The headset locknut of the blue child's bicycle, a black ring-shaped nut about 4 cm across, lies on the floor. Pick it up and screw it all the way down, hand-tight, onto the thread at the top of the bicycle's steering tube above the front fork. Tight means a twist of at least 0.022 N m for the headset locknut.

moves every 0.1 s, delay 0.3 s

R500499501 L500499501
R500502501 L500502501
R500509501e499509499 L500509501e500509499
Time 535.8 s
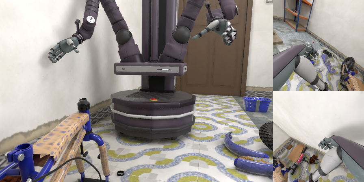C508 R409495504516558420403522496114t515476637i521609641m504609641r487610636l472611618e442383597 L572480450431555452440496580114t515524637i521391641m504391641r487390636l472389618e603382555

R500519500e499518498 L500518500e500518498
R500525500e500525499 L500525500e500525499
R500524500e501526502 L500524500e500526502
R500518501e502521503 L500518501e500521503
R500509501
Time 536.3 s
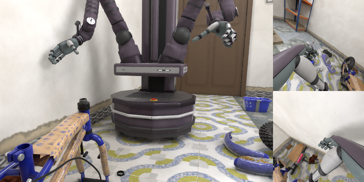C508 R409498505516558421403522496114t515476637i521609641m504609641r487610636l472611618e441385596 L572483450431555452441496580114t515524637i521391641m504391641r487390636l472389618e604384555

hold
hold
hold
hold
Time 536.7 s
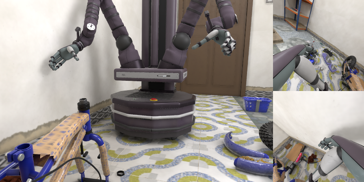C508 R409505505516558420403522496114t515476637i521609641m504609641r487610636l472611618e442393597 L572490450431555452440496580114t515524637i521391641m504391641r487390636l472389618e603392556

Ri499500500m500496500
Ri497500500m500474496r500485502l500494503
Ri496500500m501443477r501450489l498466507
Ri495500500m502438452r503427454l502428488
Ri497500500m502459448r503446438l506431451
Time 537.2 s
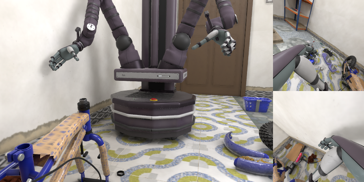C508 R409505505516558420403522496114t515476637i520609641m504599640r487606637l472609619e442393597 L572490450431555452441496580114t515524637i521391641m504391641r487390636l472389618e603392555

Rm502486468r503479457l507464441
Rm501497488r501497485l503495466
Rm500500496r500500493l501503487
R501500500t500503501i500496500
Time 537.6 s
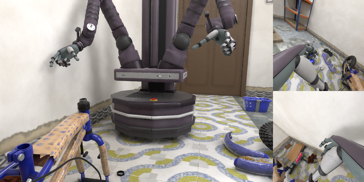C508 R409505505516558420403522496082t515475637i515609641m506536587r491532582l476529587e442393597 L572490450431555452441496580114t515524637i521391641m504391641r487390636l472389618e603392555

R507506497501497504500t500511502i500488500m500500499
R515514493503492509500i500488500l500500499
R526524487505487516500t500514501i500488500
R534532483506483521500t500512500i500488500
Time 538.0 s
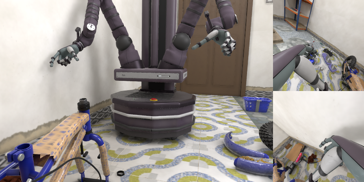C508 R410505504516559421402521496074t515480639i515603641m506535580r491532571l478532563e442393596 L572490450431555452441496580114t515524637i521391641m504391641r487390636l472389618e603392555

R541538479507480523500t500510500i500488497
R544542476508479524500t500509494i500488490
R545544474509478524500t500511487i500487483
R546546473510478523500t500511484i500490487
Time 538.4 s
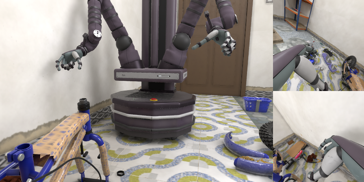C508 R420515499516568428402501478049t515497640i515586640m507535580r491532571l478531563e439397581 L572490450431555452440496580114t515524637i521391641m504391641r487390636l472389618e603392555

R548549471511478522500t500506490i500496494
R549551469511478521500t500504496i500501500
R549553468512478520500t500507499i501493497m500500498r500501498l500501498
R548554467512478519500t500502499i500498499m500499500r500500499l500500499
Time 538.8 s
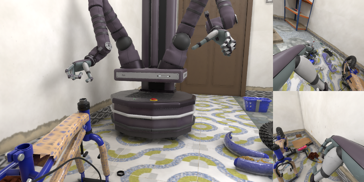C508 R435532490513580441414479453029t516510624i515572623m507535580r491532571l478531563e441408558 L572490450431555452440496580114t515524637i521391641m504391641r487390636l472389618e603392556

R548554467513480517500t500507498i501493497m500500498r500501497l500500498
R547556466513481515500t499498499i499503501m500500501r500500501l500500501
R546557466514483513500
R544558465514484511500t500496500
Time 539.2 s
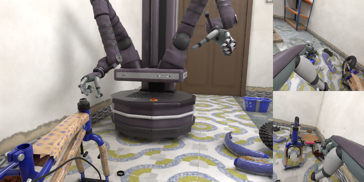C508 R450548481508589455433471432023t515514623i516569622m507535579r491532569l478532562e448418542 L572490450431555452440496580114t515524637i521391641m504391641r487390636l472389618e603392556

R543559465515485509500
R542560465515487507500
R539562465515489505500
R535564466514491503500
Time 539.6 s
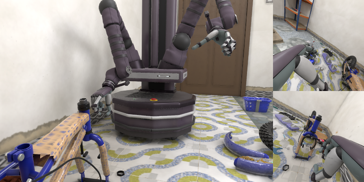C508 R465569470501596471453475415025t515513622i515571622m507535580r491532570l478532562e463433528 L572490450431555452440496580114t515524637i521391641m504391641r487390636l472389618e603392556

R529562469513493501500
R524559472511495500500
R519553475509497499500
R514546481506498499500
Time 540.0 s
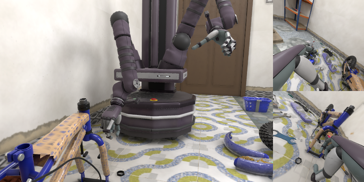C508 R479594458498600491466491406026t515513622i515571622m507535580r491532570l478532562e482457518 L572490450431555452440496580114t515524637i521391641m504391641r487390636l472389618e603392556

R509534487
R505519493
R502507497500500499500
hold
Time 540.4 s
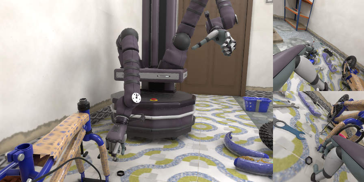C508 R483610452499600500469500405026t515513622i515571622m507535580r491532570l478532562e491472518 L572490450431555452440496580114t515524637i521391641m504391641r487390636l472389618e603392556

hold
hold
hold
hold
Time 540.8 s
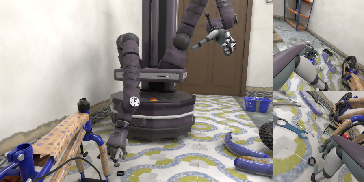C508 R485613450500600500469500405026t515513622i515571622m507535580r491532570l478532562e492478518 L572490450431555452440496580114t515524637i521391641m504391641r487390636l472389618e603392556

hold
hold
R499498501
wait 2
R500499500
hold
R500500500
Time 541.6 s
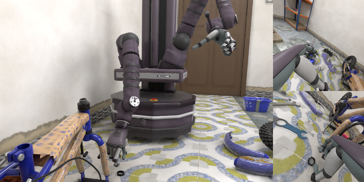C508 R484613451500600500469500405026t515513622i515571622m507535580r491532570l478532562e492478518 L572490450431555452441496580114t515524637i521391641m504391641r487390636l472389618e603392556

R499510500
R498523500
R498532500
R499532500
R500524499
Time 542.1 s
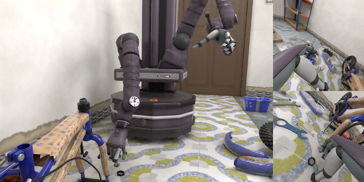C508 R484615450500600500469500405026t515513622i515571622m507535580r491532570l478532562e492481518 L572490450431555452441496580114t515524637i521391641m504391641r487390636l472389618e603392556

R500517500499500500500
R500509499
hold
hold
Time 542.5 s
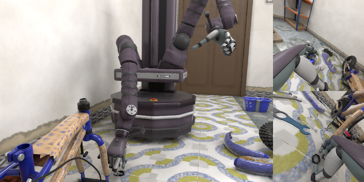C508 R484625450500600501469500405026t515513622i515571622m507535580r491532570l478532562e489491519 L572490450431555452440496580114t515524637i521391641m504391641r487390636l472389618e603392556

hold
Rt500505500i500495500
hold
Rt500505500i500495500
Rt500503500i500495500
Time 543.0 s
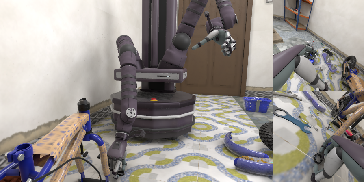C508 R484626450500600500469500405026t515512622i515571622m507535580r491532570l478532562e489493520 L572490450431555452441496580114t515524637i521391641m504391641r487390636l472389618e603392556

Ri500495500
Rt501502500i501495500
Rt500498500i500499500
Rt500501500i500498499m500500498r500500498l500500499
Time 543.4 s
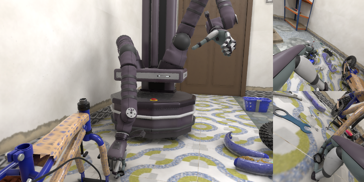C508 R484626450500600500469500405018t515517622i515565623m507535580r491532570l478532562e489493520 L572490450431555452441496580114t515524637i521391641m504391641r487390636l472389618e603392556

R500499501t500502499i501497498m500500496r500500496l500500497
R500496501t500504499i501496498m500500496
R500491500t500504499m500500496r500501496l500501497
R500485500i500496499m500500496r500501496l500501497
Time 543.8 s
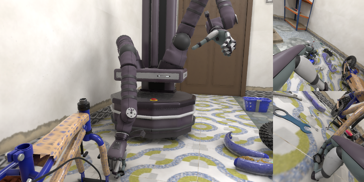C508 R484626450500600500469500405017t515517622i516562623m507535579r491532570l478532562e489493520 L572490450431555452441496580114t515524637i521391641m504391641r487390636l472389618e603392556

R499479500m500500496l500501497
R499472500i501495499m500500496r500501497l500501497
R500471500
R500479500m500501497r500501497l500501498
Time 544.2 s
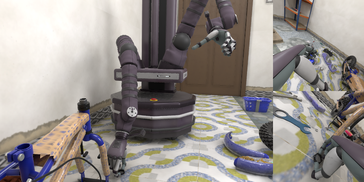C508 R484625450500600500469500405014t515519621i516562622m507535573r491533564l478533558e490490519 L572490450431555452441496580114t515524637i521391641m504391641r487390636l472389618e603392556

hold
hold
hold
R499480502
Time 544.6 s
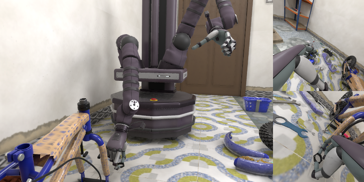C508 R484616450500600500469499405014t515520622i516562623m507536569r491534561l478534555e492481518 L572490450431555452441496580114t515524637i521391641m504391641r487390636l472389618e603392556

R499461503
R499439502
R498429503501500500500
R495423503502500500500
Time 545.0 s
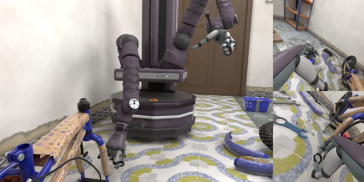C508 R484615451500600500469500405014t515520622i516562623m507536568r491535559l478534554e492480518 L572490450431555452441496580114t515524637i521391641m504391641r487390636l472389618e603392556

R493421502
R491421501502499499500e456431514
R490422499503499499500
R486422497504499499500
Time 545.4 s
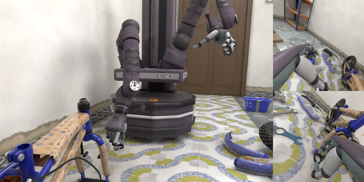C508 R483592451500600500469500405014t515520622i516562623m507536568r491535559l478534554e493458519 L572490450431555452441496580114t515524637i521391641m504391641r487390636l472389618e603392556

R484421494504499499500
R480421489504498499500
R478423484504498499500
R474427476505498499500
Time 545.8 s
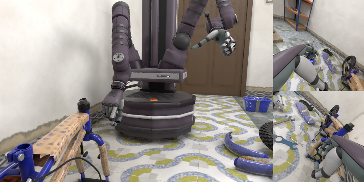C508 R480566450500600502469502405014t515520622i516562623m507536568r491535559l478534554e477436525 L572490450431555452441496580114t515524637i521391641m504391641r487390636l472389618e603392556

R471431469505499498500e458500515
R468442459505499498500
R467453450504499498500
R469473446504498499500
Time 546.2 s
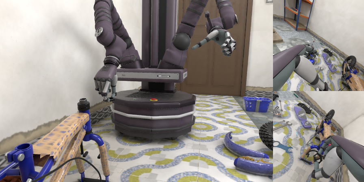C508 R473540445500600507471506404014t515520622i516562623m507536568r491535559l478534554e455426534 L572490450431555452441496580114t515524637i521391641m504391641r487390636l472389618e603392556

R471488446
R476503453502499499500
R481513463
R489516476
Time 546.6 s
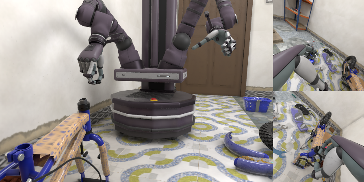C508 R462523430502599512472512405014t515520622i516562623m507536568r491535559l478534554e447434532 L572490450431555452440496580114t515524637i521391641m504391641r487390636l472389618e603392556

R495512488
R498504495
hold
hold
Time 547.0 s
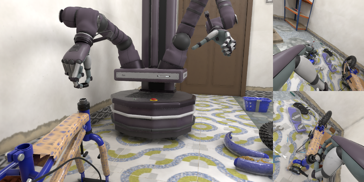C508 R455527416503599515473515405014t515520622i516562623m507536568r491535559l478534554e452456523 L572490450431555452440496580114t515524637i521391641m504391641r487390636l472389618e603392556

hold
R500509500
R499518500
R499523501
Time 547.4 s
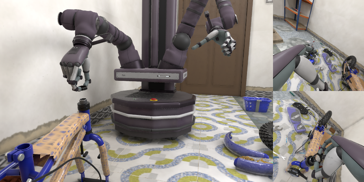C508 R455528415502599514473514405014t515520622i516562623m507536568r491535559l478534554e452457523 L572490450431555452440496580114t515524637i521391641m504391641r487390636l472389618e603392556

R500519502499500500500t500501500i500494497m500501500r500501500
R501513502
R501509502
R500506501
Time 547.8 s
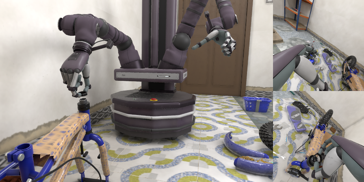C508 R455534415502599514473514405015t515520622i516562623m507536568r491535559l478534554e452460522 L572490450431555452440496580114t515524637i521391641m504391641r487390636l472389618e603392556

R499504501500502499500
R499502501498513496500
R499501502495526492500
R499501502491540488500e502475504
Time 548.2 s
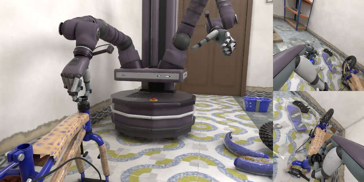C508 R455537415502599514473514405015t515519622i516562623m507537568r491536559l478534554e451460522 L572490450431555452441496580114t515524637i521391641m504391641r487390636l472389618e603392556

R499501503488548486500
R500501504485552488500
R500501504483552491500
R501500503484547494500
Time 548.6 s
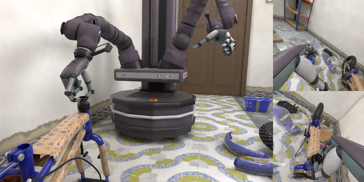C508 R455537415517599501440511421015t515519622i516562622m507537568r491536559l478534554e451454524 L572490450431555452441496580114t515524637i521391641m504391641r487390636l472389618e603392556

R501500503485541497500
R502499502490528499500
Re521498496
R501499500498506501500
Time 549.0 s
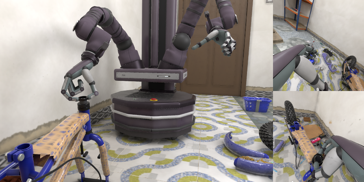C508 R455537415519594472407508463015t515519622i516562622m507537568r491536559l478534554e460445523 L572490450431555452440496580114t515524637i521391641m504391641r487390636l472389618e603392556

hold
hold
hold
R501498500i500497499
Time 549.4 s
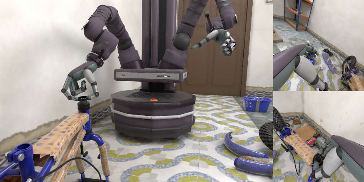C508 R455537414514593466403505476015t515519622i516562622m507537568r491536559l478534554e466444523 L572490450431555452441496580114t515524637i521391641m504391641r487390636l472389618e603392556

R501496500501498500500t500501500i500499500
R501493500507491503500t500498500i500502500
R502490500514482507500t500496500i500503500
R504488505520473511500t500493500i500507499m500499502r500499502l500499501
R507488511523469513500t500488508i498521514m500499506r500498505l500498505
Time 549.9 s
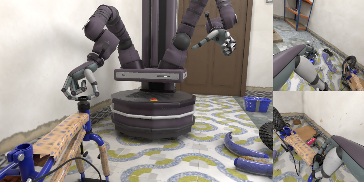C508 R455537414514593467403505474016t515520622i515564623m507537568r491536559l478534554e466444523 L572490450431555452441496580114t515524637i521391641m504391641r487390636l472389618e603392556

R508490517522471512500t500481516i500530518m500498508r500498506l500498506
R511493520519475510500t501470514i501529512m500499507r500498506l500499505
R509496520514481508500t503471505i501522503m500500505r500499505l500499503
R507498516509487505500t500482499m500500503l500500502
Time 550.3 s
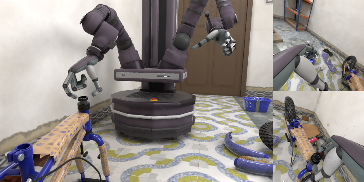C508 R457533418507600496417503444042t515504632i514588637m507535574r491534564l478532559e464446522 L572490450431555452440496580114t515524637i521391641m504391641r487390636l472389618e603392556

R504498510505493503500m500500502r500500502
R502499505l500500501
Rm500500501
R500499501
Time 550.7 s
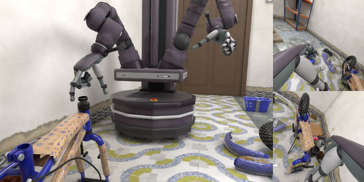C508 R459533425499600510428506431081t516476637i515609640m507535579r491532569l478532562e464443523 L572490450431555452441496580114t515524637i521391641m504391641r487390636l472389618e603392556

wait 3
R505497514
R511495525
R521494526
R529496516e515483505
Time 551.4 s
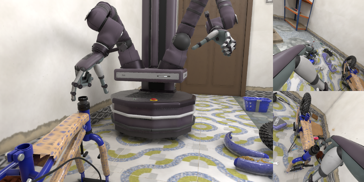C508 R460533425498599510428506430082t515476637i515610640m507535580r491532570l478532562e464443523 L572490450431555452441496580114t515524637i521391641m504391641r487390636l472389618e603392556

R533499500
R529501486i501499501
R517504474i503501500
R502505470
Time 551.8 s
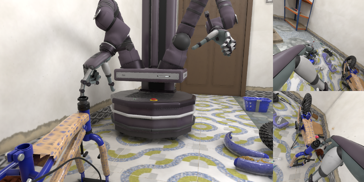C508 R467531432498599510428506431082t515476637i513609640m507535580r491532570l478532562e465435526 L572490450431555452441496580114t515524637i521391641m504391641r487390636l472389618e603392556

R485504475i501503499
R474502485
R469499501
R472497514i499500500
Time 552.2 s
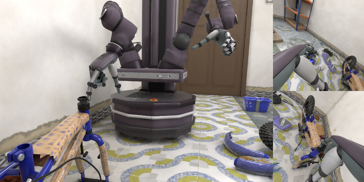C508 R471533423498599511428506430081t515476637i516609641m507535580r491532570l478532562e471446521 L572490450431555452440496580114t515524637i521391641m504391641r487390636l472389618e603392556

R484495525
R499495530
R515495527i499498501
R526496517e513482506
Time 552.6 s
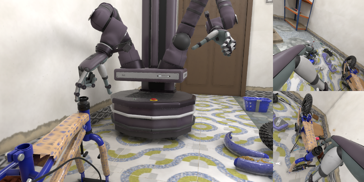C508 R462533424498599510429506430082t515476637i516611640m507535580r491532570l478532562e466445522 L572490450431555452441496580114t515524637i521391641m504391641r487390636l472389618e603392556

R531498501i501497501e519500497
R529501486e520517490
R517504475i503501500e515531486
R502505471
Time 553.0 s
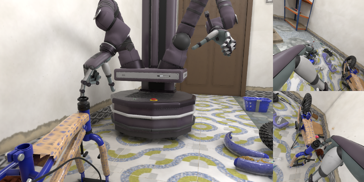C508 R468531432498599510428506431081t515476637i513608641m507535580r491532570l478532562e467435526 L572490450431555452441496580114t515524637i521391641m504391641r487390636l472389618e603392556

R485503475i501503499
R474502484
R470500501
R473498515i499501500
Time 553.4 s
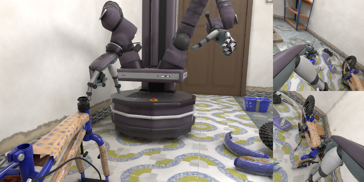C508 R472533424498599511428506430081t515476637i516608641m507535580r491532570l478532562e471442522 L572490450431555452440496580114t515524637i521391641m504391641r487390636l472389618e603392556

R485496526
R499495530i498499500
R515495526i499498500
R526496517
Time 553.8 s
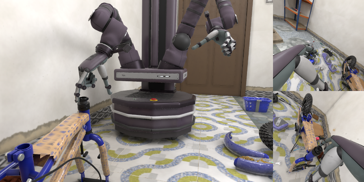C508 R462533426498599510428506430083t515476637i516611640m507535580r491532570l478532562e465442523 L572490450431555452441496580114t515524637i521391641m504391641r487390636l472389618e603392556

R530499501i501498501
R528501487i502498501
R517503475
R502504470i502502500
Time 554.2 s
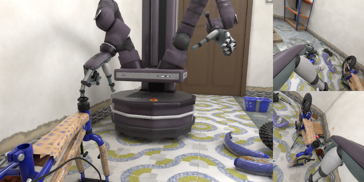C508 R468532432498599510428506431081t515476637i512608641m507535580r491532570l478532562e467435526 L572490450431555452441496580114t515524637i521391641m504391641r487390636l472389618e603392556

R485503475i501502499
R474502485i500503499
R470499500e487497503
R472497514
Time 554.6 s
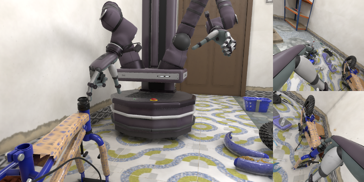C508 R471533423498599511428506430081t515476637i516608641m507535580r491532570l478532562e470446521 L572490450431555452440496580114t515524637i521391641m504391641r487390636l472389618e603392556

R484495525i498500500
R499495530
R515496526i499498500
R526496517i500497501
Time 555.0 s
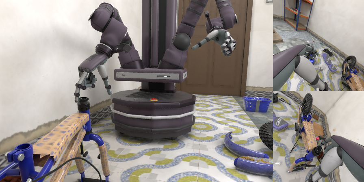C508 R462533424498599510429506430083t515476637i516611640m507535580r491532570l478532562e467445522 L572490450431555452441496580114t515524637i521391641m504391641r487390636l472389618e603392556

R530498501
R528501487i502499501
R516503475
R501504470
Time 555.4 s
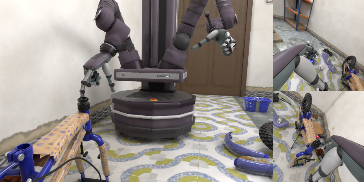C508 R468532432498599510428506431081t515476637i513608641m507535580r491532570l478532562e467435526 L572490450431555452441496580114t515524637i521391641m504391641r487390636l472389618e603392556

R485503475i501503499
R474503484
R470500500
R472498512
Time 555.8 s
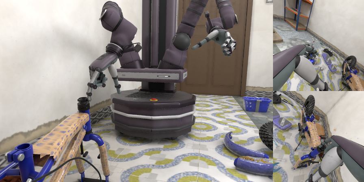C508 R472533424498599511428506430081t515476637i515608641m507535580r491532570l478532562e471443522 L572490450431555452440496580114t515524637i521391641m504391641r487390636l472389618e603392556

R482497514i499500500
R491498510
hold
hold
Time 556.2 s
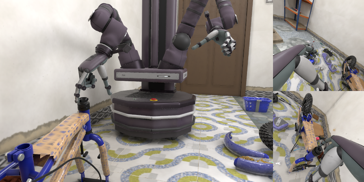C508 R462533424498599510429506430082t515476637i516610640m507535580r491532570l478532562e466446522 L572490450431555452441496580114t515524637i521391641m504391641r487390636l472389618e603392556

Ri500499500
R500499500
hold
R502498505
R505496516e502481507
R511495523e504473511
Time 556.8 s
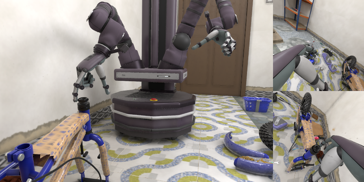C508 R461533426498599510428506430082t515476637i515610640m507535580r491532570l478532562e464443523 L572490450431555452441496580114t515524637i521391641m504391641r487390636l472389618e603392556

R521495522
R529496511
R531499495i501498501
R524502481
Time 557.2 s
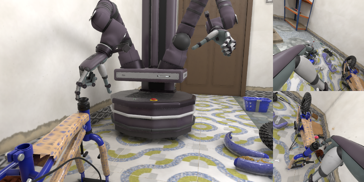C508 R463533431498599510428506431082t515476637i514611640m507535580r491532570l478532562e465438525 L572490450431555452441496580114t515524637i521391641m504391641r487390636l472389618e603392556

R510504472i502502500
R494504472
R479503478i500503499
R472502491
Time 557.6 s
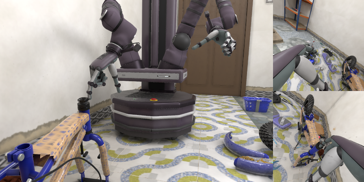C508 R472532428498599510428506431080t515476637i515607641m507535580r491532570l478532562e470438524 L572490450431555452440496580114t515524637i521391641m504391641r487390636l472389618e603392556

R470499506
R477497519
R490495528
R505495530i499499500e499466514
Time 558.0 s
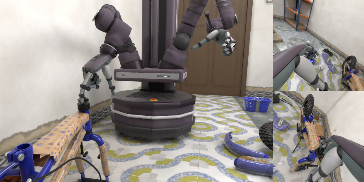C508 R465534422498599511429506430082t515476637i516610640m507535580r491532570l478532562e467447521 L572490450431555452441496580114t515524637i521391641m504391641r487390636l472389618e603392556

R520495524i499498501
R528497511i500497501
R530499495
R524502481i502499500
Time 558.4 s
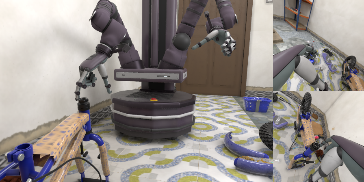C508 R463533431498599510428506430083t515476637i514611640m507535580r491532570l478532562e464438525 L572490450431555452441496580114t515524637i521391641m504391641r487390636l472389618e603392556

R512504472i503502500
R495505471
R480504478i501504499
R472502490
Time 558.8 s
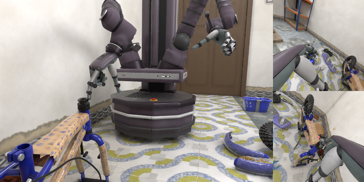C508 R472533429498599510428506431080t515476637i514606641m507535580r491532570l478532562e469438525 L572490450431555452440496580114t515524637i521391641m504391641r487390636l472389618e603392556

R471499506i499502499
R477497519
R490494528
R505494529i499498501e498466513
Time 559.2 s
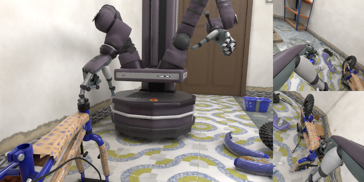C508 R466534422498599511428506430082t515476637i516610640m507535580r491532570l478532562e469448521 L572490450431555452441496580114t515524637i521391641m504391641r487390636l472389618e603392556

R520495523e509474509
R529497511i500497501
R531499495
R524501481i503499500
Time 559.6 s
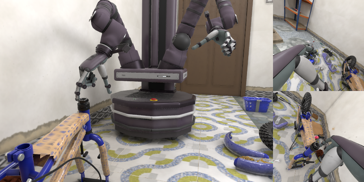C508 R464533431498599510428506431082t515476637i514611640m507535580r491532570l478532562e465436526 L572490450431555452441496580114t515524637i521391641m504391641r487390636l472389618e603392556

R511503472
R495503472i502502500
R480503478
R472501491i500502500
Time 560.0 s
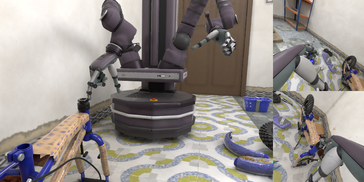C508 R472533427498599510428506430080t515476637i515606641m507535580r491532570l478532562e470441523 L572490450431555452440496580114t515524637i521391641m504391641r487390636l472389618e603392555

R470499506i499501499
R477497519i498501499
R490495528
R504494529
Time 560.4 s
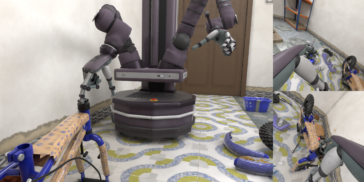C508 R466534422498599511428506430082t515476637i516610641m507535580r491532570l478532562e469448521 L572490450431555452441496580114t515524637i521391641m504391641r487390636l472389618e603392555

R519495523i500498501e508475510
R528496511
R531499495i501498501
R524501481
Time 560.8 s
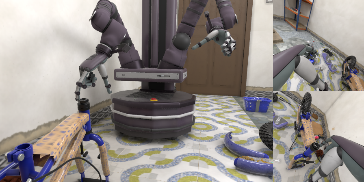C508 R464533431498599510428506430082t515476637i514611640m507535580r491532570l478532562e465436526 L572490450431555452441496580114t515524637i521391641m504391641r487390636l472389618e603392555

R511504472
R495504472
R480504478i501503499
R472502491
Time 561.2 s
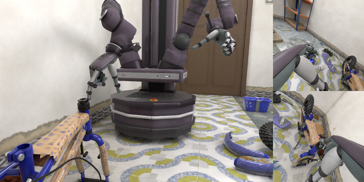C508 R472533428498599510428506431080t515476637i515607641m507535580r491532570l478532562e469438524 L572490450431555452440496580114t515524637i521391641m504391641r487390636l472389618e603392556

R471499506i500502499
R476497514
R486497513i499500500
hold
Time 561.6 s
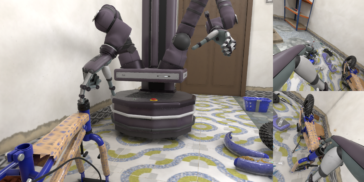C508 R465534422498599511428506430082t515476637i516610640m507535580r491532570l478532562e467447521 L572490450431555452441496580114t515524637i521391641m504391641r487390636l472389618e603392556

hold
Ri500499500
hold
hold
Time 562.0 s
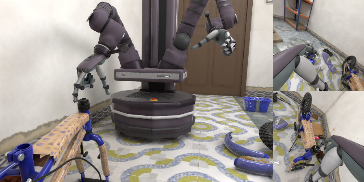C508 R461534426498599510429506430082t515476637i515610640m507535580r491532570l478532562e464443523 L572490450431555452441496580114t515524637i521391641m504391641r487390636l472389618e603392556

R504497513
R509495524e502473511
R520494524e508473510
R530496513i500497501e515487503
R532499494e518508494
R525502479i502499501e518525487
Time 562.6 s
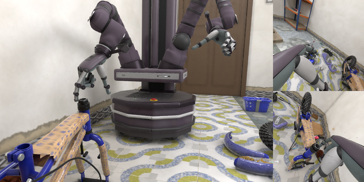C508 R463533430498599510428506431082t515476637i515611640m507535580r491532570l478532562e465436526 L572490450431555452441496580114t515524637i521391641m504391641r487390636l472389618e603392556

R507504471i502502501
R491505470500497500500i501502500
R484505474501485502500i501503499
R485505480502470504500i500503499
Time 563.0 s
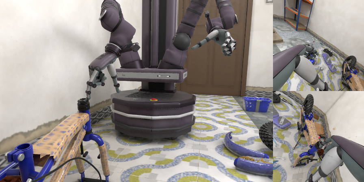C508 R472533428498599510428506430080t515476637i515606641m507535580r491532570l478532562e471441523 L572490450431555452440496580114t515524637i521391641m504391641r487390636l472389618e603392556

R486504486503455507500i500501499
R483504491503447508500i499500500
R484503494502456507500
R488502497501471504500
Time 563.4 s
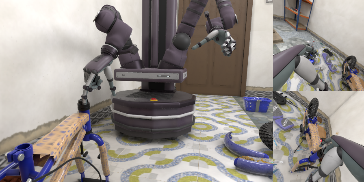C508 R468535420495599512439506421082t515476637i516609641m507535580r491532570l478532562e468449521 L572490450431555452440496580114t515524637i521391641m504391641r487390636l472389618e603392556

R493500498500483502500
R495500500500488501500
R495501500500489501500
R496502501501489501500
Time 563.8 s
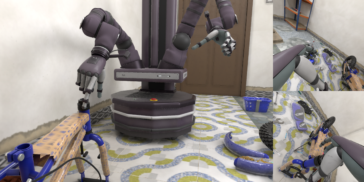C508 R462536417480598509488506401082t515476637i515610641m507535580r491532570l478532562e456450523 L572490450431555452441496580114t515524637i521391641m504391641r487390636l472389618e603392556

R499504501501489501500e481519502
R498502501501490501500e475529502
R497501500501492501500e474537503
R493497499500496501500e477535505
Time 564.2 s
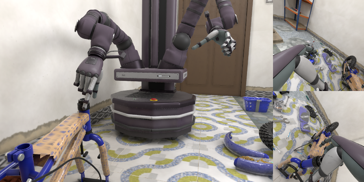C508 R461537417478597507500507400082t515476637i515609641m507535580r491532570l478532562e453451523 L572490450431555452441496580114t515524637i521391641m504391641r487390636l472389618e603392556

R494497499e486524504
hold
hold
hold
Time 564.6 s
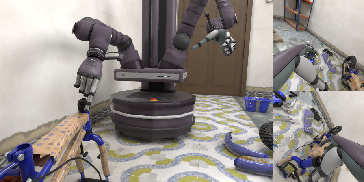C508 R460538417476597506510508401082t515476637i515609641m507535580r491532570l478532562e444463525 L572490450431555452441496580114t515524637i521391641m504391641r487390636l472389618e603392556

hold
hold
hold
hold
R501499501
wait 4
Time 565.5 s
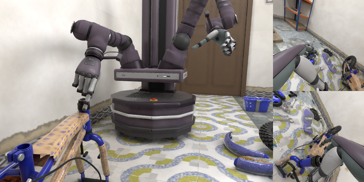C508 R459537416476597505510508401082t515476637i515609641m507535580r491532570l478532562e444464525 L572490450431555452441496580114t515524637i521391641m504391641r487390636l472389618e603392556

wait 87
R497500499501506497500t500517502i500489500
R494502498502512494500t500518502i500488500
R491503497503516491500t499515501i500489500
R491503497503517488500t500509499i500489499
R490503498502516486500t500511493i500489500
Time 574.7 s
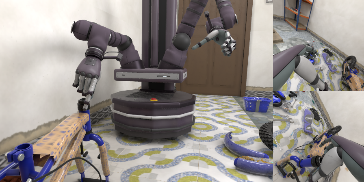C508 R459537416478597507506508401068t515486639i515602641m507535580r491532570l478532562e445465524 L572490450431555452441496580114t515524637i521391641m504391641r487390636l472389618e603392556

R490502499501515484500t500512487i500488494
R491502500500512485500t500510486i500488488
R493501500499509487500t500506490i500489484
R497500500499506492500t500505496i500496500m500500499
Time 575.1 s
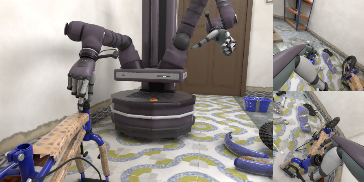C508 R457539416494599513489512401044t515503635i515587640m507535580r491532570l478532562e446469523 L572490450431555452441496580114t515524637i521391641m504391641r487390636l472389618e603392556

R498500501499503496500t500501498i500499497m499500500
Rt500503501i501495497m500500499r500500499l500500499
Rt500508499i501488491m500500496r500500496l500500497
Rt500498499i500500497m500500501r500500501l500500501
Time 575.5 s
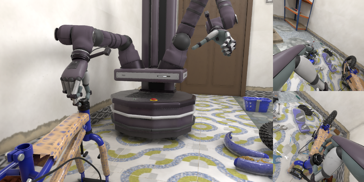C508 R455540415508599512480514403028t515512623i515576630m507535579r491532570l478532562e444472524 L572490450431555452441496580114t515524637i521391641m504391641r487390636l472389618e603392556

Rm500500502l500500502
Rl500500502
Rt500503500i500495500
Rt500505500i500495500
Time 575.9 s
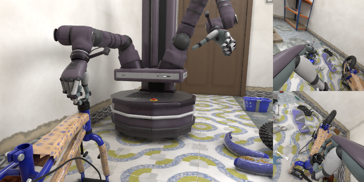C508 R456539416509599512480513403024t515514622i515570622m506535579r491532569l478532562e443471524 L572490450431555452441496580114t515524637i521391641m504391641r487390636l472389618e603392556

Rt500505500i500495500
Rt500504500i500495500
Ri500495500
Rt500502500i500495500
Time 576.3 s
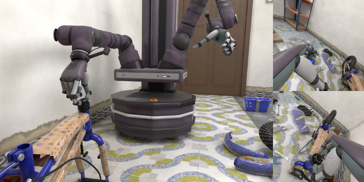C508 R456539416509599512480513403022t515515622i515568623m506535580r491532570l478532563e443471524 L572490450431555452441496580114t515524637i521391641m504391641r487390636l472389618e603392556

Rt500502500i500495500
Rt500501500i500500499
Rt500500499i500498498m500500499r500500499l500500499
Rt500501499i501497498m500500496r500500496l500500497
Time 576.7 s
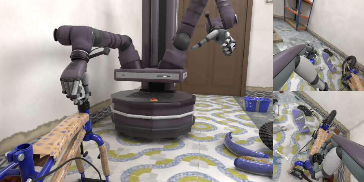C508 R455539415509599512480513403015t515518622i516562623m506535580r491532570l478532563e443471524 L572490450431555452441496580114t515524637i521391641m504391641r487390636l472389618e603392556

R499499500500502500500i501495499
R499498501499515499500t500502500m500500496r500500496l500500497
R500498502498531497500m500500496r500501496l500501497
R500498502496544497500m500500496l500501497
R500499502495550497500m500501497r500501497l500501497
R500499503493554498500m500501498r500501498l500501498
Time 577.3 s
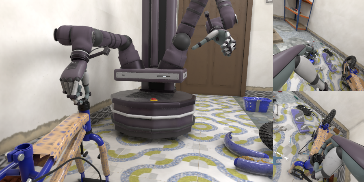C508 R455540415510599511476514404015t515519622i516562623m506535575r491533566l478532560e444471524 L572490450431555452441496580114t515524637i521391641m504391641r487390636l472389618e603392556

R500499503491557499500
R501499503489557501500
R501498502489552503500m500500499
R502498502491541504500
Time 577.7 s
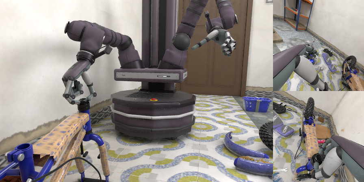C508 R456539415517599499429511430015t515519622i516563623m506536571r491534562l478533556e446464524 L572490450431555452441496580114t515524637i521391641m504391641r487390636l472389618e603392556

R502498502495525503500t501501499
R501498501498512502500
hold
hold
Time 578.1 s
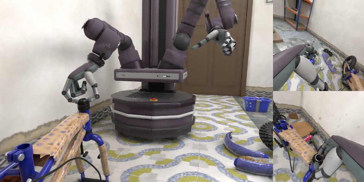C508 R455539415507597477401504487015t515520622i516563623m506536570r491534562l478534555e460464519 L572490450431555452440496580114t515524637i521391641m504391641r487390636l472389618e603392556

hold
R500498501501493499500
R500499500503485498500i500498499
R499499500507467498500t500499500i500501500
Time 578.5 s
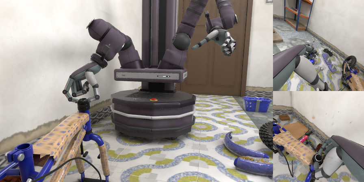C508 R455539415504597476400503493015t515520621i516563623m506536570r491534562l478534555e461465519 L572490450431555452441496580114t515524637i521391641m504391641r487390636l472389618e603392556

R499499499510452498500t499497500i500503500
R499499499511443499500t497495500i500504500
R500499499510441499500t498494500i499506499m500499504r500499503l500499503
R500498499507444501500t500497500m500499507r500498506l500499505
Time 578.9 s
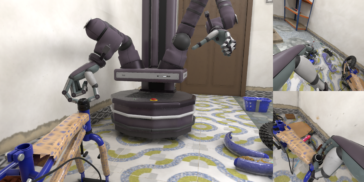C508 R455539415511598483405505470016t516519621i516565624m506536570r491534562l478534555e453463521 L572490450431555452441496580114t515524637i521391641m504391641r487390636l472389618e603392556

R499498499505449502500t502500500m500499507r500498506l500499505
R499499499502463502500t501501500i500499500m500500505r500499504l500499503
R499499500501479501500m500500503r500500503l500499502
hold
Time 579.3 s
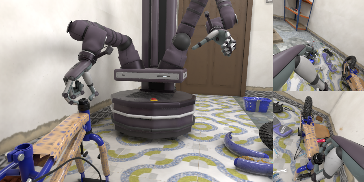C508 R456539416515599505444512418025t514513621i515571623m506535575r491533566l478532559e444467524 L572490450431555452441496580114t515524637i521391641m504391641r487390636l472389618e603392556

R499499501m500500501l500500501
hold
hold
Rt501505500i501495500
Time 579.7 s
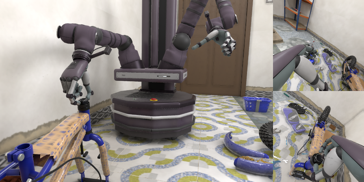C508 R456539416512599510466513407023t515514622i515569623m506535579r491532570l478531562e443469525 L572490450431555452441496580114t515524637i521391641m504391641r487390636l472389618e603392556

hold
Rt500504500i500495500
Ri500495500
Rt500496500i501495500
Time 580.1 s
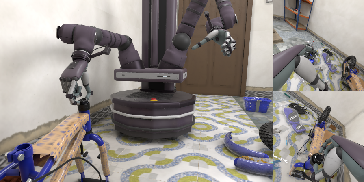C508 R455539416512599510466513407019t515517622i515567623m506535580r491532570l478532562e443469525 L572490450431555452441496580114t515524637i521391641m504391641r487390636l472389618e603392556

Rt500498500i500499499
Rt500501500i500498498m500500497r500500497l500501497
Ri500498498m500500496r500500496l500500497
Rt500503500i501496499m500500496l500500497
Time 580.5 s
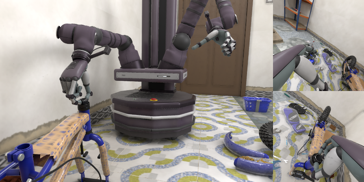C508 R455539416512599510466513407017t515517622i516562623m506535580r491532570l478532562e443469525 L572490450431555452441496580114t515524637i521391641m504391641r487390636l472389618e603392556

Rt500502499m500500496r500501496l500501497
R500499501499504499500t500502499i501495499m500500496l500501497
R500499501499516498500m500500496r500501497
R500499501497531498500m500501497r500501498l500501498
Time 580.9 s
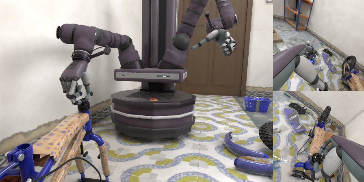C508 R455539416512599510466513407015t515518622i516563622m506535576r491532566l478532559e443469525 L572490450431555452441496580114t515524637i521391641m504391641r487390636l472389618e603392556

R501499502495544498500r500501498
R500499502493552498500t501501500
R500499502491557499500
R501499502490557501500
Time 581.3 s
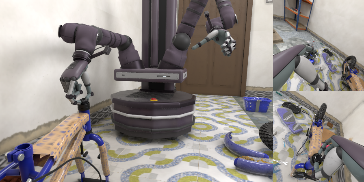C508 R455539416515599507452513413015t515519621i516562623m506535571r491534562l478533556e444467525 L572490450431555452441496580114t515524637i521391641m504391641r487390636l472389618e603392556

R501499502490551503500
R502498502491541504500
R501499502494526503500
R501499501
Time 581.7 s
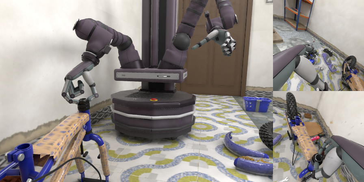C508 R455539415515598488410508457015t515519622i516562623m506536570r491534561l478534555e451463522 L572490450431555452440496580114t515524637i521391641m504391641r487390636l472389618e603392556

hold
hold
R500499501500499500500
R500499500501494499500i500498499
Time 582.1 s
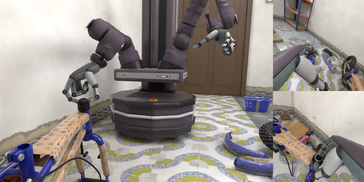C508 R455539415505597476400503492015t515519622i516562623m506536570r491534561l478534555e461465519 L572490450431555452441496580114t515524637i521391641m504391641r487390636l472389618e603392556

R500499500503485498500t500499500i500501500
R500499499507467498500t500497500i500502500
R499499499510451498500t499495500i500504500
R499498499511443499500i500506499m500499503r500499503l500499502
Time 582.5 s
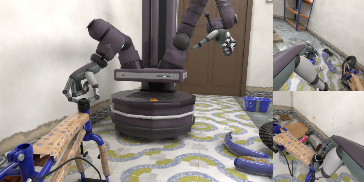C508 R455539415505597476400503491015t515519622i516563623m506536570r491534561l478534555e460464519 L572490450431555452440496580114t515524637i521391641m504391641r487390636l472389618e603392556

R499498499510442500500t500498500i499505499m500499506r500498505l500498504
R499498498507445501500m500499507r500498506l500498505
R499498499505448502500i499500500m500500505r500499505l500499504
R499499499503460501500i500499500m500500503l500500503
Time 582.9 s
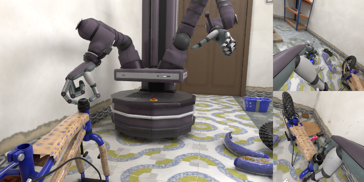C508 R456540415516599495421509440023t514515622i516569623m506535572r491534563l478533557e447464523 L572490450431555452441496580114t515524637i521391641m504391641r487390636l472389618e603392556

R499499500501477501500m500500502r500500502
R499499500500491500500
hold
hold
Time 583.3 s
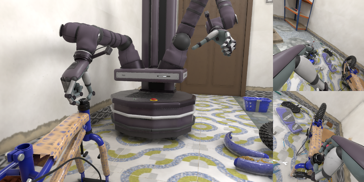C508 R456539415512599510465513407023t515514622i515570623m506535579r491532569l478532562e444470524 L572490450431555452441496580114t515524637i521391641m504391641r487390636l472389618e603392556

hold
R500499501t500505500i500495500
hold
Ri501495500
Ri500495500
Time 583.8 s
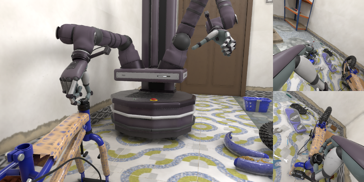C508 R455539415511599510468513406023t515514622i515570623m506535579r491532570l478532562e443470525 L572490450431555452441496580114t515524637i521391641m504391641r487390636l472389618e603392556

Rt500496500i501495500
Rt500498500i500499500
Rt500501499i500498498m500500498r500501498l500500498
Ri500498498m500500496r500500496l500500497
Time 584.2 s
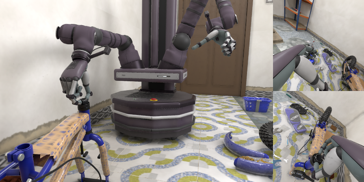C508 R455539416512599510468513406016t515519622i515564623m506535579r491532570l478532562e443470525 L572490450431555452441496580114t515524637i521391641m504391641r487390636l472389618e603392556

Rt501503500i501496499m500500496r500500496l500500497
Rt500502500m500500496r500501496l500501497
R500499501500503500500t500502500m500500496r500501497l500501497
R500499501499515499500r500501497
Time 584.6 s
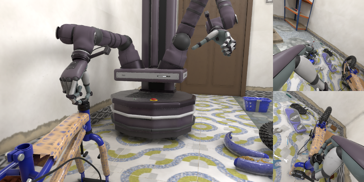C508 R455539416512599510468513406016t515518621i516563622m506535576r491532567l478532560e443470525 L572490450431555452441496580114t515524637i521391641m504391641r487390636l472389618e603392556

R500499501497530498500m500501497r500501498l500501498
R500499502495543497500r500501498
R500500502493551498500i500496498
R500500502491556499500
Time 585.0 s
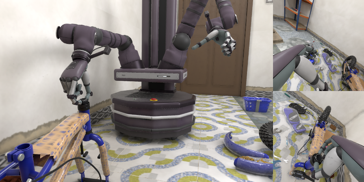C508 R455539416513599509460513409014t515519622i516562623m506535572r491534563l478533556e444468524 L572490450431555452441496580114t515524637i521391641m504391641r487390636l472389618e603392556

R500500502490558501500
R501499502490553502500
R501499502491545503500
R501499502494529503500
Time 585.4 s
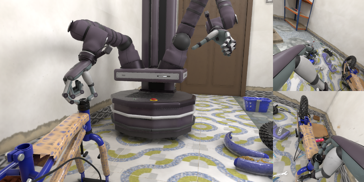C508 R456540415517598494421510439015t515520622i516563623m506536570r491534561l478534555e448463523 L572490450431555452440496580114t515524637i521391641m504391641r487390636l472389618e603392556

R501499502497515502500
hold
hold
hold
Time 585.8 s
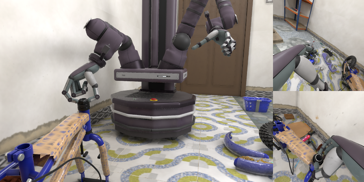C508 R455539415507597477401504488015t515520622i516563623m506536570r491534561l478534555e460464519 L572490450431555452440496580114t515524637i521391641m504391641r487390636l472389618e603392556

R500499501501494500500
R500499501503485499500i500499500
R499499500507467498500t500499500i500501500
R499499499510452497500t499497500i499503500
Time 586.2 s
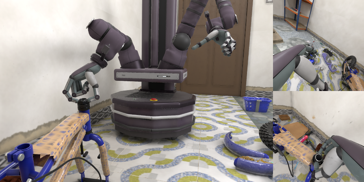C508 R455539415505597476400503493015t515520622i516563623m506536570r491534561l478534555e461465519 L572490450431555452441496580114t515524637i521391641m504391641r487390636l472389618e603392556

R499499499510443498500t497495500i499504500
R499498499509442499500t498495500i499505499m500499504r500499504l500499503
R500498499507444501500t500497500i500504499m500499507r500498506l500498505
R499498498505448502500m500500507r500498506l500498505
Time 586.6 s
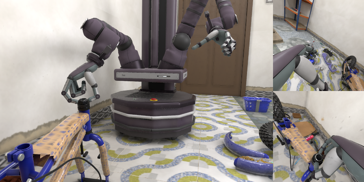C508 R455540415512598486407506463017t515518622i515565623m506536570r491534561l478534555e453463521 L572490450431555452441496580114t515524637i521391641m504391641r487390636l472389618e603392556

R499499499503459502500t501501500i500500501m500500505r500499504l500499504
R499499500501475501500t501501500i500499500r500500503
R499499500i500499500
hold
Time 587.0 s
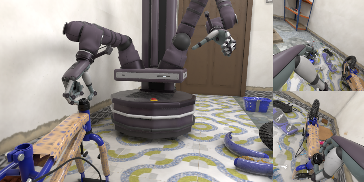C508 R456539416514599506449513415024t514514622i515571622m506535577r491532567l478532560e444467524 L572490450431555452440496580114t515524637i521391641m504391641r487390636l472389618e603392556

hold
R500499501500500500500
Rt500505500i500495500
hold
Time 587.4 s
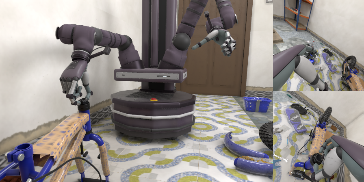C508 R455540416512599510469513406023t515514622i515570623m506535579r491532570l478531562e443470525 L572490450431555452441496580114t515524637i521391641m504391641r487390636l472389618e603392556

Ri501495500
Ri501495500
Rt500496500i500495500
Rt500498499i500499499
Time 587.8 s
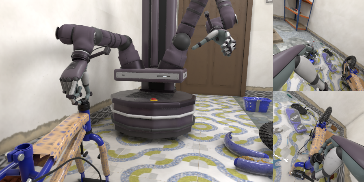C508 R455540416511599510469513406016t515519622i515565623m506535579r491532570l478531562e443470525 L572490450431555452441496580114t515524637i521391641m504391641r487390636l472389618e603392556

R500499501500503500500t500501499i500498498m500501497r500500497l500501498
R500499501499516499500t500502500m500500496r500500496l500500497
R500499501497531498500t500502500i500497499m500500496l500500497
R499499502495544497500t501502500i501496499m500500496r500501496l500501497
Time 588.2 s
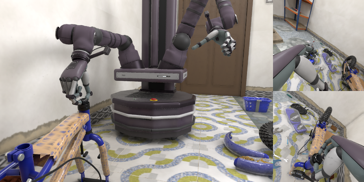C508 R455540416512599510468513406017t515517621i516563622m506535578r491532569l478532562e443470525 L572490450431555452441496580114t515524637i521391641m504391641r487390636l472389618e603392556

R499499503493552498500m500500496l500501497
R499499503491557499500r500501497
R500499503489561501500i500496499m500501497r500501498l500501498
R501499502488559503500t499501500
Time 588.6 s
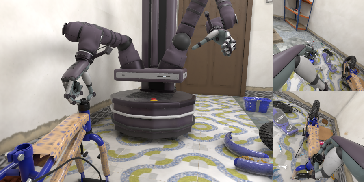C508 R456540415517599502438512423015t515519621i516563622m506535573r491533564l478533558e444466524 L572490450431555452440496580114t515524637i521391641m504391641r487390636l472389618e603392556

R502498502489552505500
R502498502492538505500
R501499502495522503500
hold
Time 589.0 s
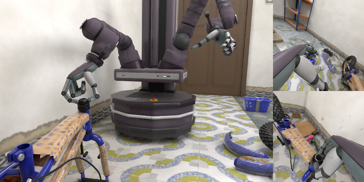C508 R455539415510597480402505479015t515519622i516563623m506536570r491534562l478534556e455463521 L572490450431555452440496580114t515524637i521391641m504391641r487390636l472389618e603392556

hold
hold
hold
R501499501502493499500i500498499
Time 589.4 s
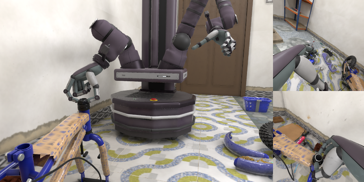C508 R455539415500596473400501505015t515519622i516563623m506536570r491534562l478534555e466467518 L572490450431555452441496580114t515524637i521391641m504391641r487390636l472389618e603392556

R500499500504484498500t500499500i500499500
R499499500508466497500t500498500i500502500
R499499499511450496500t499495500i500504500
R499498499511442497500t497495500i499506499m500499503r500499502l500499502
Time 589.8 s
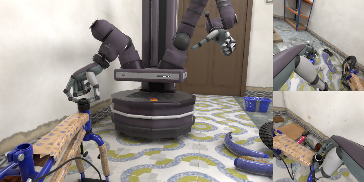C508 R455539415501597474400502501015t515519622i515564623m506536570r491534562l478534555e465467518 L572490450431555452441496580114t515524637i521391641m504391641r487390636l472389618e603392556

R499498499510440498500t500497500m500499506r500498505l500499504
R499498499508442500500i500502500m500499507r500498506l500499505
R498498499506445501500m500500506r500499505l500499504
R498498499504455502500t501501500l500499503
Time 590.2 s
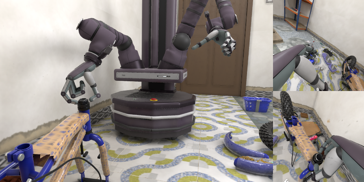C508 R456540415515599492415508449023t513514622i515569623m506535572r491534563l478533557e452463522 L572490450431555452441496580114t515524637i521391641m504391641r487390636l472389618e603392556

R498499499502472501500m500500502r500500502
hold
hold
R500499501
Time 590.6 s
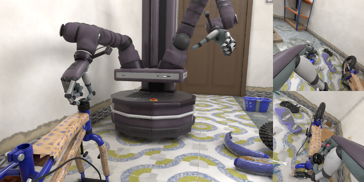C508 R456539416512599509462513409023t515514622i515570623m506535579r491532569l478532562e444468525 L572490450431555452441496580114t515524637i521391641m504391641r487390636l472389618e603392556

hold
hold
Rt500504500i500495500
Rt500505500
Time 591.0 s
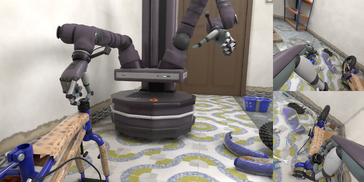C508 R455539416513599510464514408023t515515622i515570623m506535579r491532570l478532562e443469525 L572490450431555452441496580114t515524637i521391641m504391641r487390636l472389618e603392556

Ri500495500
Ri501495500
Ri501495500
Rt500498500i500499499
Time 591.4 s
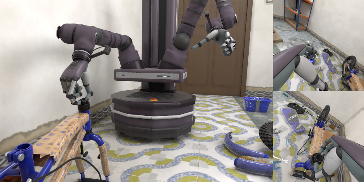C508 R455539416513599510464514408017t515518622i515565623m506535579r491532570l478532562e443469525 L572490450431555452441496580114t515524637i521391641m504391641r487390636l472389618e603392556

R500499501499501500500t500500499i500498498m500500497r500501497l500501497
R500499501499511499500t500500499m500500496r500500496l500500497
R500499501498523498500t501503499i501495498m500500496r500500496l500500497
R500499501496537498500i501495499m500500496r500501496l500501497
R500499502494545498500t500502500m500500496r500501497l500501497
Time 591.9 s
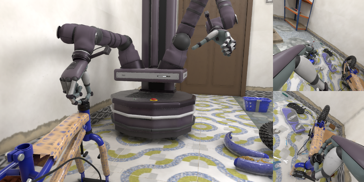C508 R455539416513599509463513408016t515518621i516563623m506535578r491533568l478532561e443469525 L572490450431555452441496580114t515524637i521391641m504391641r487390636l472389618e603392556

R500499502492550499500r500501497
R500499502491551500500m500501497r500501498l500501498
R500499502492546502500
R501499502493539502500
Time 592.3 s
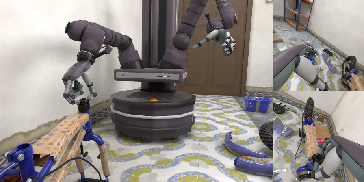C508 R456540415517598496424510436014t515520621i516563623m507535572r491533563l478533557e447463524 L572490450431555452440496580114t515524637i521391641m504391641r487390636l472389618e603392556

R501499502495525502500
R501499501497513501500
R500499501
hold
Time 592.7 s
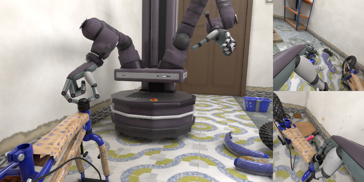C508 R455539415510598480403505477015t515520622i516563623m507536570r491534562l478534555e456463520 L572490450431555452440496580114t515524637i521391641m504391641r487390636l472389618e603392556

hold
R500499501502494500500i500496499
R500499500503485499500t500501500i500499500
R499499500506468499500t500499500i500501500
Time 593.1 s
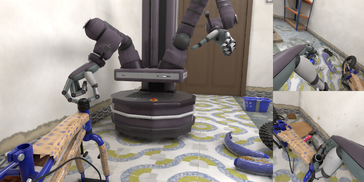C508 R455539415509597479402505481015t515520622i516563623m507536570r491534562l478534555e457463520 L572490450431555452441496580114t515524637i521391641m504391641r487390636l472389618e603392556

R499499499509454499500t499497500i500503500
R499499499509446500500t497495500i500504500
R500498499508444501500t498494500i500506499m500499504r500499503l500499503
R500498499506445502500t501497500m500499507r500498506l500498505
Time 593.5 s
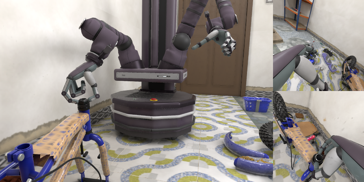C508 R455540415513598487409507459016t515519622i516565624m507536570r491534562l478534555e454463521 L572490450431555452441496580114t515524637i521391641m504391641r487390636l472389618e603392556

R499498499504448503500t502500500i499501499m500500507r500498506l500498505
R499499499502456502500m500500505r500499504l500499504
R499499500501472501500i500499500m500500503r500500502
Rr500500502
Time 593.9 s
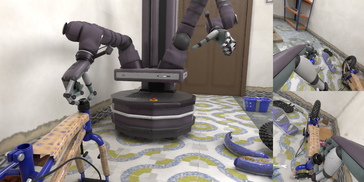C508 R456539416514599507452513413024t514513622i516571623m507535575r491533566l478532559e445466524 L572490450431555452441496580114t515524637i521391641m504391641r487390636l472389618e603392556

R500499501500496500500m500500501
hold
hold
Rt500503500i500497500
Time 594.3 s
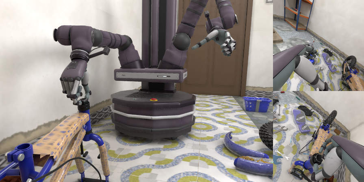C508 R456539416509599512482514403023t515514622i515570623m506535579r491532570l478532562e443472524 L572490450431555452441496580114t515524637i521391641m504391641r487390636l472389618e603392556

Rt501505500i500495500
Ri500495500
Ri500495500
Rt500498500i501495500
Ri500499500
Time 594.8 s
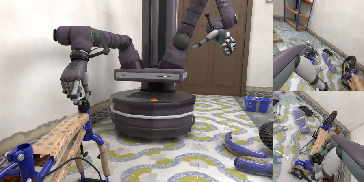C508 R456539416509599512482514403019t515517622i515567623m506535580r491532570l478532562e443472525 L572490450431555452441496580114t515524637i521391641m504391641r487390636l472389618e603392556

Rt500500499i501498498m500500498r500500498l500500499
R500500501m500500496r500500496l500500497
Rt500503500i501496499m500500496
Rt500502500m500500496r500501496l500501497
R500499501500501500500m500500496r500501496l500501497
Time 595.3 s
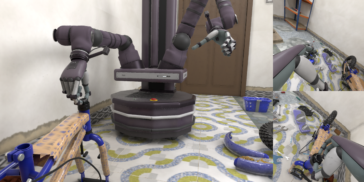C508 R455539416509599512482514403017t515517622i516563623m507535579r491532570l478532562e443472525 L572490450431555452441496580114t515524637i521391641m504391641r487390636l472389618e603392556

R500499501499511499500m500500496
R499499501499524498500m500501497r500501498l500501498
R499499501497538497500r500502498
R499499502496547497500m500501499
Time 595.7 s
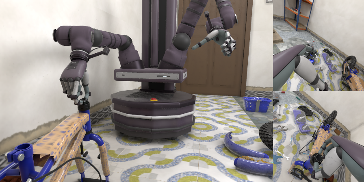C508 R455540416509599512481514403015t515519621i516563623m507535573r491533564l478532558e443472525 L572490450431555452441496580114t515524637i521391641m504391641r487390636l472389618e603392556

R500499502494553498500
R500499502492555499500
R501499502490557500500
R501499502489557502500
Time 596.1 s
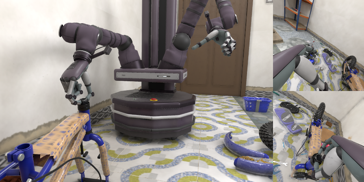C508 R455540416515599505448513416015t515519621i516563623m507536570r491535561l478533556e444467525 L572490450431555452440496580114t515524637i521391641m504391641r487390636l472389618e603392556

R501499502489552504500
R501499502491544505500
R501498502494530504500
hold
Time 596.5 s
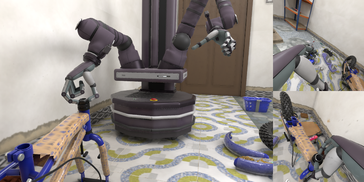C508 R455540415514598485407507464015t515519621i516563623m507536570r491535561l478533556e453463521 L572490450431555452440496580114t515524637i521391641m504391641r487390636l472389618e603392556

R501499501499506501500
hold
hold
R500499501501493499500
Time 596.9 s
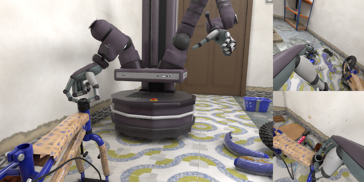C508 R455539415501596473400502504015t515519622i516563623m507536570r491535561l478533556e465467518 L572490450431555452440496580114t515524637i521391641m504391641r487390636l472389618e603392556

R500499501503484498500i500498499
R499499500507465497500t500499500i500501500
R499499499511448496500t499497500i500503500
R498498499512440497500t498495500i500504500
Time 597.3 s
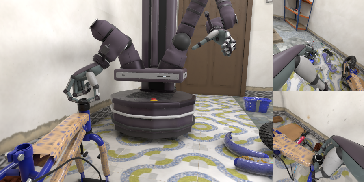C508 R455540415501597474400502501015t515519622i516563623m507536570r491535561l478533556e463466519 L572490450431555452441496580114t515524637i521391641m504391641r487390636l472389618e603392556

R499498499511440498500t499494500i499506499m500499503r500499503l500499502
R500498499508443500500t500498500m500499506r500498506l500499504
R499498498506446502500t501500500m500499507r500498506l500499505
R499498499503457502500i500499500m500500505r500499505l500499504
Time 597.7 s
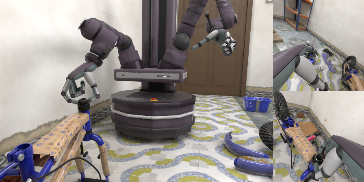C508 R455540415514598489411508455020t514516621i516566623m507536570r491535561l478533556e452463522 L572490450431555452441496580114t515524637i521391641m504391641r487390636l472389618e603392556

R499499499502474501500m500500503
R499499500500489500500m500500502l500500501
Rl500500501
Rr500500501
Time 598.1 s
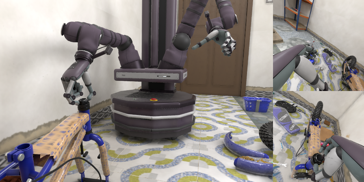C508 R456539416513599508458513410024t515514622i515570622m506535578r491533569l478532561e444468525 L572490450431555452441496580114t515524637i521391641m504391641r487390636l472389618e603392556

hold
Rt500505500i500495500
hold
Ri500495500
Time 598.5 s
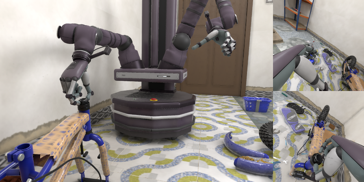C508 R455540416512599509463513408023t515514622i515569622m506535580r491533570l478532563e443469525 L572490450431555452441496580114t515524637i521391641m504391641r487390636l472389618e603392556

Ri501495500
Rt500496500
Rt500498500i500499500r500500499
R500499501500502500500t500501500i500498499m500500496r500500496l500501497
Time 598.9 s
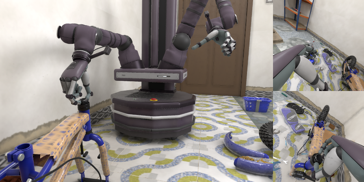C508 R455540416512599509463513408016t515518622i515564622m506535580r491533570l478532563e443469525 L572490450431555452441496580114t515524637i521391641m504391641r487390636l472389618e603392556

R500499501499512499500l500500497
R500499501498524498500t501503499i501496498m500500496r500500496l500500497
R500499502496537498500t501503500i501496499m500500496r500501496l500501497
R500499502494545498500m500500496l500501497
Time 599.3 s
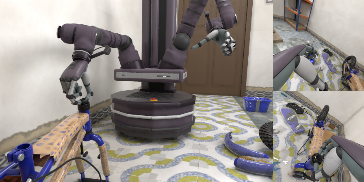C508 R455539416513599509462513408016t515518622i516563623m507535577r491533567l478532561e443469525 L572490450431555452441496580114t515524637i521391641m504391641r487390636l472389618e603392556

R500499503492550499500t500502500m500501497r500501497l500501497
R500499502491551500500m500501498r500501498
R500499502492545501500
R501499502493537502500m500500499
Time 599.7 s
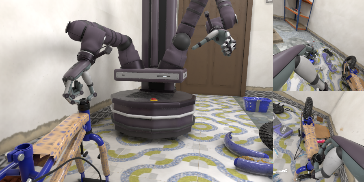C508 R455540415517599498428511432015t515519622i516563623m507535572r491534563l478533557e445464524 L572490450431555452440496580114t515524637i521391641m504391641r487390636l472389618e603392556

R501499502495524502500
hold
R500499501
hold
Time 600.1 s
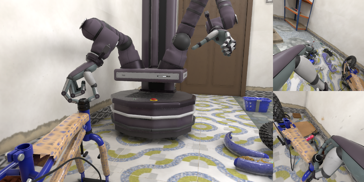C508 R455539415511598481403506475015t515519622i516563623m507536570r491535561l478533556e454463521 L572490450431555452440496580114t515524637i521391641m504391641r487390636l472389618e603392556

hold
R500499500502493500500
R500499500503484499500t500501500i500499500
R500499500506468498500t500499500i500501500
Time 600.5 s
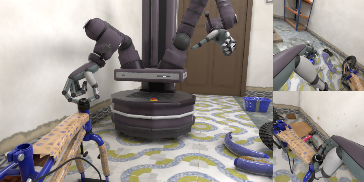C508 R455539415509597479402505481015t515519622i516563623m507536570r491535561l478533556e457463520 L572490450431555452441496580114t515524637i521391641m504391641r487390636l472389618e603392556

R500499499509454498500t499496500i500503500
R499499499509446500500t499494500i500505500
R500499499508444501500t497494500i499506499m500499504r500499504l500499503
R500498499506445502500t500498500m500499507r500498506l500499505
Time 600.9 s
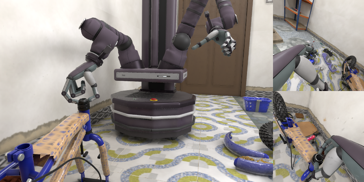C508 R455540415514598487409507459016t515519622i516564624m507536570r491535561l478533556e454462521 L572490450431555452441496580114t515524637i521391641m504391641r487390636l472389618e603392556

R499498499504448503500i499501499m500499507r500498506l500499505
R499499499502456503500t502502500i500499500m500500505r500499504l500499503
R499499500500472502500r500500503l500500502
hold
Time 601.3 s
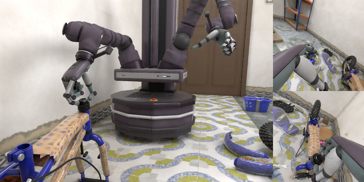C508 R456539416513599509459513410024t514513622i515571622m507535577r491532567l478532560e444468524 L572490450431555452440496580114t515524637i521391641m504391641r487390636l472389618e603392556

R500499501500496500500m500500501l500500501
hold
hold
hold
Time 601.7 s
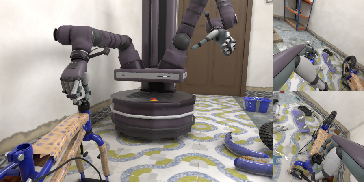C508 R455539416509599512481513403023t515515622i515570623m507535579r491532570l478532562e443471525 L572490450431555452441496580114t515524637i521391641m504391641r487390636l472389618e603392556

Rt500503500i500496500
Rt500504500i500495500
R499499501i500495500
Ri501495500
Rt501502500i501495500
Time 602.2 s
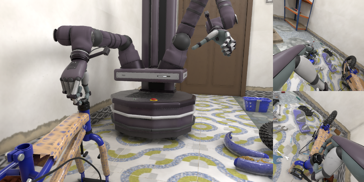C508 R456539416509599512482514403020t515516622i515567623m507535580r491532570l478532563e443471525 L572490450431555452441496580114t515524637i521391641m504391641r487390636l472389618e603392556

R500499500t500497500i500499500
Rt500500499i500498498m500500498r500500499l500500499
Ri500497498m500500496r500500496l500500497
R500499501500501500500t500503499i501496498m500500496
R500498501499511499500i501496499m500500496r500500496l500500497
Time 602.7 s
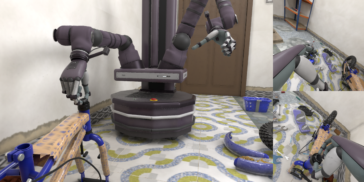C508 R455539416509599512482514403017t515517622i516563623m507535580r491532570l478532563e443472524 L572490450431555452440496580114t515524637i521391641m504391641r487390636l472389618e603392556

R500498501499524498500m500500496r500501496l500501497
R500498502497538497500m500500496l500501497
R499499502496547497500m500501497r500501498
R499499502493553497500m500501498r500501498l500501498
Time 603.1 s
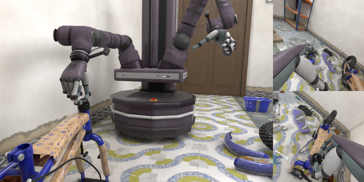C508 R455540416509599512479514403015t515519621i516562622m507535575r491533566l478532559e443471525 L572490450431555452441496580114t515524637i521391641m504391641r487390636l472389618e603392556

R499499502492555498500
R500499503490557500500
R501499503489557502500
R501499502490552504500
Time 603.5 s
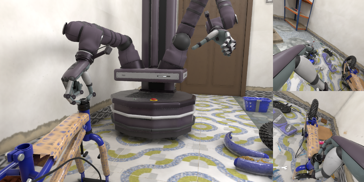C508 R456540415517599498429511430015t515520621i516563623m507536570r491534562l478533556e447463524 L572490450431555452440496580114t515524637i521391641m504391641r487390636l472389618e603392556

R502499502491544505500
R501498502494530504500
R501498502497516503500
hold
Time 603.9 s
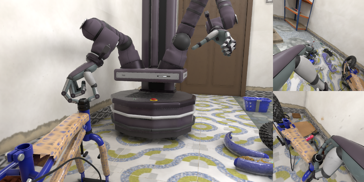C508 R455540415508597478401505485015t515519621i516563623m507536570r491534561l478534555e461465519 L572490450431555452440496580114t515524637i521391641m504391641r487390636l472389618e603392556

hold
hold
R500499500501493499500i500497499
R500499500503484498500t501500500i500499500
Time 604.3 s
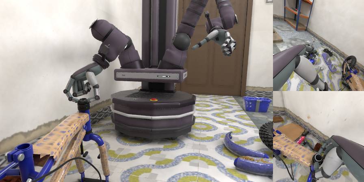C508 R455539415500596473400501505015t515519621i516563623m507536570r491534561l478534555e466467518 L572490450431555452441496580114t515524637i521391641m504391641r487390636l472389618e603392556

R499499499507466496500t500498500i500501500
R499499499511449496500t499496500i500504500
R498499499512441497500t499495500i500506499m500500501r500500501l500500501
R499498499510440499500t500497500i500506499m500499505r500499505l500499504
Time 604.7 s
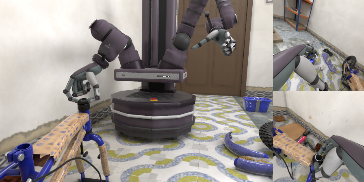C508 R455539415504597476400502494016t516519621i516563623m507536570r491534561l478534555e460465519 L572490450431555452441496580114t515524637i521391641m504391641r487390636l472389618e603392556

R499498499508444500500i499503499m500499507r500498506l500498505
R499498499506447501500i499500500m500500506r500498506l500499505
R499498499504458501500m500500504r500499504
R499499500502474501500l500500502
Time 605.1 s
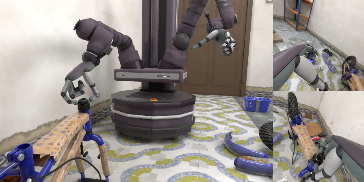C508 R456540415516599495420509441023t515514621i516570623m507535572r491534563l478533557e449463523 L572490450431555452441496580114t515524637i521391641m504391641r487390636l472389618e603392556

hold
Rm500500501
hold
hold
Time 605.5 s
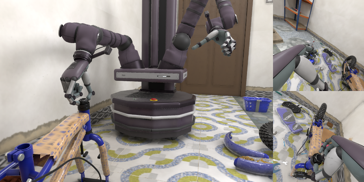C508 R456539416513599509461513409023t515514621i515570623m507535579r491532569l478532562e444468525 L572490450431555452441496580114t515524637i521391641m504391641r487390636l472389618e603392556

Rt500504500i500495500
R500499500
Ri501495500
Rt501502500i501495500
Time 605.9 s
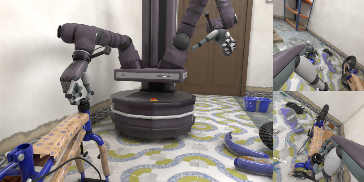C508 R455539416513599509462513409021t515515621i515568623m507535580r491532570l478532562e443469525 L572490450431555452441496580114t515524637i521391641m504391641r487390636l472389618e603392556

Ri501495500
Rt500498500i500499500
Rt500500499i500498498m500500498r500500499l500500499
Rm500500496r500500496l500500497
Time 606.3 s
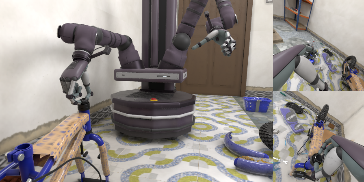C508 R455539416513599509462513409015t515518622i516563623m507535580r491532570l478532562e444469525 L572490450431555452441496580114t515524637i521391641m504391641r487390636l472389618e603392556

R500499501499502500500t500503500i501496499m500500496
R500499501498512499500m500500496r500501496l500500497
R500499502497524498500m500500496r500501497l500501497
R500499502496536498500m500500496r500501497l500501497
R500499502495544498500m500501497r500501498
R500499502493549499500i500496498m500501498r500501498l499501498
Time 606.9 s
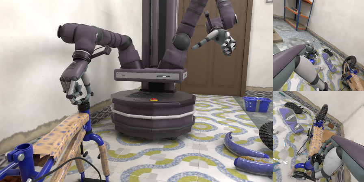C508 R455539415513599508458513410015t515519621i516562623m507535575r491532565l478532559e443468525 L572490450431555452441496580114t515524637i521391641m504391641r487390636l472389618e603392556

R500499502491550500500
R500499502491545502500
R501499502493537502500
R501498501495523502500
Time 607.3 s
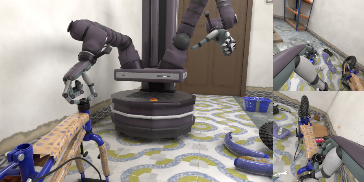C508 R455539415517598495422510438015t515519622i516563623m507536571r491534562l478533556e447463523 L572490450431555452440496580114t515524637i521391641m504391641r487390636l472389618e603392556

R501498501498512501500
hold
R500499501
hold
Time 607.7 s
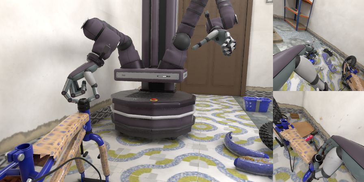C508 R455539415510597480403505478015t515519622i516563623m507536570r491534561l477534555e456463520 L572490450431555452441496580114t515524637i521391641m504391641r487390636l472389618e603392556

hold
R500499500501493500500i500498500
R500499500503485499500t499500500i500500501
R500499500506468499500t500498500i500502500
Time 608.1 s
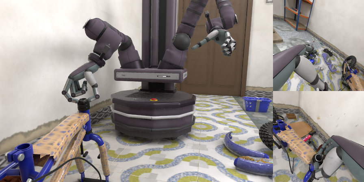C508 R455539415509597479402505481015t515519622i516563623m507536570r491534561l477534555e458463520 L572490450431555452441496580114t515524637i521391641m504391641r487390636l472389618e603392556

R500499500509454499500t499495500i500504499
R499499499509445500500t500495500i500506499m500500502r500499502l500499502
R499498499508444501500m500499506r500499505l501499505
R499498499506446502500i500503499m500499507r500499506l501499505
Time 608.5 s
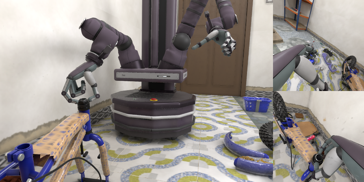C508 R456540415514598490412508453019t515517622i515566623m507536570r491534561l477534555e451462522 L572490450431555452441496580114t515524637i521391641m504391641r487390636l472389618e603392556

R499498499504449502500i499500500m500500506r500499505l500499504
R499499499502460502500t500501500r500499504l500499503
R498500499501476501500i500499500m500500502
R499500500
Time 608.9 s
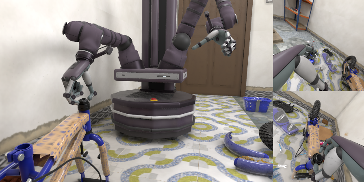C508 R456539416514599507451513413024t515514622i515571622m507535577r491533567l478532560e445466524 L572490450431555452441496580114t515524637i521391641m504391641r487390636l472389618e603392556

hold
hold
R500499501
Rt501504500i501495500
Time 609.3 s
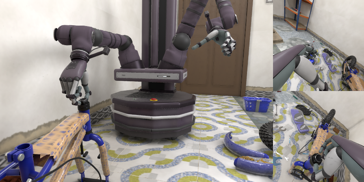C508 R455539416510599512478514404023t515515622i515570622m507535580r491532570l478532562e444471524 L572490450431555452441496580114t515524637i521391641m504391641r487390636l472389618e603392556

hold
Ri500495500
Rt500502500i500495500
Rt499497500
Rt500498500i500499500
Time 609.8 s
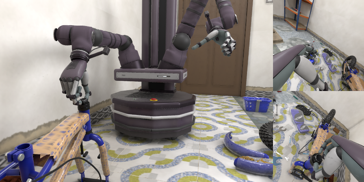C508 R455539416510599512477514404017t516518622i516565622m507535580r491532570l478532562e443471524 L572490450431555452441496580114t515524637i521391641m504391641r487390636l472389618e603392556

Rt500501499i500498498m500500498r500501498l500501498
Rm500500496r500500496l500500497
Rt500503500i501496499m500500496r500500496l500500497
Rt500502500m500500496r500501496l500501497
R500499501499502500500t500502500m500500496r500501497l500501497
R500499501499513499500m500500496r500501497l500501497
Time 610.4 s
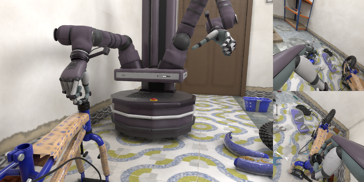C508 R455540416510599512477514404016t515518621i516563622m507535576r491532567l478532560e444471524 L572490450431555452441496580114t515524637i521391641m504391641r487390636l472389618e603392556

R500499501498526498500m500501497r500501498
R500499501497540497500r500501498l500501499
R500499502495548497500
R500499502493553498500
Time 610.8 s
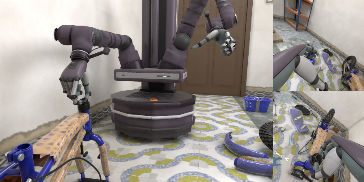C508 R455539416512599510470513406015t515519622i516562623m507535571r491534563l478533556e443469525 L572490450431555452441496580114t515524637i521391641m504391641r487390636l472389618e603392556

R500499502491555499500
R500499502490556501500
R501499502489554503500
R501499502490548505500
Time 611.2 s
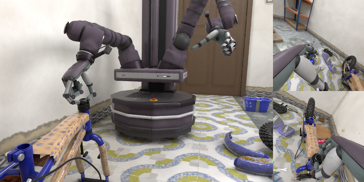C508 R455540415517598496425511435015t515520622i516563623m507536570r491534561l478534555e448463523 L572490450431555452440496580114t515524637i521391641m504391641r487390636l472389618e603392556

R502498502492539505500
R501498502495525503500
R501499502497513502500
hold
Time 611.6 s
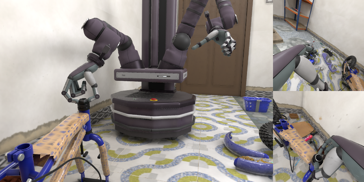C508 R455540415508597478402504483015t515520622i516563623m507536570r491534561l478534555e458464520 L572490450431555452440496580114t515524637i521391641m504391641r487390636l472389618e603392556

hold
hold
hold
R500499500502493499500i500498499
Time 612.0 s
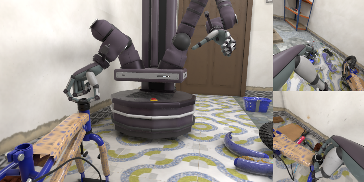C508 R455539415500596473400501505015t515519622i516563623m507536570r491534561l478534555e466467518 L572490450431555452441496580114t515524637i521391641m504391641r487390636l472389618e603392556

R500499500504484498500t499500500i500499500
R499499499508466496500t500497500i500502500
R499499499511450496500t499495500i500504500
R498498499511441497500t499494500i500506499m500500502r500499502l500499502
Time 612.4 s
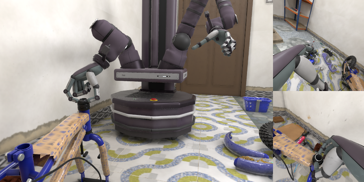C508 R455539415502597475400502498015t515520622i516563623m507536570r491534561l478534555e464466518 L572490450431555452441496580114t515524637i521391641m504391641r487390636l472389618e603392556

R499498499510440498500t500497500i499505499m500499506r500498505l500498504
R499498499508443500500m500499507r500498506l500498505
R499498499506446502500t501501500i499500500m500499506r500499505l500499504
R498498499504455502500i500499500r500500504l500500503
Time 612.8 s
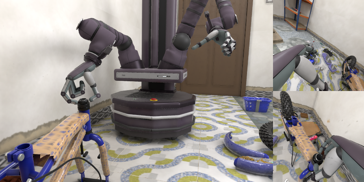C508 R456540415515599491415508449024t514514622i516569623m507536572r491534562l478533557e452463522 L572490450431555452441496580114t515524637i521391641m504391641r487390636l472389618e603392556

R499498499502472501500m500500502
R499499500
hold
hold
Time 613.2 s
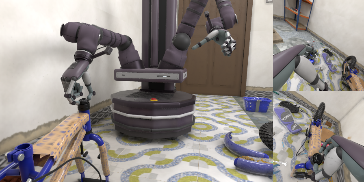C508 R456539416512599509461513409023t515514622i515570622m507535579r491532570l478532562e444468524 L572490450431555452441496580114t515524637i521391641m504391641r487390636l472389618e603392556

hold
Rt500505500i500495500
R500499500
Ri500495500
Ri500495500
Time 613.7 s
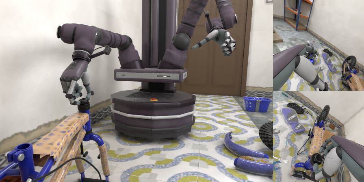C508 R455539416512599509464513408023t515514622i515570622m507535580r491532570l478532562e443469525 L572490450431555452441496580114t515524637i521391641m504391641r487390636l472389618e603392556

Rt500496500i501495500
Rt500498499i500499499
R500499501500502500500t500501499i500498498m500500497r500500497l500500498
R500499502498515499500m500500496r500500496l500500497
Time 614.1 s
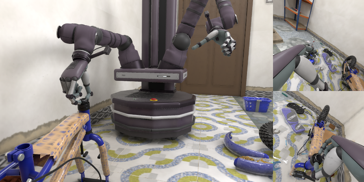C508 R455539416512599509463513408016t515518622i516563623m507535580r491532570l478532562e443469525 L572490450431555452441496580114t515524637i521391641m504391641r487390636l472389618e603392556

R500499502497531498500t500502500i500497499m500500496l500500497
R500499502495543497500t500502500i500496499m500500496r500501496l500501497
R499499502494547498500m500500496l500501497
R499499502495536499500m500500496r500501497l500501497
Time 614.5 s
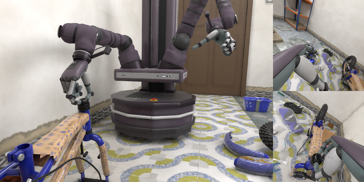C508 R456540416515599506451513414016t515518621i516563622m507535576r491532566l478532560e444467525 L572490450431555452440496580114t515524637i521391641m504391641r487390636l472389618e603392556

Ri501496499m500501497r500501498
Rl500501499
hold
hold
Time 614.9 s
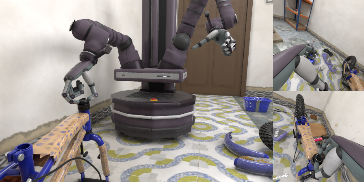C508 R455539415517598494420510441015t515519621i516563623m507535571r491534563l478533556e447463523 L572490450431555452441496580114t515524637i521391641m504391641r487390636l472389618e603392556

R500499501497517501500
R500499502493533502500
R501499502490545503500
R501499502490546504500
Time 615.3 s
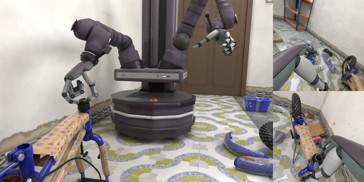C508 R455539415517598493418510444015t515519621i516563623m507536570r491534562l478534556e449463523 L572490450431555452441496580114t515524637i521391641m504391641r487390636l472389618e603392556

R501499502493534503500
R501499502496519502500
hold
hold
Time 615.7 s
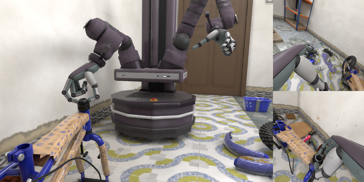C508 R455539415505597476400503492015t515519621i516563623m507536570r491534562l478534556e461465519 L572490450431555452440496580114t515524637i521391641m504391641r487390636l472389618e603392556

hold
R500499500501493499500i500497499
R500499500504483498500i500499500
R499499499507466497500t500499500i500501500
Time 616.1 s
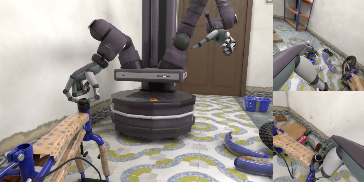C508 R455539415503597474400502498015t515519621i516563623m507536570r491534562l478534556e463466519 L572490450431555452441496580114t515524637i521391641m504391641r487390636l472389618e603392556

R499499499510450497500t499496500i500503500
R499499499511442498500t499494500i500505499
R499498499509442500500i500504500
R500498499507444501500t500499500i500502500
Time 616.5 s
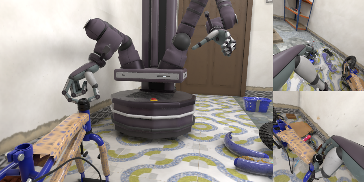C508 R455540415510598482404505474017t515519621i516564623m507536570r491534562l478534556e458464520 L572490450431555452441496580114t515524637i521391641m504391641r487390636l472389618e603392556

R499497499506447502500i500501500m500500501r500500501l500500501
R499498499504454502500m500499505r500499504l500499504
R499499499502471501500t501500500m500499507r500498506l500498505
R499499500500486500500m500500506r500499506l500498504
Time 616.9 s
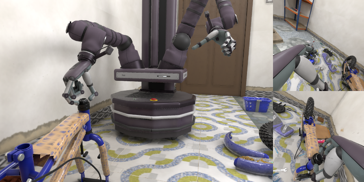C508 R456539416514599505447512416023t514514621i516569623m507536570r491534562l478534556e444466524 L572490450431555452441496580114t515524637i521391641m504391641r487390636l472389618e603392556

R499499500i499500500m500500504r500499504l500499503
hold
Rm500500502
Rt500502500i500496500
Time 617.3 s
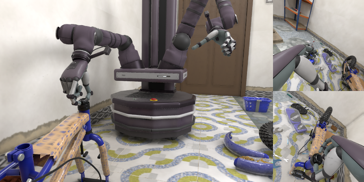C508 R456540416511599511470514406023t515514621i516569623m507535578r491533569l478532561e444470524 L572490450431555452441496580114t515524637i521391641m504391641r487390636l472389618e603392556

R500499501t500504500i500495500
Rt500504500i500495500
Rt501503500i501495500
Ri501495500
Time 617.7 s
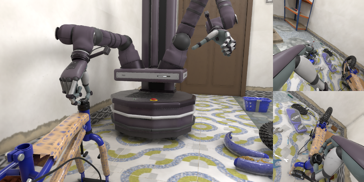C508 R455539415511599510470513405021t515515622i515567623m507535580r491532570l478532562e443470525 L572490450431555452441496580114t515524637i521391641m504391641r487390636l472389618e603392556

Rt500498500i500499499
Rt499500499i500498498m500500498r500501499l500500499
Rm500500496r500500496l500500497
R500499501500501500500t500503500i501496499m500500496r500500496
R500498501499514499500m500500496r500501496l500501497
R500499501497532498500m500500496r500501497l500501497
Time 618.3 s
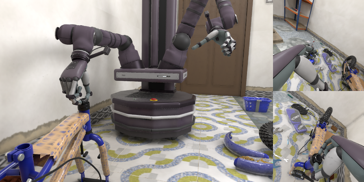C508 R455540416511599510470513406017t515517621i516563623m507535579r491532569l478532562e443470525 L572490450431555452440496580114t515524637i521391641m504391641r487390636l472389618e603392556

R500499502495546497500i500496499m500500496r500501497l500501497
R499499502494550498500m500501497r500501497
R499499502494539499500m500501498l500501498
hold
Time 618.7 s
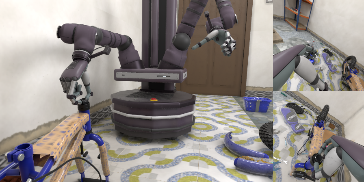C508 R455539416514599508457513411015t515519622i516562623m507535574r491533564l478533558e444468525 L572490450431555452441496580114t515524637i521391641m504391641r487390636l472389618e603392556

R500499501498509500500
hold
R500499501
hold
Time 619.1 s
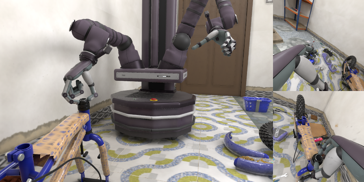C508 R455539415517598494421510439015t515519622i516562623m507536570r491534561l478534555e447463523 L572490450431555452441496580114t515524637i521391641m504391641r487390636l472389618e603392556

R500499501499506500500
R500499502496522500500
R501499503493538501500
R501500503490549503500
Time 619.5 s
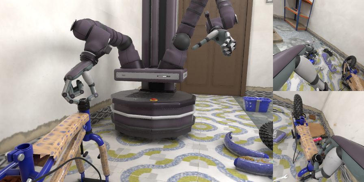C508 R455539415516598493420509441015t515519622i516562623m507536570r491534561l478534555e448463523 L572490450431555452441496580114t515524637i521391641m504391641r487390636l472389618e603392556

R502499502491546504500
R501499502493531504500
hold
hold
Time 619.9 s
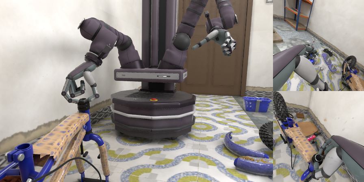C508 R455539415512598482404506472015t515519622i516563623m507536570r491534561l478534555e455463521 L572490450431555452440496580114t515524637i521391641m504391641r487390636l472389618e603392556

R500499501500501500500
hold
Ri501496498
R500499500501495499500i500498499
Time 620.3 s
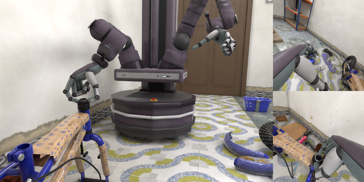C508 R455539415502597474400502498015t515519622i516562623m507536570r491534561l478534555e463465519 L572490450431555452441496580114t515524637i521391641m504391641r487390636l472389618e603392556

R500499500503488499500t500499500i500501500
R499499500506471498500t500497500i500503500
R499499499510454497500t498495500i500504500
R498499499511444497500t499496500i499506499m500499504r500499503l500499503
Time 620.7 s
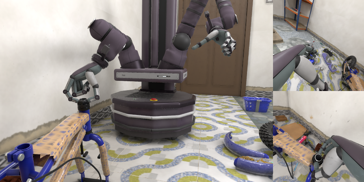C508 R455539415504597475400503495015t515519622i515563623m507536570r491534561l478534555e461465519 L572490450431555452440496580114t515524637i521391641m504391641r487390636l472389618e603392556

R499498499510441498500t500498500m500499506r500498506l500498505
R499498499508444500500i500502500m500499507r500499506l500499506
R499498499506447502500m500500505r500499505l500499504
R499498499503457502500
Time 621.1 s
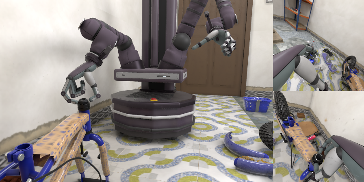C508 R456540416515599492415509447023t514514622i515569623m507535573r491533563l478533557e449463523 L572490450431555452441496580114t515524637i521391641m504391641r487390636l472389618e603392556

R499499499501474501500l500500501
Rm500500501r500500501
R500499500500497499500
hold
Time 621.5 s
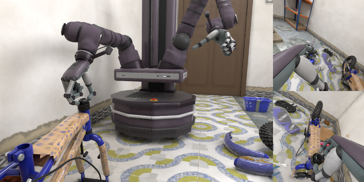C508 R456540416513599508454513412023t515514622i515570623m507535579r491532569l478532562e444467524 L572490450431555452441496580114t515524637i521391641m504391641r487390636l472389618e603392556

hold
R500499501
Rt500505500i500495500
hold
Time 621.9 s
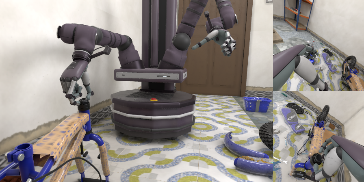C508 R455539416513599509463513408023t515514622i515570623m507535580r491532570l478532562e443469525 L572490450431555452441496580114t515524637i521391641m504391641r487390636l472389618e603392556

Ri500495500
Ri501495500
Rt501499500i501495500
Rt500498500i500499499
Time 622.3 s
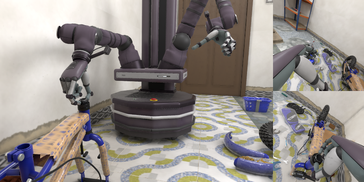C508 R455539416513599509463513408016t515519622i515565623m507535580r491532570l478532562e443469525 L572490450431555452441496580114t515524637i521391641m504391641r487390636l472389618e603392556

R500499501500502500500t500500499i500498498m500500497r500501497l500500498
R500499501499515499500m500500496r500500496l500500497
R500499502497531498500t500503500i501495499m500500496r500500496l500500497
R500499502495543498500m500500496r500501496l500501497
R499499502493547499500t500502500m500500496r500501497l500501497
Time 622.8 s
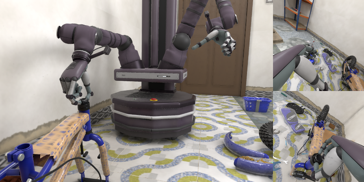C508 R455540416513599509462513409016t515518621i516563623m507535578r491533568l478532561e443469525 L572490450431555452441496580114t515524637i521391641m504391641r487390636l472389618e603392556

R499499502495535500500m500500496r500501497
R500499501497520500500m500501497r500501498l500501498
hold
R500499501t502501499i500495497
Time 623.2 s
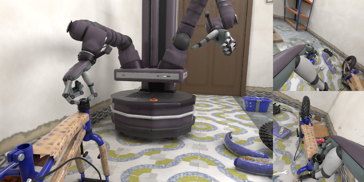C508 R456540415517598496425510435015t515519622i516563623m507535572r491533563l478533557e446464524 L572490450431555452440496580114t515524637i521391641m504391641r487390636l472389618e603392556

hold
hold
R500499502497517501500
R500499502493533501500
R500499503491546503500
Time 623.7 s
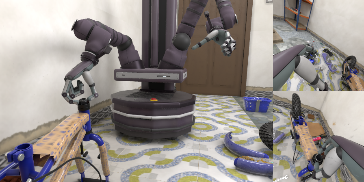C508 R455539415516598493418509443016t514519621i516564624m507536570r491534562l478534555e449463523 L572490450431555452441496580114t515524637i521391641m504391641r487390636l472389618e603392556

R500499503490547504500
R500499503493534503500
R501499502496518502500
Rt500501500
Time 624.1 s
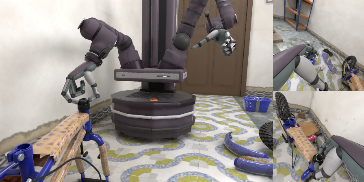C508 R455539415512598483405506468017t515519621i515565624m507536570r491534562l478534555e454463521 L572490450431555452440496580114t515524637i521391641m504391641r487390636l472389618e603392556

R500499501500502501500
hold
hold
hold
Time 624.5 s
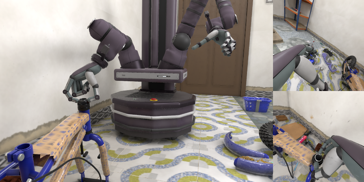C508 R455539415503597475400502498015t516519621i516563623m507536570r491534562l478534555e463466519 L572490450431555452441496580114t515524637i521391641m504391641r487390636l472389618e603392556

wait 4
R499500500501495499500i500498499
R499500500502488498500t500499500i500499500
R499500499505474497500t500498500i500502500
R499500499508461497500t499496500i499504500
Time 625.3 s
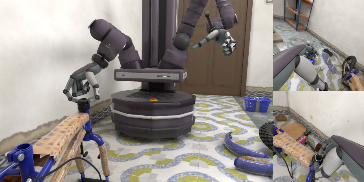C508 R455539415502597475400502498015t516519621i516563623m507536570r491534562l478534555e463466519 L572490450431555452440496580114t515524637i521391641m504391641r487390636l472389618e603392556

R499499499510452498500t499495500i499504500
R499498499509449499500i500503500
R499498499507452500500t500499500i500502500m500500501
R499498499505459500500t500501500m500499505r500499504l500499503
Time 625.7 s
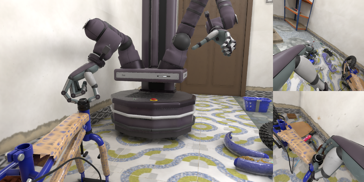C508 R455540415510598482404505473019t516517621i515566623m507536570r491534562l478534555e456463521 L572490450431555452441496580114t515524637i521391641m504391641r487390636l472389618e603392556

R499498500503473500500m500499507r500498506l500498505
R499498500m500499506r500498506l500498505
Rm500500504r500499504l500499504
hold
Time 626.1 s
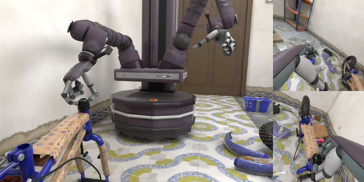C508 R455540416516599500433511427023t515514622i515569623m507536572r491534563l478533556e446464524 L572490450431555452441496580114t515524637i521391641m504391641r487390636l472389618e603392556

hold
Rt500505500i500495500m500500501r500500501
hold
Ri501495500
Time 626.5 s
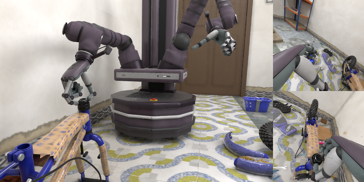C508 R455540416516599503442512420023t515514622i515569623m507535579r491532569l478531562e444466524 L572490450431555452441496580114t515524637i521391641m504391641r487390636l472389618e603392556

Rt500498500i501495500
Rt500496500i501495500
Rt500499500i500498499r500500499
R501499501500502500500t500502500i500498498m500500496r500501497l500501497
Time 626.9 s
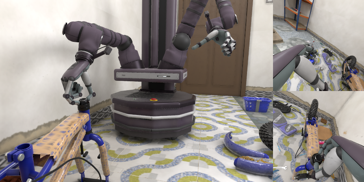C508 R455540416516599503441512420016t515518622i516564623m507535580r491532570l478531562e444466524 L572490450431555452441496580114t515524637i521391641m504391641r487390636l472389618e603392556

R501499502498516499500r500500496l500500497
R500499502495533499500t501503499i501496498m500500496r500500496l500500497
R500499502493545499500m500500496r500501496l500501497
R499499502492547501500t500502500m500500496r500501497l500501497
R499498502493534501500m500500497r500501497
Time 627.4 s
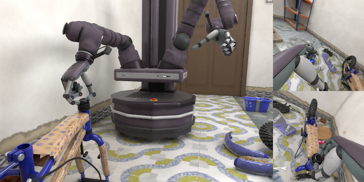C508 R455540416516599502438512423016t515518622i516562623m507535576r491532567l478532560e445465524 L572490450431555452441496580114t515524637i521391641m504391641r487390636l472389618e603392556

R499498502496519501500t502501500m500501498r500501498l499501498
Rt504501500i500493497m500501498
hold
hold
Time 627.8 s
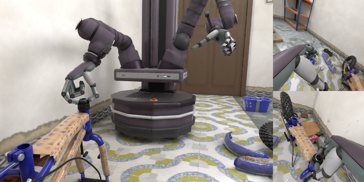C508 R455540415514598486409507460016t512519621i516565624m507535572r491533563l478533556e452462522 L572490450431555452440496580114t515524637i521391641m504391641r487390636l472389618e603392556

hold
Rt501501500i500497499
Rt500501500i500500501
Rt500498500i500502500
Rt499496500i500504499
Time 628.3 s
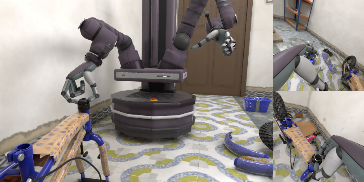C508 R455539416513598484406507466017t513518622i515564624m507536570r491534562l477534555e453462522 L572490450431555452441496580114t515524637i521391641m504391641r487390636l472389618e603392556

Rt500492501i500509499m500499503r500499502l500499502
Rt500492501m500499506r500499505l501499504
R500499500t502498500i500504500m500499507r500499506l501499505
Rt502501499m500500506r500499505l500499504
R500494500t502502499i500499499r500499503l500499503
R500486500500500501500
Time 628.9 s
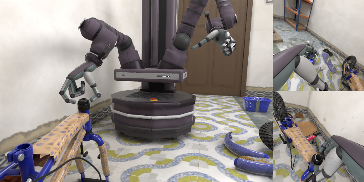C508 R455540415513598484406507466029t512510623i515573623m507535573r491533564l477533557e453462521 L572490450431555452441496580114t515524637i521391641m504391641r487390636l472389618e603392556

R500471505500499503500i500499500m500500501r500500501l500500501
R502456513499497506500
R504446525499494510500
R507445536499492514500e487436524
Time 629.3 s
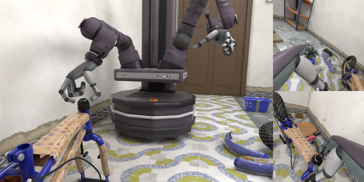C508 R455538415513598484406506466028t515511622i515573622m507535579r491532569l478532562e453462521 L572490450431555452441496580114t515524637i521391641m504391641r487390636l472389618e603392556

R508454543499491516500
R508464542499492515500
R505477533500494511500
R502488519500497506500
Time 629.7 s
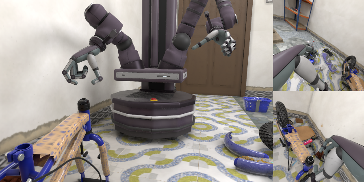C508 R456520424501599483409494459027t515511622i515572623m507535580r491532570l478532562e448440529 L572490450431555452441496580114t515524637i521391641m504391641r487390636l472389618e603392556

hold
hold
R500499501
hold
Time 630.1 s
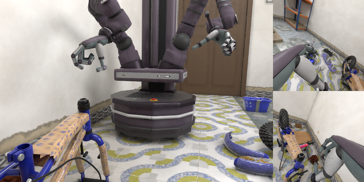C508 R457513433491598481413483454027t515511622i515572623m507535580r491532570l478532562e447431534 L572490450431555452441496580114t515524637i521391641m504391641r487390636l472389618e603392556

hold
hold
hold
hold
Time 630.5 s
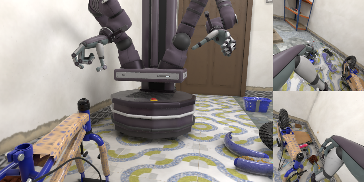C508 R457512434490598482413483454027t515511622i515572623m507535580r491532570l478532562e447431534 L572490450431555452441496580114t515524637i521391641m504391641r487390636l472389618e603392556

hold
hold
hold
hold
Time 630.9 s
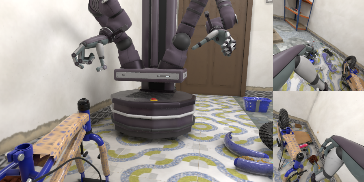C508 R457512434490598482413483454027t515511622i515572623m507535580r491532570l478532562e447431534 L572490450431555452441496580114t515524637i521391641m504391641r487390636l472389618e603392556

done
